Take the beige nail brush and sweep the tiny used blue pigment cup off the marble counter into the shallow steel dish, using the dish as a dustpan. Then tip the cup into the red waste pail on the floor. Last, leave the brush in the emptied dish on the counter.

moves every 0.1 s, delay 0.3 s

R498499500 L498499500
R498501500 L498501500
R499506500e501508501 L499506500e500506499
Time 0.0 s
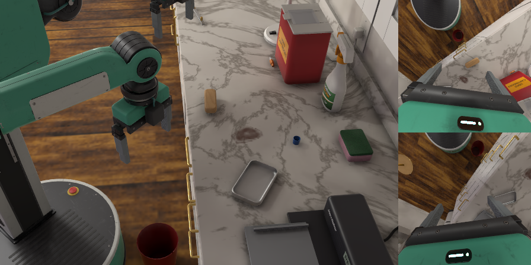C545 R472669417500600500564500577110e392615369 L483657514500600499565500576110e465617604

R499514500e501516501 L499513500e500513499
R499520500e501522501 L498520500e501519499
R498524500e501524500 L498524500e502523500
R498524500e501524500 L498524500e502523500
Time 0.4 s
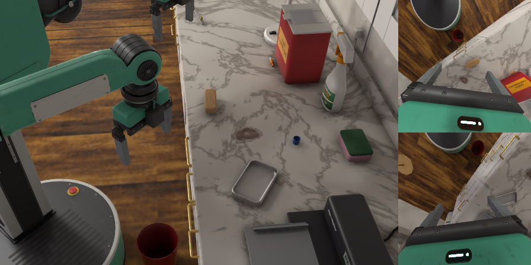C545 R472671417500600500564500577110e392616369 L483659514500600499565500576110e466618604

R498520499e501522500 L499520500e501520499
R498518499e501521501 L498518500e500518499
R498520500e501522501 L498520500e500520499
R499521500e502523501 L498521500e500521499
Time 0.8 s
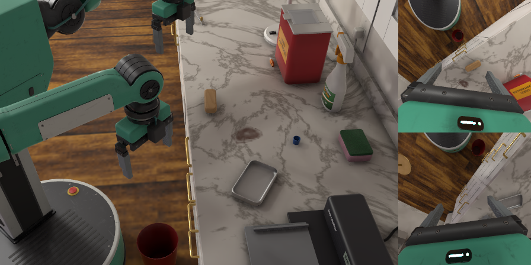C545 R472682417500600500564500577110e392626369 L483670514500600499565500576110e466628604

R499520500e502522501 L499520500e500520499
R499519500e501521501 L499518500e500519499
R498519500e501522501 L498519500e500520499
R498517500e501522501 L498518500e499518499
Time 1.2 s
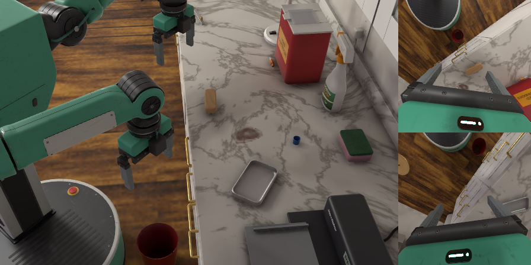C545 R472691417500600500564500577110e392635369 L483679514500600499565500576110e466638604

R499512500e501518502 L498513500e499513499
R499505500
R498501500 L499500501
hold
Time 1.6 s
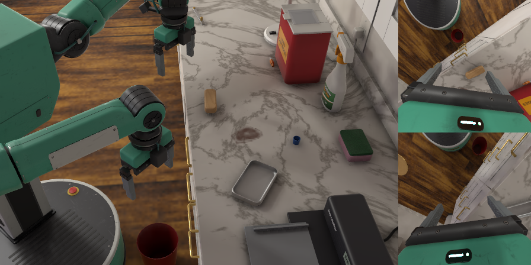C545 R472699417500600500564500577110e392644369 L483688514500600499565500576110e466647604

hold
hold
L501500497500498500500
L504501494500495501500
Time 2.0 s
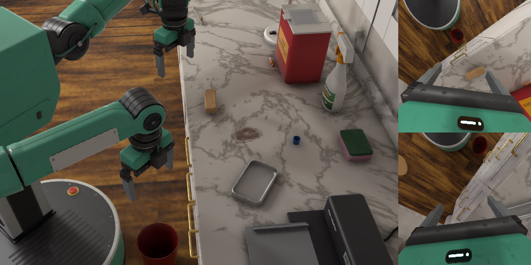C545 R472700417500600500564500577110e392646369 L483688514500600499565500576110e466649604

L508503490500492503500
L512505486499489504500
L516507482499485505500
L518507480499483506500
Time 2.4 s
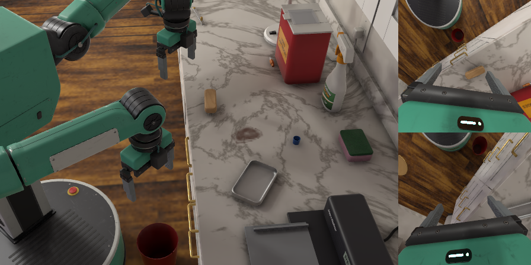C545 R472700417500600500564500577110e392646369 L485689512499600499561501579110e466646603

L519507479498483506500
L519507478498483505500
L519508478499482505500
L520507478499482506500
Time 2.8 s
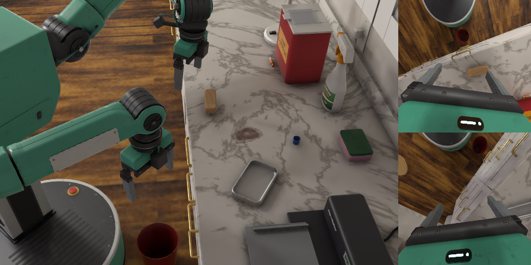C545 R472700417500600500564500577110e392646369 L492692504490599497541507591110e468635595

L520507478498483506500
L520507479498483506500
L520507478498482505500
L520507478498482505500
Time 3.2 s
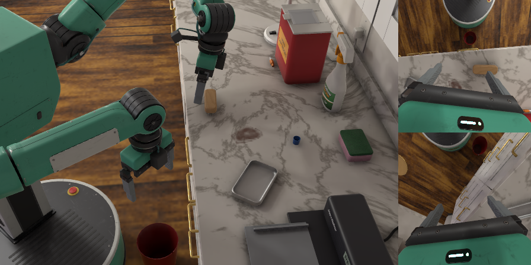C545 R472700417500600500564500577110e392646369 L502696494482598492515511598110e473628584

L519507478499483506500
L520507478499483506500
L520507477498482505500
L520506478498482505500
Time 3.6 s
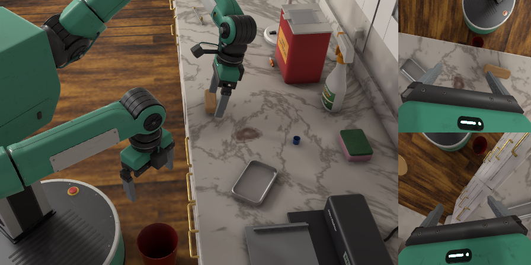C545 R472700417500600500564500577110e392646369 L511700484476596484487513598110e479626573

L520506478498483506500
L520507477498483506500
L520507477499483506500
L520506477499482505500
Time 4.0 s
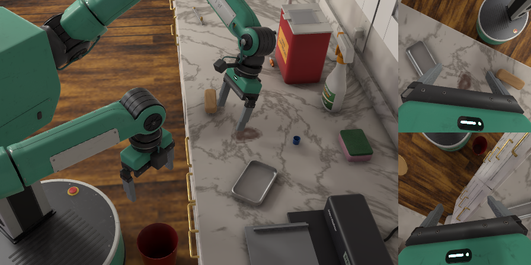C545 R472700417500600500564500577110e392646369 L520703474472593476461512591110e484626563

L521506478499482505500
L521507478498483506500
L521507478498483506500
R499499500 L519508478499483505500
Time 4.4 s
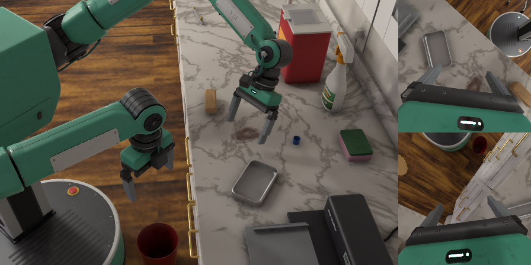C545 R472700417500600500564500577110e392646369 L530706463471590467437508577110e489629552

L515510478499485504500
L509512478499489503500
L503514481499493502500
L498514484499496501500
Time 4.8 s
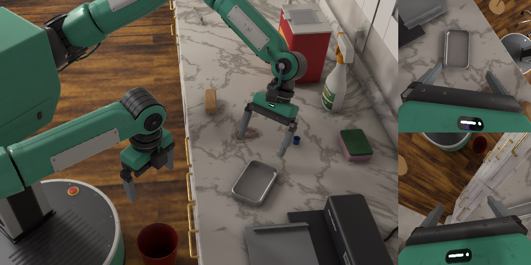C545 R472700417500600500564500577110e392646369 L539710453472586458419502559110e493633543

L496512490
L496507494500499499500
L496503497
hold
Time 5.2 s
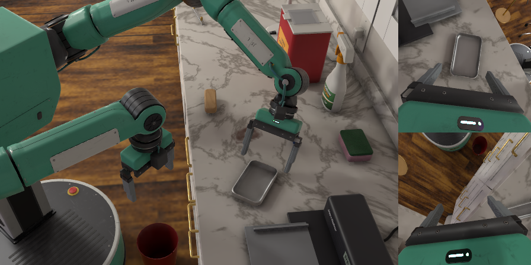C545 R472700417500600500564500577110e392646369 L541717445473585454414499550110e495637536

hold
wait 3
L498497500
hold
hold
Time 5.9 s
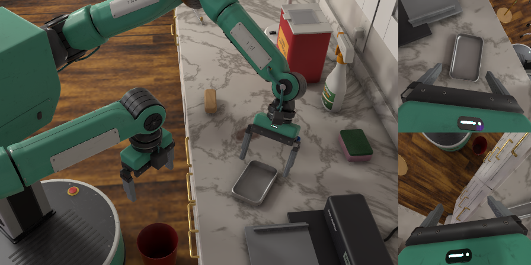C545 R472700417500600500564500577110e392646369 L540719444474585454413500550110e496638534

hold
L497499498
L495499496
L493501494500501500500
L493504494
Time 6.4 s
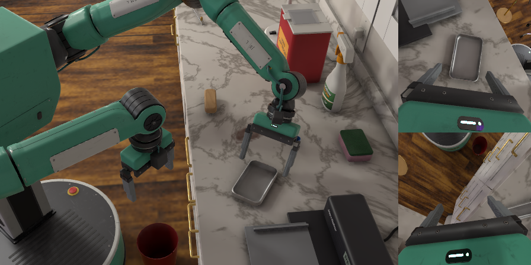C545 R472700417500600500564500577110e392646369 L540718444474585454413500550110e496637535

L494508495500501500500
L496510496
L497509498
L498507500
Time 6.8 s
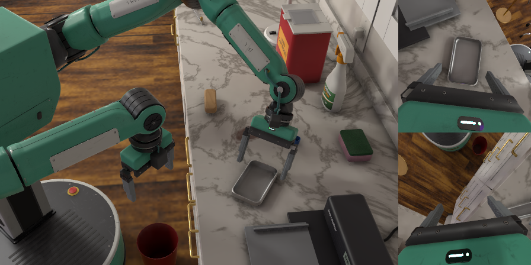C545 R472700417500600500564500577110e392646369 L538720442473585455414500551110e496637533

L498504500
L499501500
hold
hold
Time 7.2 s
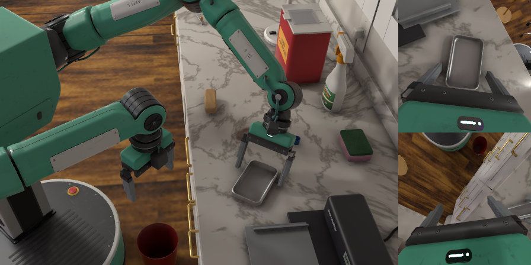C545 R472700417500600500564500577110e392646369 L537724441473585455414500551110e497639532

L498499500500500500460
L498499500500500500460
L499498500500500500462
L499498500
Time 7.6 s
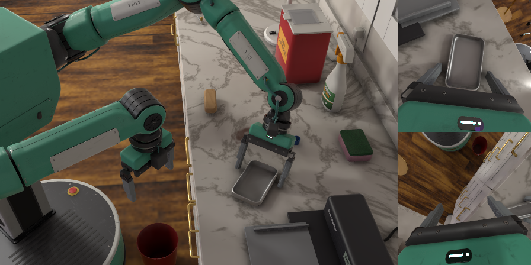C545 R472700417500600500564500577110e392646369 L537725441473585455414500551110e497640532

hold
hold
hold
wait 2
R499499501501501500500 L498494500
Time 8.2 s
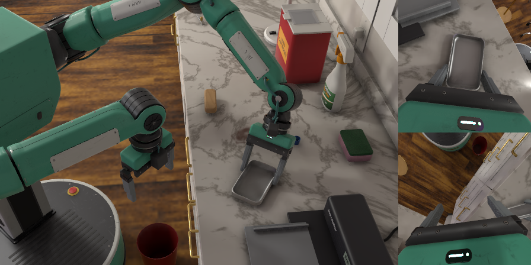C545 R472700417500600500564500577110e392646369 L537725441473585455414500551080e497640532

R500500503502503500500 L498489501500501500500
R501501506503505499500 L496484502500502500500
R502502508504507499500 L494481503500504500500
R502502511505510499500 L492482505500506500500
R504503514507512499500 L490486507500509500500
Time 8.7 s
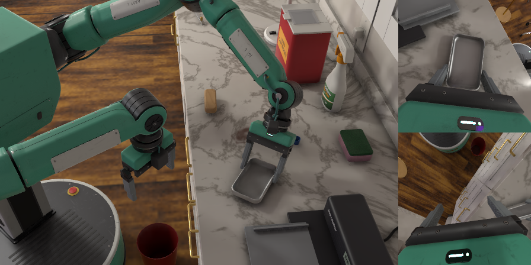C545 R472701418500600502567499575110e392647369 L537722441472585455415500552080e496639532

R505504515508513499500 L487492509500511500500
R506504515508514499500 L486496510500512500500
R506504516509515499500 L485497510500513501500
R506504516509515499500 L484498510500513501500
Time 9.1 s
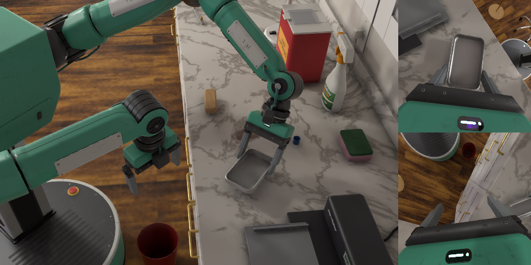C545 R474702423502599511578492563110e393649369 L533716444468585458421500561080e495636534

R506504515508515499500 L485499510500513500500
R506503516508514499500 L485499511500513500500
R505503515508513499500 L486501510500511500500e500501498
R505503513507512499500e501506500 L488504508500510500500
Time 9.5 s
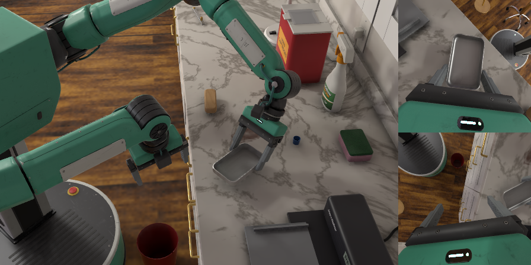C545 R478704430507597522589484542110e395653369 L527715448460585465434500575080e495636537

R504502510506510499500e501503500 L491508505500507500500
R503500508505507499500 L494512504500505501500
R501501505503505500500 L496514503
R501501503502504500500 L498513501500501500500
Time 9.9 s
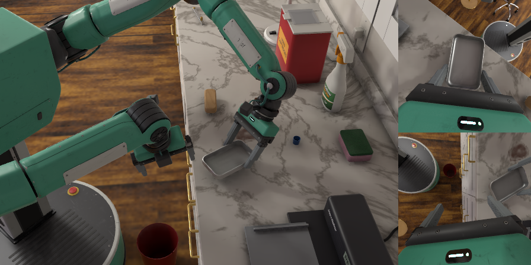C545 R481706436513594531596480522110e395656369 L522717452455585472448500585080e495636538

R500500503502503499500 L498509501
L498505500
L498501500
hold
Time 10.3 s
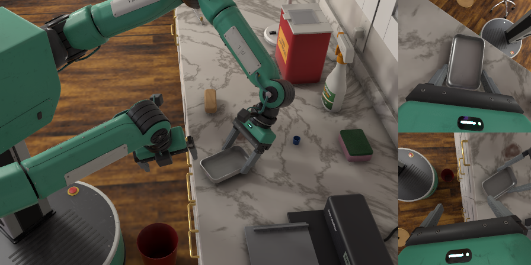C545 R482707439516593534597479513110e395656369 L522724453454585474451500587080e496639537

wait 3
R498498500
R497498500
hold
hold
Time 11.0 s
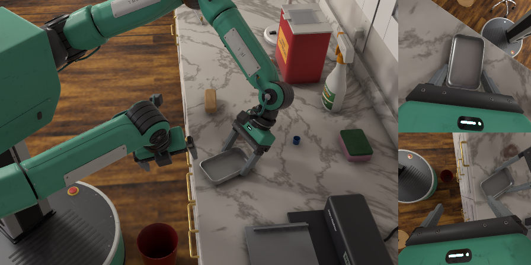C545 R482707439516592535597478513110e395657369 L521725453454585474451500587080e496639537

hold
L498499500500500500524
hold
hold
hold
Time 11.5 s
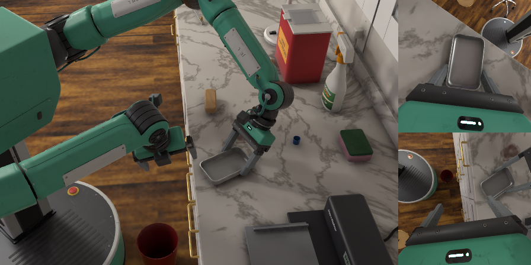C545 R482707439517592535597478513110e395656368 L521725453454585474451500587080e496639537

R499499500500501500500 L499496500
R500499501501502500500 L499491500
R501499501502504500500 L499485502
R503500501504506500500 L498479504500498499500
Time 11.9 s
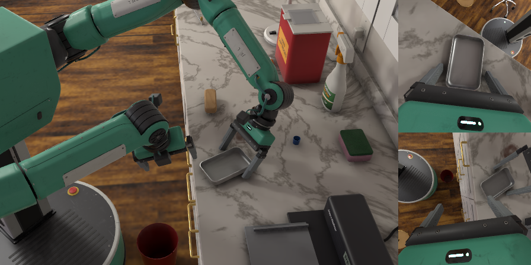C545 R482707439517592535597478512110e395656368 L521725453454585474451500587104e496639537

R505501502506509499500 L496478509501496499500
R507500503507512499500 L495479516501493499500
R508500503507514499500 L493484524501489499500
R509501503508515499500 L492490531502487499500
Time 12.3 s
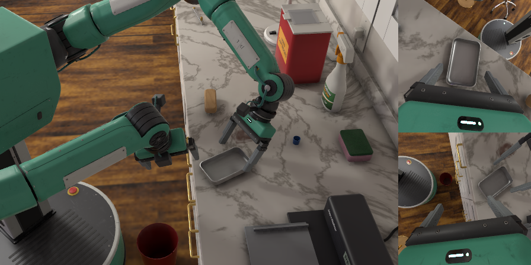C545 R483707439519591537597478504110e395657368 L521718455455585473449500586104e495637539

R509501502509515499500 L491494534502486499500
R509501501509515499500 L491496535502485499500
R509501502508515499500 L491496535502484499500
R509500503508515498500 L491495535503485499500
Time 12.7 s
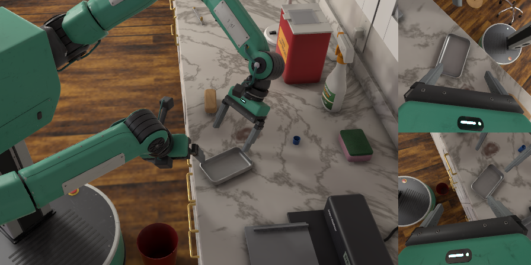C545 R488708441529586543595478480110e394660367 L519712466461586468435499576104e490631553

R509500503509515498500 L491495535503485499500
R510500502509515499500 L491496535502484499500
R510501501509515499500 L490496537502484499493e475498534
R510501502508515499500 L490496538503484499500
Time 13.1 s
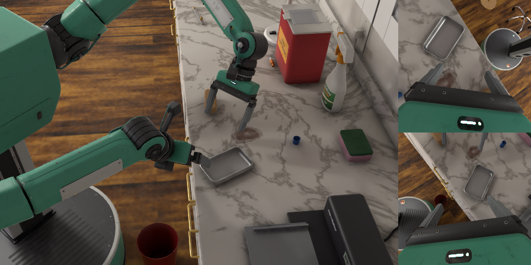C545 R492708442540579545588480456110e393661365 L516711482471588462419498558104e482629572

R509500501508515499500e502495503 L490495538503484499491
R509500502509515499500e501493503 L491495540503484499500
R509501502509515499500 L491495540503483498492
R510501501508515499500 L491496539503483498500
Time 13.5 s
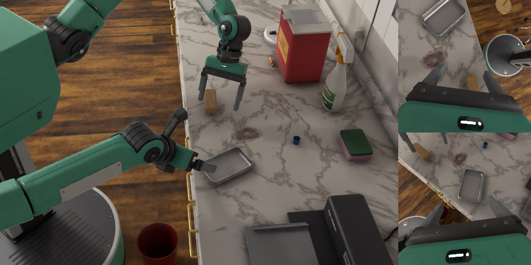C545 R497709443552573545575487435110e393662365 L512710498482589459407498536089e470629589

R510503502507513498500 L491498534503485499495
R511507504506511499500 L493503525503488500500
R512511505505508500500 L495508512503492500500e493488495
R513514505503505500500 L497512501502495499500e504493492
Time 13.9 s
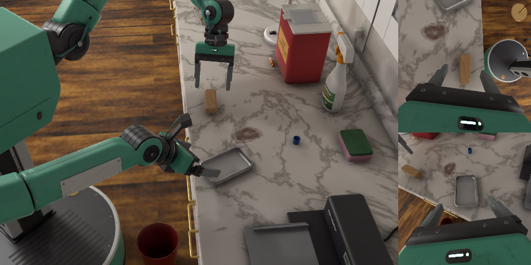C545 R502710443562567541558495419110e393658366 L509708515495591459401499511075e453623599

R510513505 L498512495e509498493
R506509504500501499500 L499509494500499500500e510501494
R503505502 L499504495
hold
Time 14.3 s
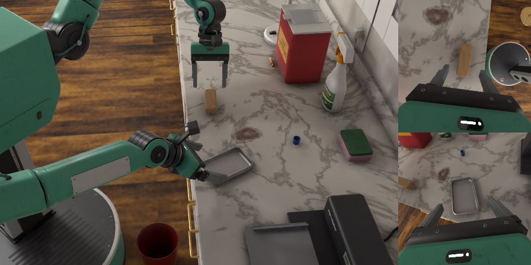C545 R508716446566564538550501413110e397659370 L507713519500592461400500500075e448618598

hold
L498499500
hold
R499500501 L499500500
R499502501 L499503500
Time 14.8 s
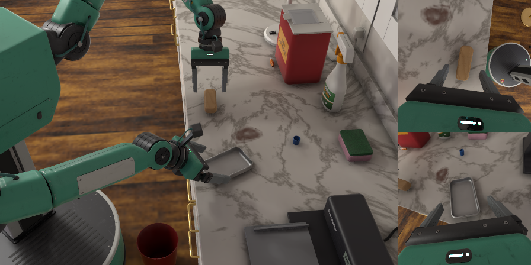C545 R510718446567564538549500413110e399661372 L507715517500592461400500499075e451617597

R500505501500499500500 L499506500
R501509501 L499509499
R501510501500499500500 L499511499
R500509501 L498510500
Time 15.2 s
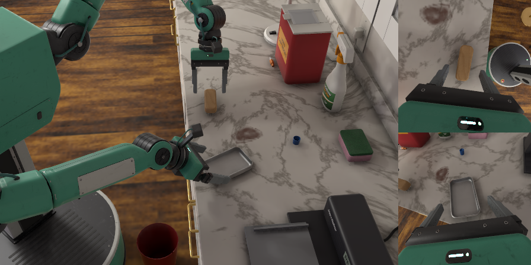C545 R510719447567564538549500413110e400661372 L507716517500592461400500499075e451618597

R500507501500499500500 L498506500
hold
R498500500 L499500500
hold
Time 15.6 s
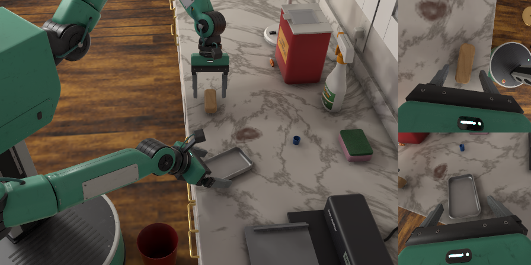C545 R511723447566564539551500414110e401665373 L507721517500592461400500499075e454620596

R499499499500500499460 L499499500500500500460
R499499499500500499460 L498499500500500500460
R499499500500500500460 L498499500500500500460
R498499500500500500481 L499499500500500500474
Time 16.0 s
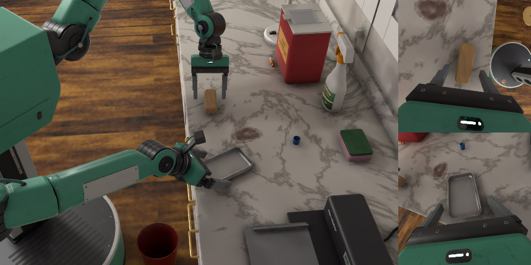C545 R511724447566564539551500414110e401666373 L508721517500592461400500499075e454620596

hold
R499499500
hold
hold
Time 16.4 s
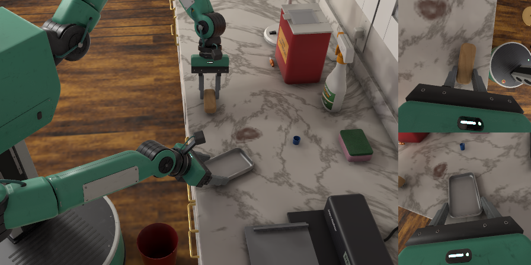C545 R511724447566564539551500414079e401666373 L507722517500592461400499499035e454620596

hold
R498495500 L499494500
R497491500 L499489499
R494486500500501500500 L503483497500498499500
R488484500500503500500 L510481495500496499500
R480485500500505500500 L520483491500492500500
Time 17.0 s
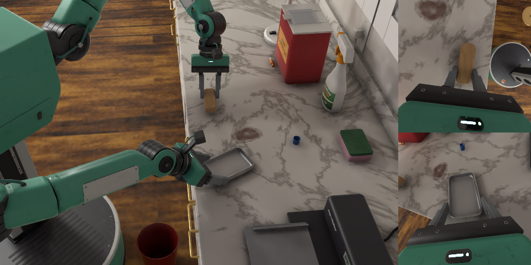C545 R511723447566564539551500414079e401666373 L508720517500592461400499499035e454620596

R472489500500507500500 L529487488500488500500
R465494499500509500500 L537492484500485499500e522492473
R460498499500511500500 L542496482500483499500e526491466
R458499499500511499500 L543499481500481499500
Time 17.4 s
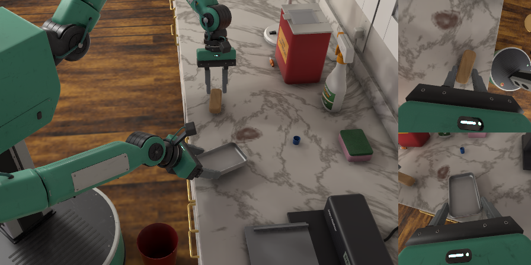C545 R505717447568564535546500411079e398660371 L514713514503592461400499490036e454617594

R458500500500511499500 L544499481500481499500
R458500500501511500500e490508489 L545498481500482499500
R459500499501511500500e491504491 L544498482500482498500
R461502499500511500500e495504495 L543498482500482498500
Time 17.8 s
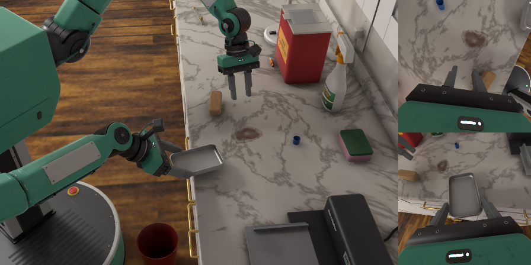C545 R487717447573564524531499405079e391659364 L533712506513592464407499464036e464614581

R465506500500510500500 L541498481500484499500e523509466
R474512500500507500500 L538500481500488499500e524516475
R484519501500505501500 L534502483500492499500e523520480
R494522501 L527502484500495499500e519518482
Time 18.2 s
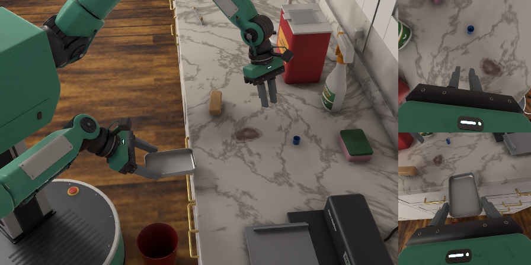C545 R470717446576563511515500401079e387661360 L552712497522592469419500441022e474613563

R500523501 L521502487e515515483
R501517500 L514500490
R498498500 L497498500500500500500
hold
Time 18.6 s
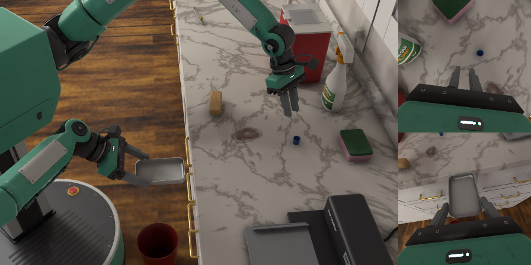C545 R465726447576564507509500400079e388667360 L567714489525592471426499433022e483620554

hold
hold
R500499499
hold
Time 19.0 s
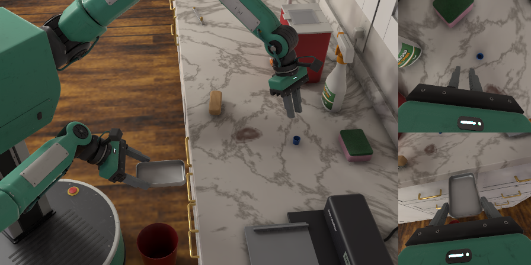C545 R465727447576564507509500400079e389669360 L567713489525592471426499433022e484621552

L495497503500502500500
L490497506500504500509
L481497510500507499500
L472496514500511500513
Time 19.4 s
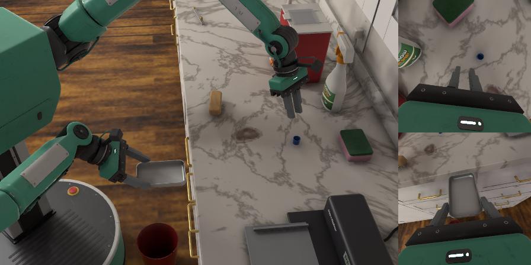C545 R465727447576564507509500400079e389669360 L567714489525592471426499433022e484621552

L464495519500514500500
L458495522500517500509
L455494524500518500500
L455494525499518501509
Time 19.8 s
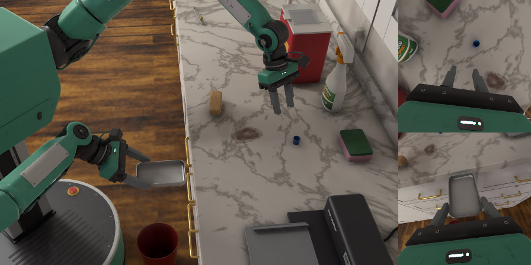C545 R465727447576564507509500400079e389669360 L558713494522592468418500443040e480620561

L455495524500518501500
L455495524500519501510
L455494524500519501500e474510535
L455495524500518501506
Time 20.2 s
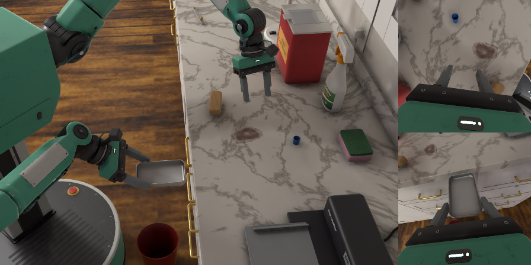C545 R465727447576564507509500400079e389669360 L539711505513592463406500467058e470622581

L460498519501516501500
L467503512501513500500
L477509503500509500500
L486512496500505501500
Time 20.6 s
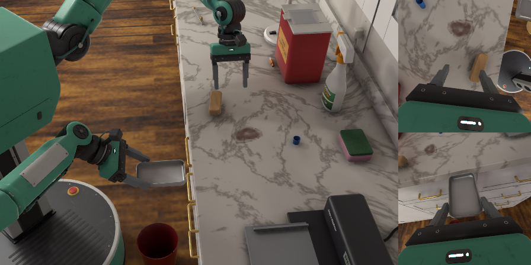C545 R465727447576564507509500400079e389669360 L521709516503592460400501494074e458626598

L493511494
L496508494500501500500
L498504496
hold
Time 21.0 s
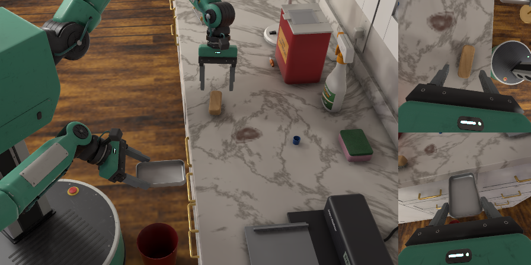C545 R465727447576564507509500400079e389669360 L512713516498592460400500506074e454628602

hold
L498501500
L499504500
L499508500500501500500
L499511500
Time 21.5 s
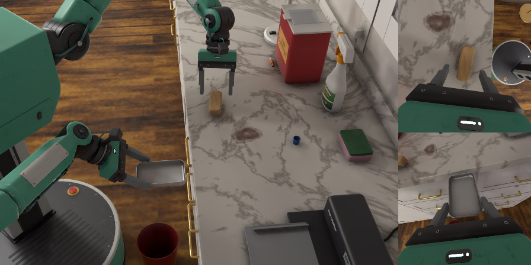C545 R465727447576564507509500400079e389669360 L512715515498592460400500506074e456629602

L499511500500501500500
L499508499
L499504500
L498501500
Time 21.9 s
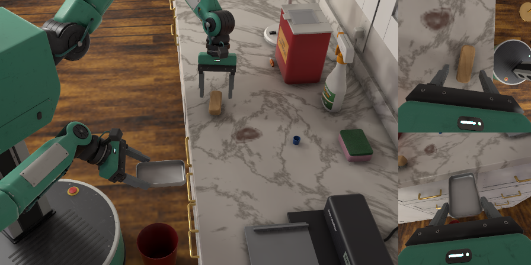C545 R465727447576564507509500400079e389669360 L512719515497592460400500507074e458631601

hold
hold
L499499500501500500460
L499499500501500500460
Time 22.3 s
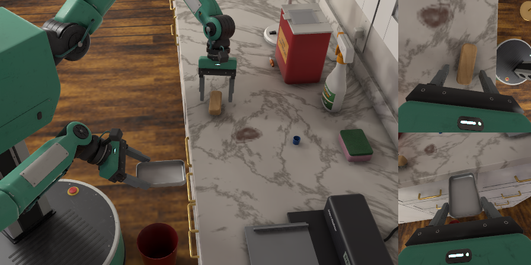C545 R465727447576564507509500400079e389669360 L512722515497592460400500508074e459633601

L499499500500500500460
L499499500500500500475
hold
hold
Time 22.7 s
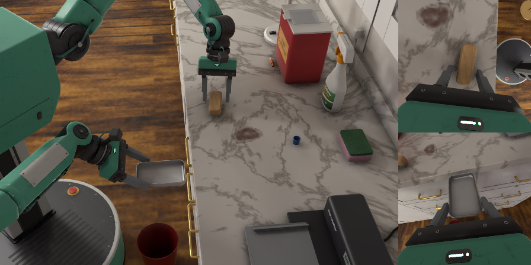C545 R465727447576564507509500400079e389669360 L512722515497592461400500508047e459632601

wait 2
L498494500
L499489500
L502484498500498499500
R499499500 L507482495499496499500e501493495
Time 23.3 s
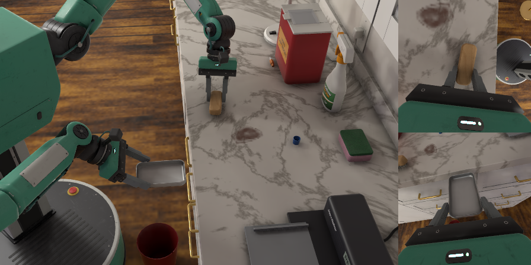C545 R465727447576564507509500400079e389669360 L512722515497592461400500508035e459633601

R499500500 L516482490500493500500
R499501500 L524486486500489500500
R500502499 L531492482500486500500
R500501500 L536496479500484499500e523493472
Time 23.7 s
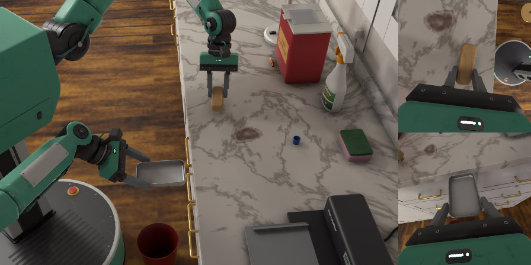C545 R465727447576564507509500400079e389669360 L514716514499592460400501505035e458630600

R499501500 L539498478500483499500e524489466
R499501500500500499500 L539498478499483499500e523488463
R499501500 L538497478499482498500e521489461
R499502500 L538497478500482498500e520491459
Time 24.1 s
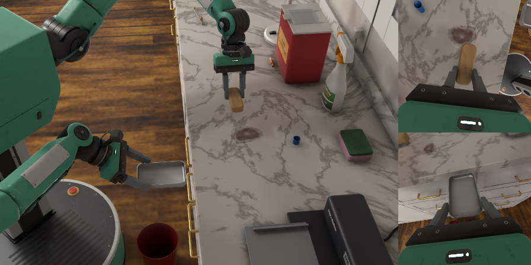C545 R466728447576564507509500400079e389670360 L528713506505592462401500485035e466627591

R500502500 L538497479500483499500e520492456
R500501500 L539498479500483499500e520495455
R499501500 L538498481500483499500
R499501500 L536499484500485498500
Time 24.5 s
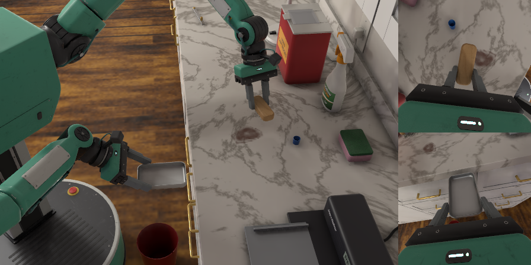C545 R466729447577564507509500400079e389671360 L545713496516592464409500459035e475622574

R499500500 L531500489500489498500
R499500500 L525501494500492499500
L517501499499495499500
L510500502
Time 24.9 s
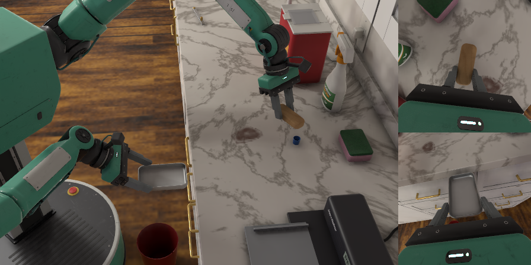C545 R466730447577564507509500400079e389672360 L562713487524592469421500438035e483621556

hold
hold
hold
L499498500501500500500
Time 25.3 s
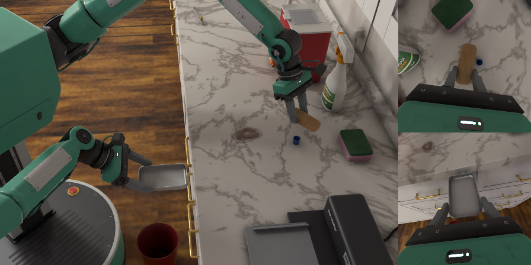C545 R467731447577564507509500400079e389672360 L571715486527592471426500432035e486624551

hold
R500499500
R502498500
R503498500
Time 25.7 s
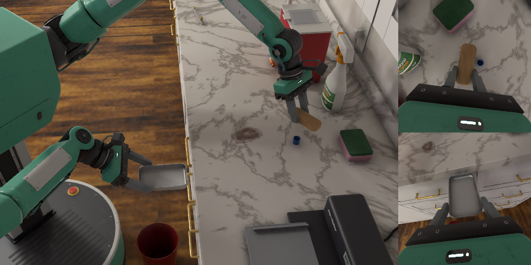C545 R466731447577564507509500400079e389672360 L571714486527592471426500432035e486624551

R503499501
R503499501e503497503
R504499500
R504498500
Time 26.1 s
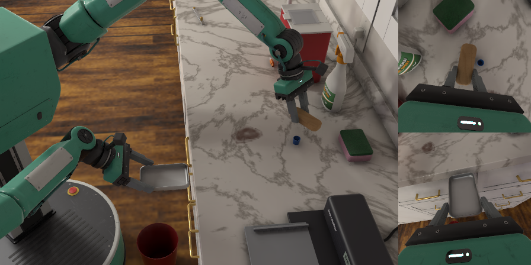C545 R468731447577564507509500400079e390672361 L571715486527592471426500432035e486624550

R503499501
R503498500
R499499500
hold
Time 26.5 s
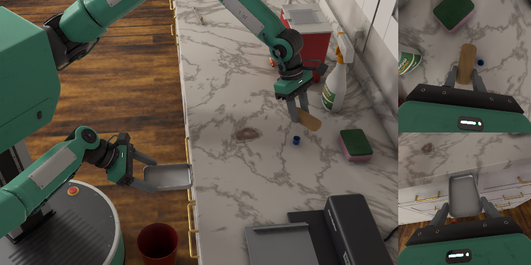C545 R470731447577564507509500400079e391671362 L571715486527592471426500432035e486624550

hold
hold
hold
hold
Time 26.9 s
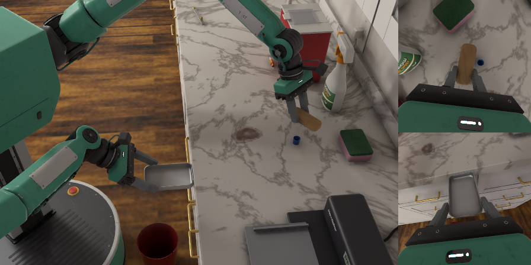C545 R470731447577564507509500400079e391672362 L571715486527592471426500432035e486624550

L498499500
L498502500
L498505500
L498509498
L496511497
L493510494500501500500
L489507491500502500500
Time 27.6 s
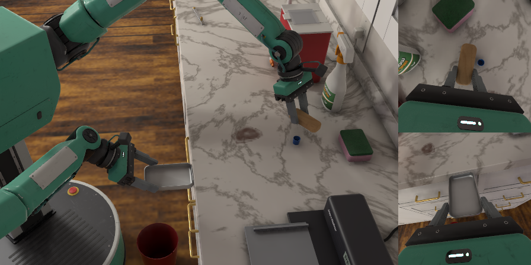C545 R470731447577564507509500400079e391672362 L571716486527592471426500432035e487624550

L485503487500504500500
L481500483500506500500
L477499481500508500500
L475499480500510500500e502505505
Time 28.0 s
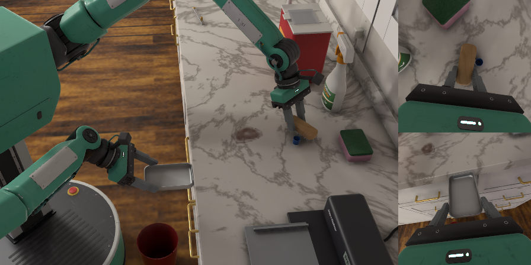C545 R470731447577564507509500400079e391672362 L568721483526592471425500434035e488625548

L474499480500511500500e503506506
L474499481500510500500
R499498500500500499500 L473499481500510500500
L472499482500510500500
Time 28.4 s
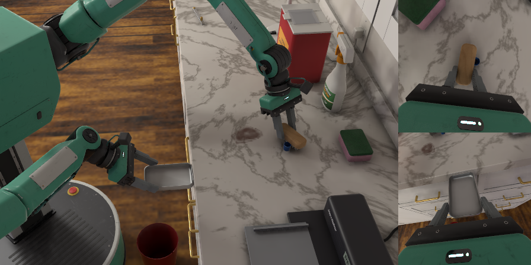C545 R470731447577564507509500400079e391672362 L559721475523592468418501443035e487624549

L471499484500510501500
R499499500 L470499485500510501500e501504503
L470499486500510500500e502507506
L470499487500510500500e502505504
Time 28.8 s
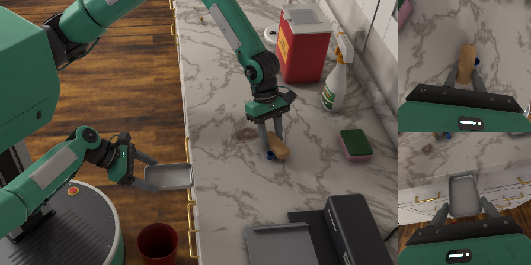C545 R470731447577564507509500400079e391672362 L548721467518592465410501456035e486623549

L469499488500511500500
L470499489500511500500
L472499491500510501500
L476499493500509501500
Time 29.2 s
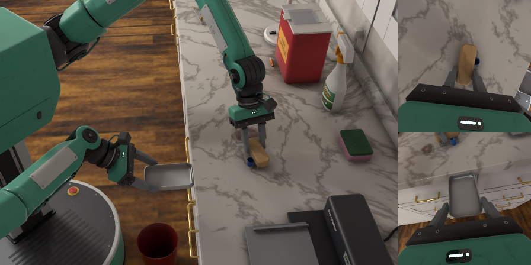C545 R470731447577564507508500400079e391672362 L535721461512592463405501470035e486623551

L482499495500506500500
L488499497500504500500
L494499498
hold
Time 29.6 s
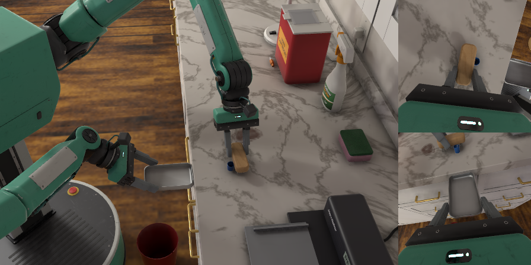C545 R470731447577564507509500400079e391672362 L523721457506592461401500485035e486623552

hold
hold
L495499500500502500500
L491499499500504500500
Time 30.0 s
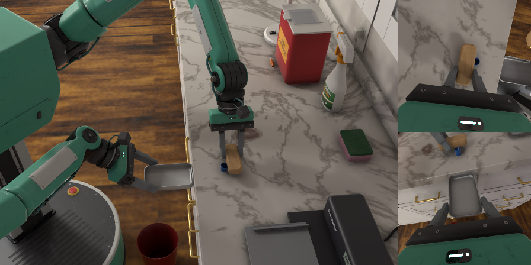C545 R470731447577564507509500400079e391672362 L521721456505592461401500489035e486623552

L485499498500506500500
L480499497500508500500
L477499497500510500500
L476499498501511500500
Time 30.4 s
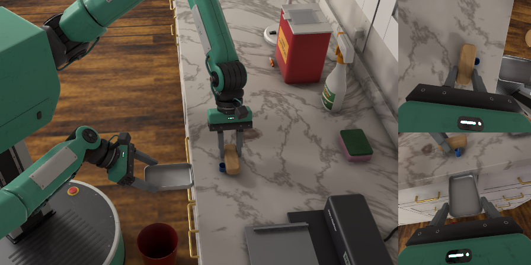C545 R470731447577564507509500400079e391672362 L519721456503592461400500492035e486623552

L477499499500510500500
L478499499500509500500
L480499500500508500500
L481499500500506500500
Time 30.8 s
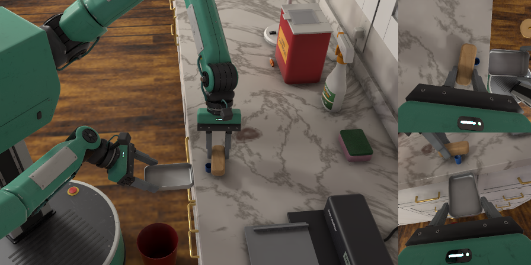C545 R470731447577564507509500400079e391672362 L510721455498592461400500506035e486624554

L482499501500504500500
L483498502
L484495503
L486491502
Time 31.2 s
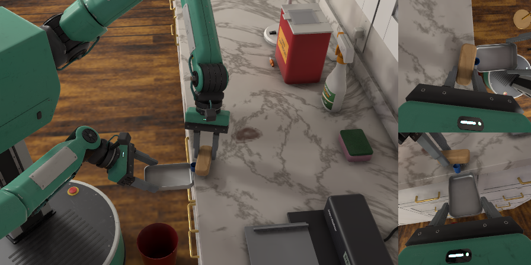C545 R470731447577564507509500400079e391672362 L501721455493592461402500518035e485624555

L490488501
L494487501
L497488500
L498491500
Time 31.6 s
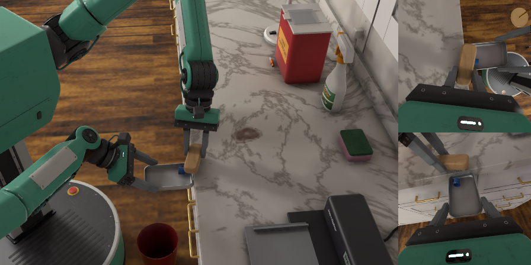C545 R470731447577564507509500400079e391672362 L495719456493592461402501519035e483621557

L499495500
L499497500
hold
hold
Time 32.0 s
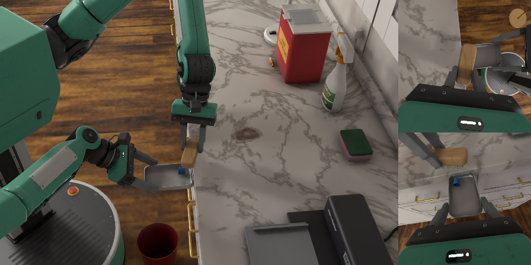C545 R470731447577564507509500400079e391672362 L494715457493592461402500519035e481620558

R495500501 L501499500
R490502502500499500500 L503499499
R484507505501497501500 L506498499500501500500
R481512508501496501500 L510498499
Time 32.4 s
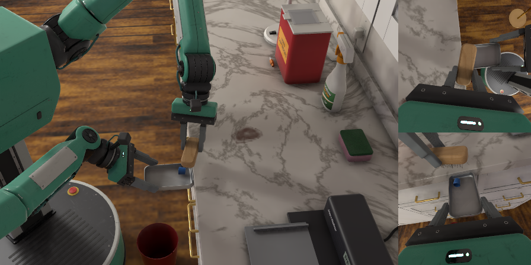C545 R470731447577564507509500400079e391672362 L494715457493592461402500519035e481620559

R480520515501493502500e500512500 L514498499500501500500
R480527521501491503500e503515503 L516497498
R483533526501489503500e506522507 L518497499500501500500
R486536529502488504500e508524510 L518497498500501499500
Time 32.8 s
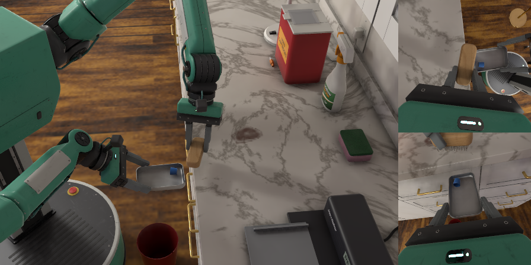C545 R463735450575565511513501401079e390675361 L498714456492592461402500520035e482621559

R487538530502488504500e509523511 L518497498500501499500
R487537530501487504500e509523513 L518497498500501500500
R487538530501487504500e509523514 L517498499500501500500
R488538530502488504500e510521516 L517497498
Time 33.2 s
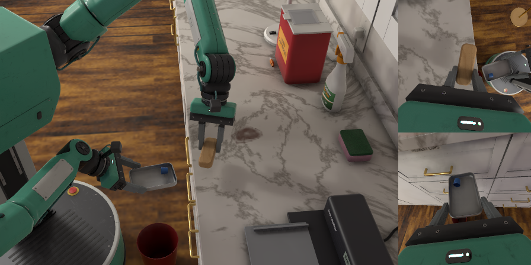C545 R457750462568569525530505405079e392683363 L506713455492592461402500522035e485625558

R487538530502488504500 L517497498500502499500
R487536528502488503500e503530514 L518497498
R488533525502489503500e499533512 L516497498500501500500
R489528522501490503500e498530511 L513497498
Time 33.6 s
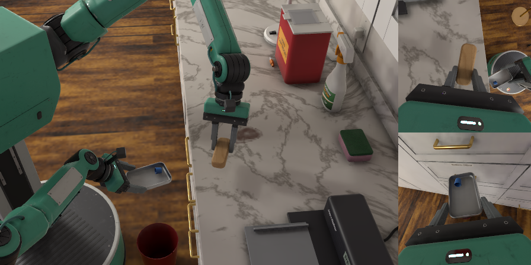C545 R452768475558572538547509412079e397693370 L515713454491592462403500523035e487627557

R492519516501493502500e499520509 L509498499
R495511510501496501500e501509506 L505498500
R497504504e501502503 L501498500
Re501500502 L499498500500501500500
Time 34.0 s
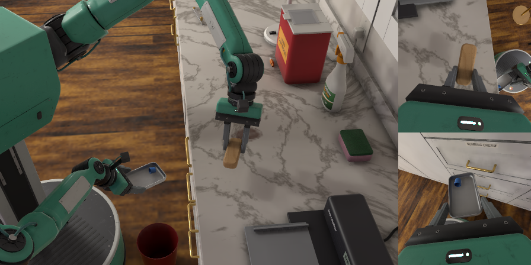C545 R447782486547574549560513421079e398707376 L522712454490592462403500525035e489630554

R499499500
hold
hold
hold
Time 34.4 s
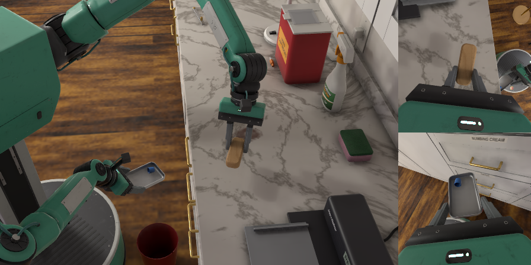C545 R447784488546574550562514423079e398709378 L523712454490592462403500526035e489630554

R499499500
R499501500
R499504500e500505500 Le500505499
R499507500e501508499 Le499508500
R499510500e501510499 Le498510500
R499512500e500513500 L499497499e498510500
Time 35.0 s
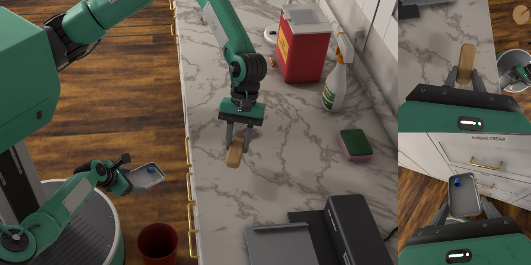C545 R447785488546574550562514423079e398709378 L523712454490592462403500526035e489630554

R499514500e500515500 Le498512500
R499516499e500517499 Le497513500
R499518500e500519499 Le497514500
R499519500e500520500 Le497514500
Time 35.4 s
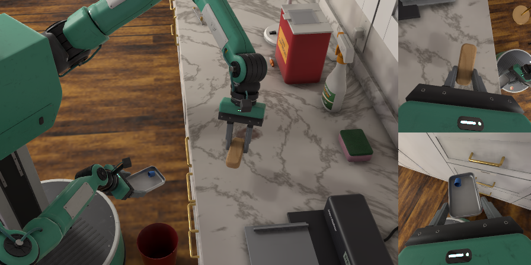C545 R447790488546574550562514423079e398714378 L523712453490592462403500526035e488634554

R499519500e500520500 Le497514500
R499520500e500520500 Le497515499
R499520500e500520500 Le497515499
R499519500e500520500 Le497515499
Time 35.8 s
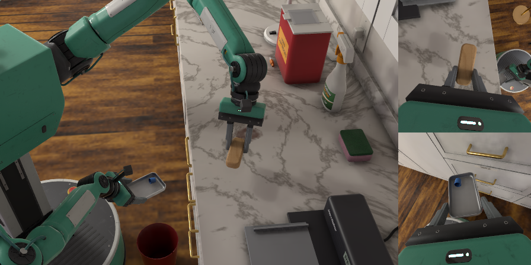C545 R447799488546574550562514423079e398723378 L523712454490592462403500526035e487639555

R499518500e500519499 Le497515498
R499516500e501518499 Le497515498
R499514500e500516499 Le498514498
R499513500e500513500 Le499511498
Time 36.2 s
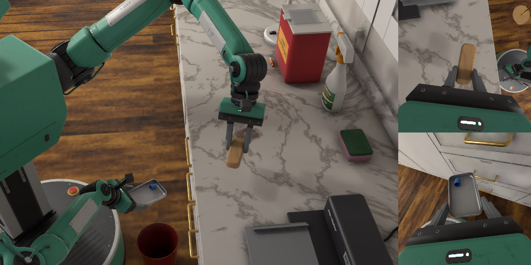C545 R447808488546574550562514423079e398732378 L523712454490592462403500526035e485646556

R499511500e500511500 Le499509498
R499508500e500509500 L499499500e499508498
R499505500e500506500 Le500506498
Re500503500
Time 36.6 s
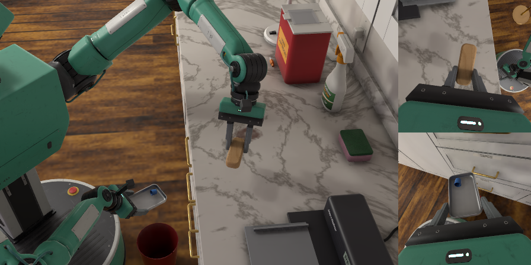C545 R447815488546574550562514423079e398739378 L523712454490592462403500526035e483651556

hold
hold
R499500500
R498502501500501502500
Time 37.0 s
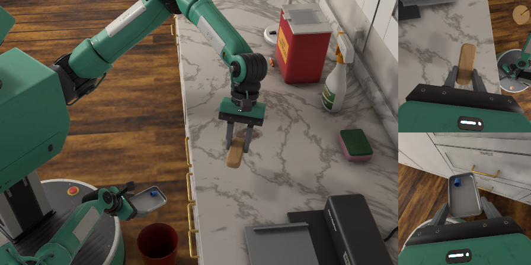C545 R447817488546574550562514423079e398742378 L523712454490592462403500526035e483653556

R496504502501502504500
R494508505501504507500
R491513507502506510500
R488516509502508513500
R487518510503509514500
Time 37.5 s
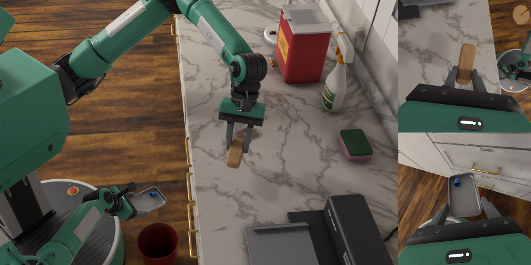C545 R446819489543575549559518421079e398742378 L523712454490592462403500526035e483653556

R488519511503509515500e503511513
R489520510504510515500e503510513
R490520510504510515500e501512512
R492520509505510515500e499514511
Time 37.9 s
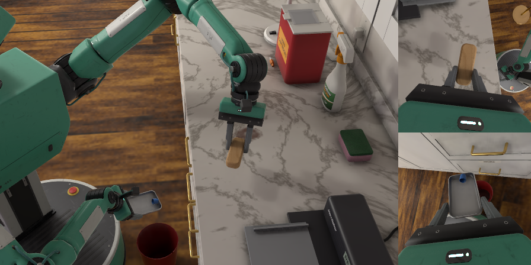C545 R441826493533581548544531416079e399747383 L523712454490592462403500526035e483653556

R495519509506509514500e499513510
R498520508506509514500e498513510
R501521506507510514500e498513510
R503521504507510513500
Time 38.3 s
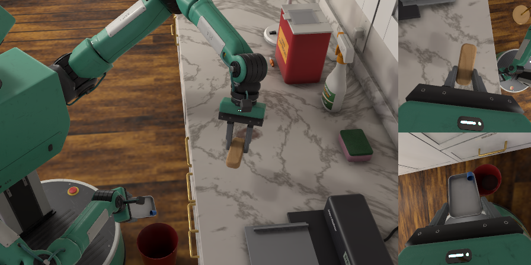C545 R437836497521584549522545413079e400752388 L523712454490592462403500526035e483653556

R504521502508510513500
R506522502508510513500
R507523501509510512500
R507523500510510512500
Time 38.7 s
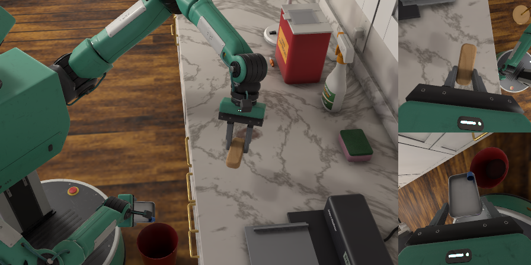C545 R438845500511582555498556417079e399758393 L523712454490592462403500526035e483653556

R507522498510510512500
R506519498510510511500
R506514497510510511500
R507508497511510511500
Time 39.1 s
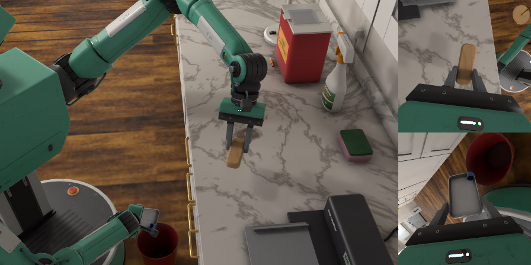C545 R442856500504575566474564428079e393769397 L523712454490592462403500526035e483653556

R507503496511510510500
R506500495512510509500
R506499495512510509500
R505500495513509509500
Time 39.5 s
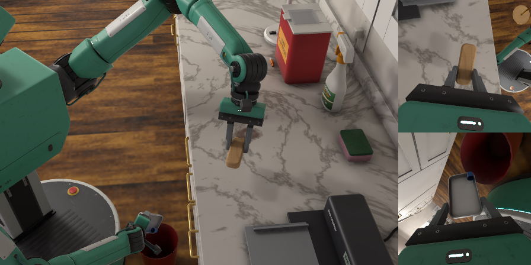C545 R445862499503564577453568444079e384780402 L523712454490592462403500526035e483653556

R504499494513510509500
R504500493513510508500
R504500493514510507500
R502501494514510507500
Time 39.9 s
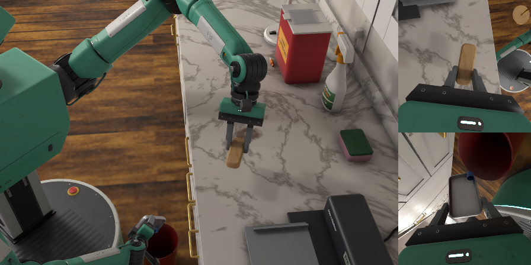C545 R448862497507549587436569466079e377787405 L523712454490592462403500526035e483653556

R502502493514510506500
R502502493514510506500
R501502494513509505500
R500502494511507504500
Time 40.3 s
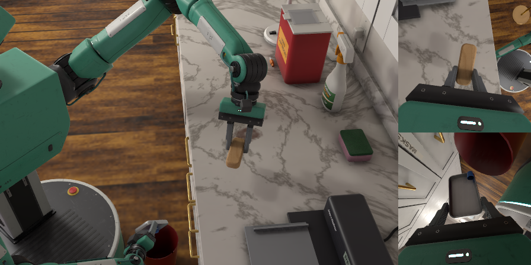C545 R449863493516532593425565490079e371793410 L523712454490592462403500526035e483653556

R499501496508505503500
R499500498505503502500
R500499499
hold
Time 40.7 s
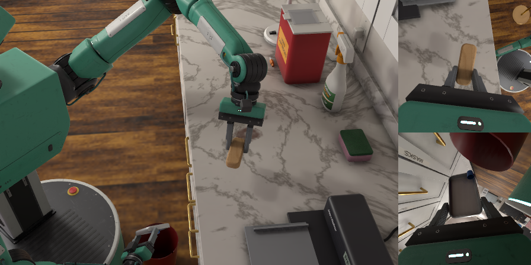C545 R450864490526516595421560511079e367797416 L523712454490592462403500526035e483653556

hold
hold
hold
R500498500
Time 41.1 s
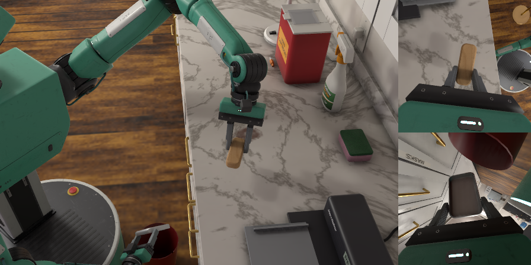C545 R450864490527514595420558514079e366797418 L523712454490592462403500526035e483653556

hold
R500499500
hold
hold
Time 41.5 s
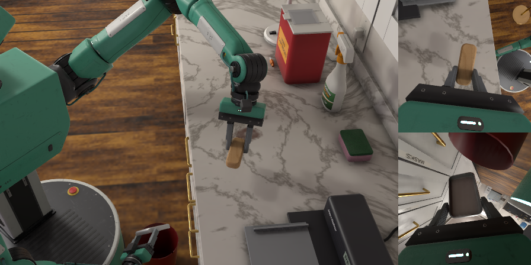C545 R450864490527514595420558514079e366797418 L523712454490592462403500526035e483653556

hold
hold
hold
hold
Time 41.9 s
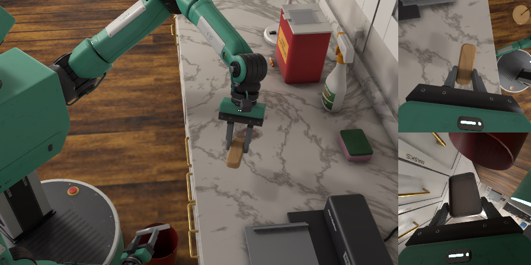C545 R450864490527514595420558514079e367797418 L523712454490592462403500526035e483653556

R500498500
R500495500e501497502 L498500500e502499499
R499491500e501492502 Le503495499
R499487500e501487502 Le504492499
R499484500e502484502 Le504490499
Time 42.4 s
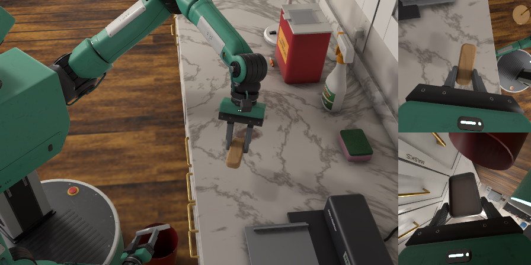C545 R451864490527514595420558514079e367797418 L523712454490592462403500526035e483653556

R499483500e502483502 Le504489499
R499484500e502485502 L499498500e504490499
R500487500e502488502 Le503493498
R500491500e502492502 L499498500
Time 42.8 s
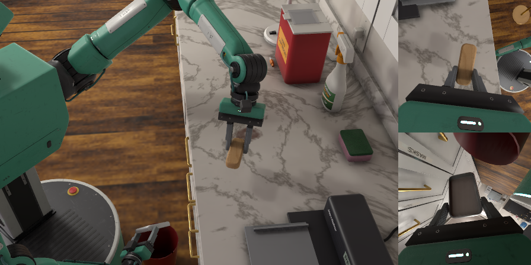C545 R450859490527514595420558514079e366792418 L523712454490592462403500526035e484650556

Re501497501
R499498500
hold
L498498500
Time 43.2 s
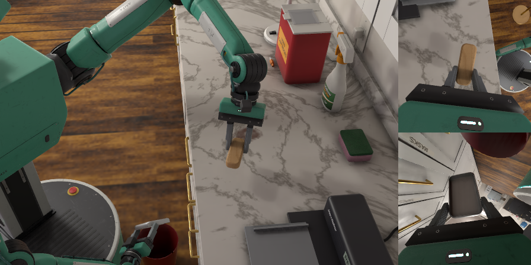C545 R451854490527514595420558514079e367787418 L523712454490592462403500526035e485646556

hold
R499497499
R500493497499499498500 L499498500
R501486494497497496500
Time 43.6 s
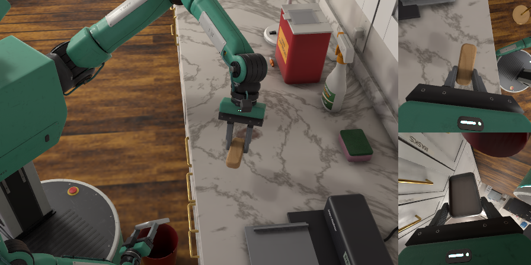C545 R451854490527514595420558514079e366787418 L523712454490592462403500526035e485646556

R502476490494495495500 L499497499
R502468486492493493500 L499497499
R503460483491491491500 L499496499
R504456482489489490500 L499496499500501500500
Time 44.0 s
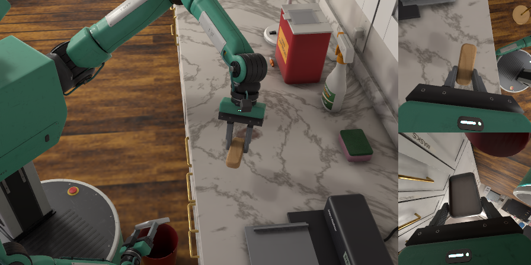C545 R451851489526516595421561511079e366787414 L523712454490592462403500526035e485646556

R504454481488489490500 L500496499
R504454480489489490500 L500497499500501500500
R504455480489489490500 L499496499
R504455480489489490500 L499496499
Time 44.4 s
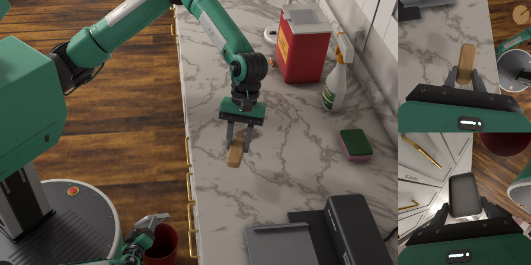C545 R452835482516528595429570492079e367779396 L523711453490592462404500527035e485646555

R504455480489489490500 L499496499500501500500
R505454479489490490500 L499496500
R505454480489490490500 L499496499
R504455479488489490500 L499496499500501499500
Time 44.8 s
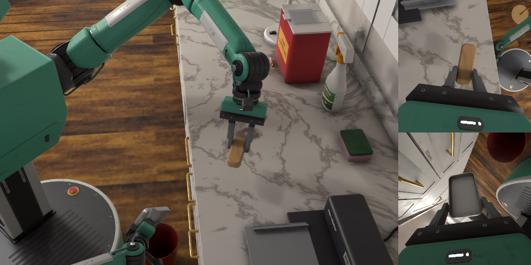C545 R454816473506543590444576468079e374764379 L524710453489592462404500528035e485646554

R505455479488489490500 L499496499
R505454479489490490500 L500496499
R505455480489490490500 L500496499499501500500
R505455479488489490500 L499496499
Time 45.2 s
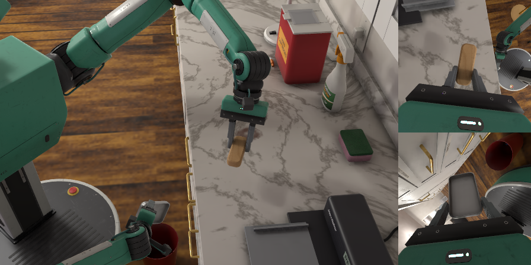C545 R457796464500558581462575446079e381746369 L524709452489592463404500529035e485645554

R505454479488489490500e510455491
R505454479489490491500 L499496499500501500500
R505455479489490491500 L499496499
R506455478488490490500 L499496499
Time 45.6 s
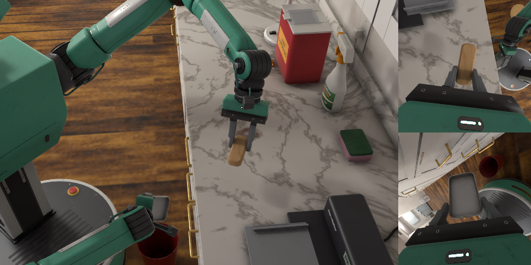C545 R459777455498572569483568429079e385728362 L524708452489592462405501530035e485645554

R506454478488489490500 L499496499
R506453479488489490500 L499496499500501500500
R506454479489490490500 L500497499
R506453479489490490500 L500497499
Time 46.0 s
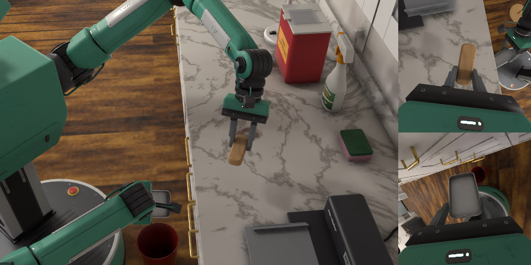C545 R462757445500584555504555417079e388709359 L525707451488592462405500531035e485645553

R507454479488490490500 L499496499500501500500
R507453479488490490500 L499496499
R506453479488490490500 L499496499
R507454479489490490500 L499496499500501499500
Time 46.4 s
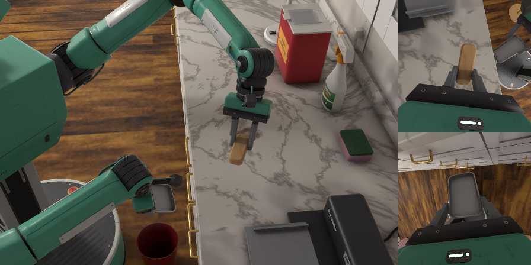C545 R465737436505592540525537411079e388693359 L525706451488592462405500532035e485645552

R511458481491490490500 L499496499
R515465485493489490500 L500496499500501500500
R523477492497490489500 L500496499
R532489499502490489500 L500496499500501500500
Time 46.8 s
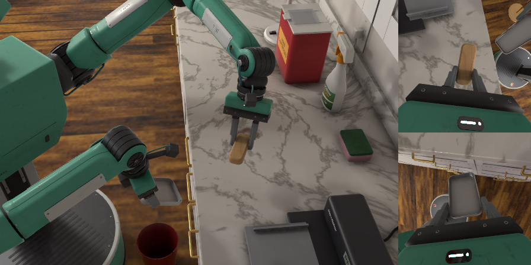C545 R469717426515596524543516411079e386678360 L525705451487592462406501533035e485645552

R539500505507490489500 L500495499
R544507509510490488500 L500495498500501500500
R545510510511489488500 L499495498
R546511511511489489500 L499495499500501500500
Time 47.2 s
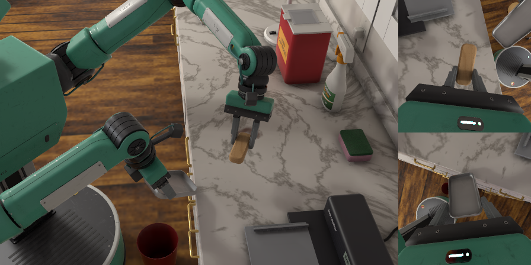C545 R480707422526594523559504419079e388675362 L526704450487592463406501535035e485645551

R546510512511490489500 L499494499500502500500
R545510512511490488500 L500495498
R543510510511490489500 L500495498500501500500
R539511509510491490500 L500495498500501500500
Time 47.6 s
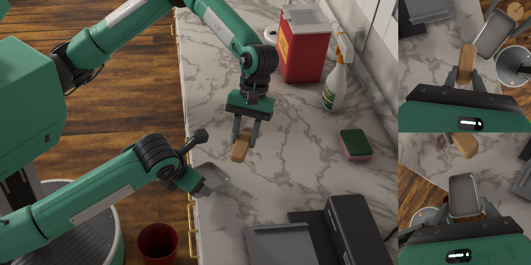C545 R500711426535584542572505431079e397687369 L526702449486592463407500536035e485645550

R531514509508493491500 L499495499500501500500
R521516507506496494500 L499495499500501499500
R511515503504498497500 L499496499500501499500
R504513501502499498500 L499496499500501500500
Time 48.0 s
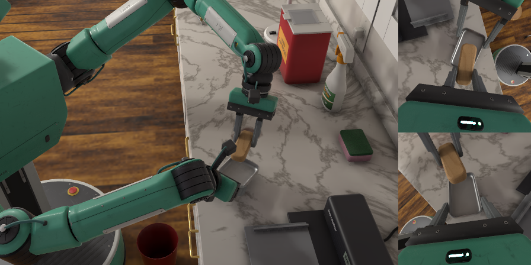C545 R519716431539570560582502443079e408697383 L527701449485592463407500538035e486644548

R500509500
R498505501
R498501500
hold
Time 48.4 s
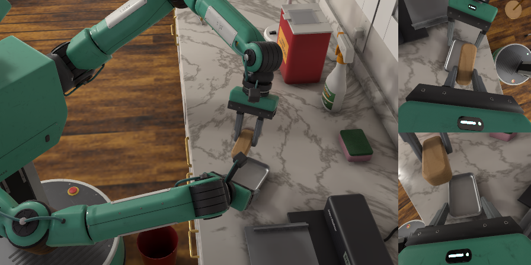C545 R526722432540564566585501447079e412702390 L527700448485592464408500539035e485644548

hold
hold
R498499500500500500500
hold
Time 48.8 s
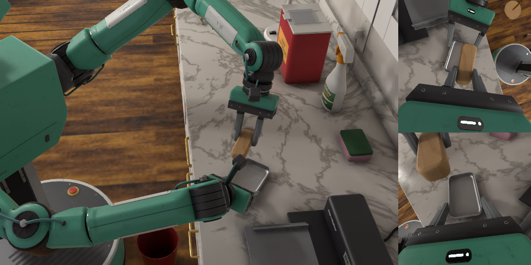C545 R526724432541564566585500447079e412703390 L527699448485592464408500539035e486644548

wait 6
R498499500500500500525
hold
hold
hold
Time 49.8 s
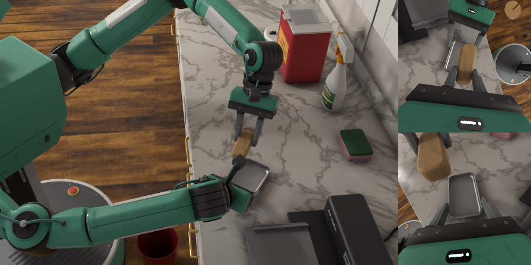C545 R526724432541564565585500447081e412703389 L527699448485592464408500539035e486644548

hold
R497496499
R496493497
R494488492500500501500 L499500499500501500500
R491482487 L500503498
R488480480 L502509495500503500500
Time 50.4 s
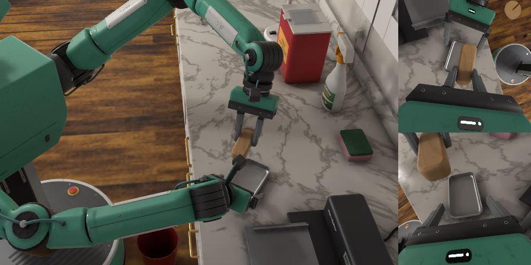C545 R526724432541564565585500447104e412703389 L527699448485592464408500539035e486644548

R485480473 L504516492500506500500
R483484470 L506520490500507500500
R483488471 L507522489500507499500
R487492478 L506518491500506499500
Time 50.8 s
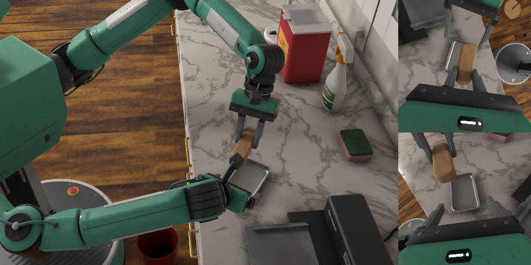C545 R523717427540564565585501447104e410700385 L528702447484592464409500542035e487645546

R491495485 L503511495500504500500
R494497493 L501505498500502500500
hold
hold
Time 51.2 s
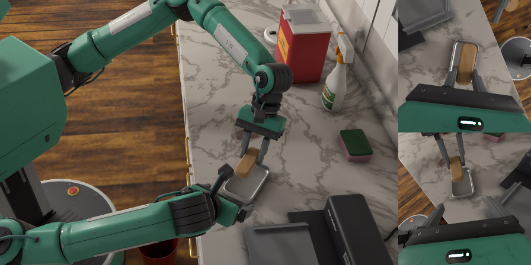C545 R517712414540564565585501447104e404699377 L531711443480592466414500551035e490650539

hold
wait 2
R498499500
hold
hold
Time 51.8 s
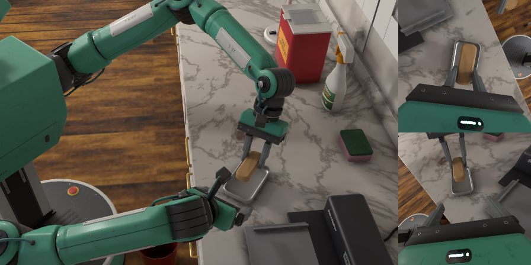C545 R516712413540564565585501447104e403699375 L532713442480592467415500552035e491651538

L499501500
L498503500
R498499500 L498507500
L498510499
L498512499
L498511500
L499507500
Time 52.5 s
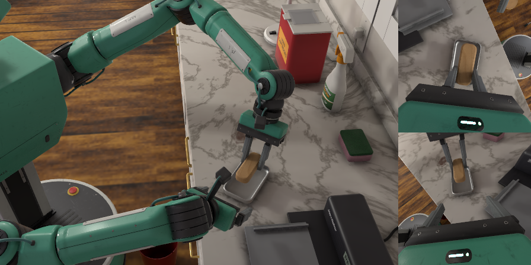C545 R516712413540564565585501447104e403699375 L532715442480592467415500552035e491652538

L499503500
L498501500
hold
hold
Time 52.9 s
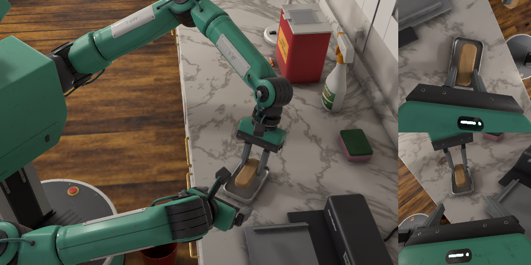C545 R516712413540564565585501447104e403699375 L532720442480592466415500552035e492653538

hold
L499499500500500500518
hold
hold
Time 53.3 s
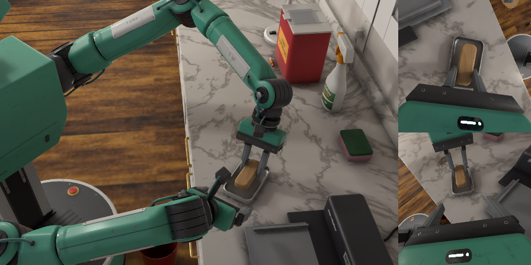C545 R516712413540564565585501447104e403699375 L532720442480592466415500552035e492653538

hold
L498496500
L498493500
L499487500
L500480500
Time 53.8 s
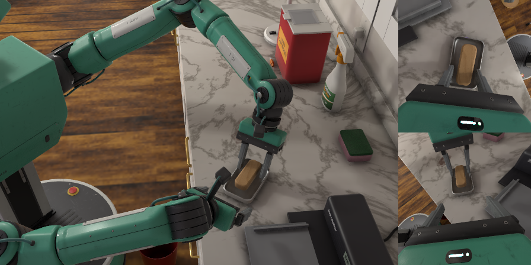C545 R516712413540564565585501447104e403699375 L532721442479592466415500552053e492653538

L500472502
L501465504
L502461506
L503459508
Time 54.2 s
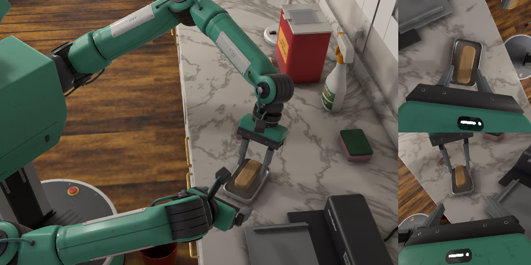C545 R516712413540564565585501447104e403699375 L532716442479592466415500552053e491652538

L504461509
L504465508
L502473506
L501481504
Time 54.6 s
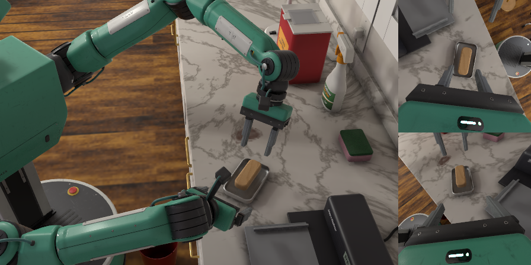C545 R516712413540564565585501447104e403699375 L533700445480592466415500552053e489647539

L500489502
L499495501
hold
hold
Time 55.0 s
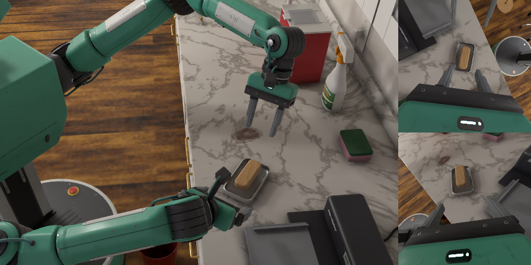C545 R516712413540564565585501447104e403699375 L535688448480592466415500552053e487644538

hold
hold
hold
hold
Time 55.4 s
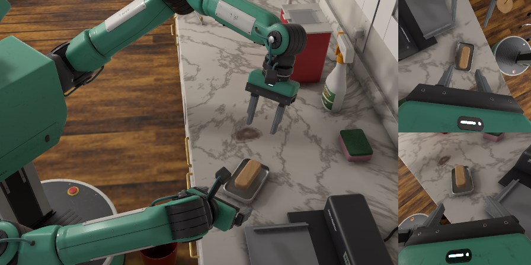C545 R516712413540564565585501447104e403699375 L535687448479592467415500552053e486643538

hold
hold
hold
hold
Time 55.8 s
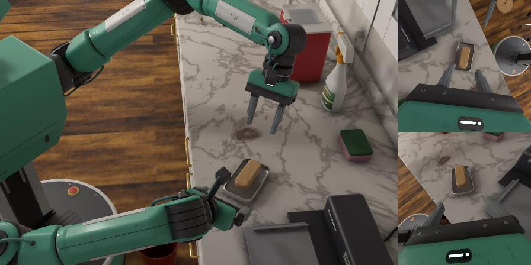C545 R516712413540564565585501447104e403699375 L535687448479592467415500552053e486643538

hold
hold
hold
hold
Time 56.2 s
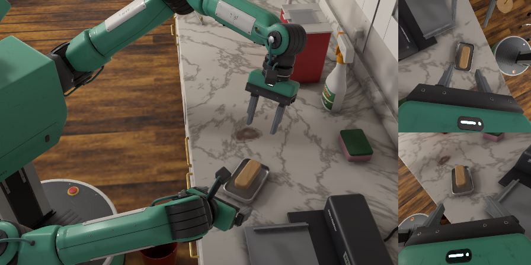C545 R516712413540564565585501447104e403699375 L535687448479592467415500552053e486643538

done
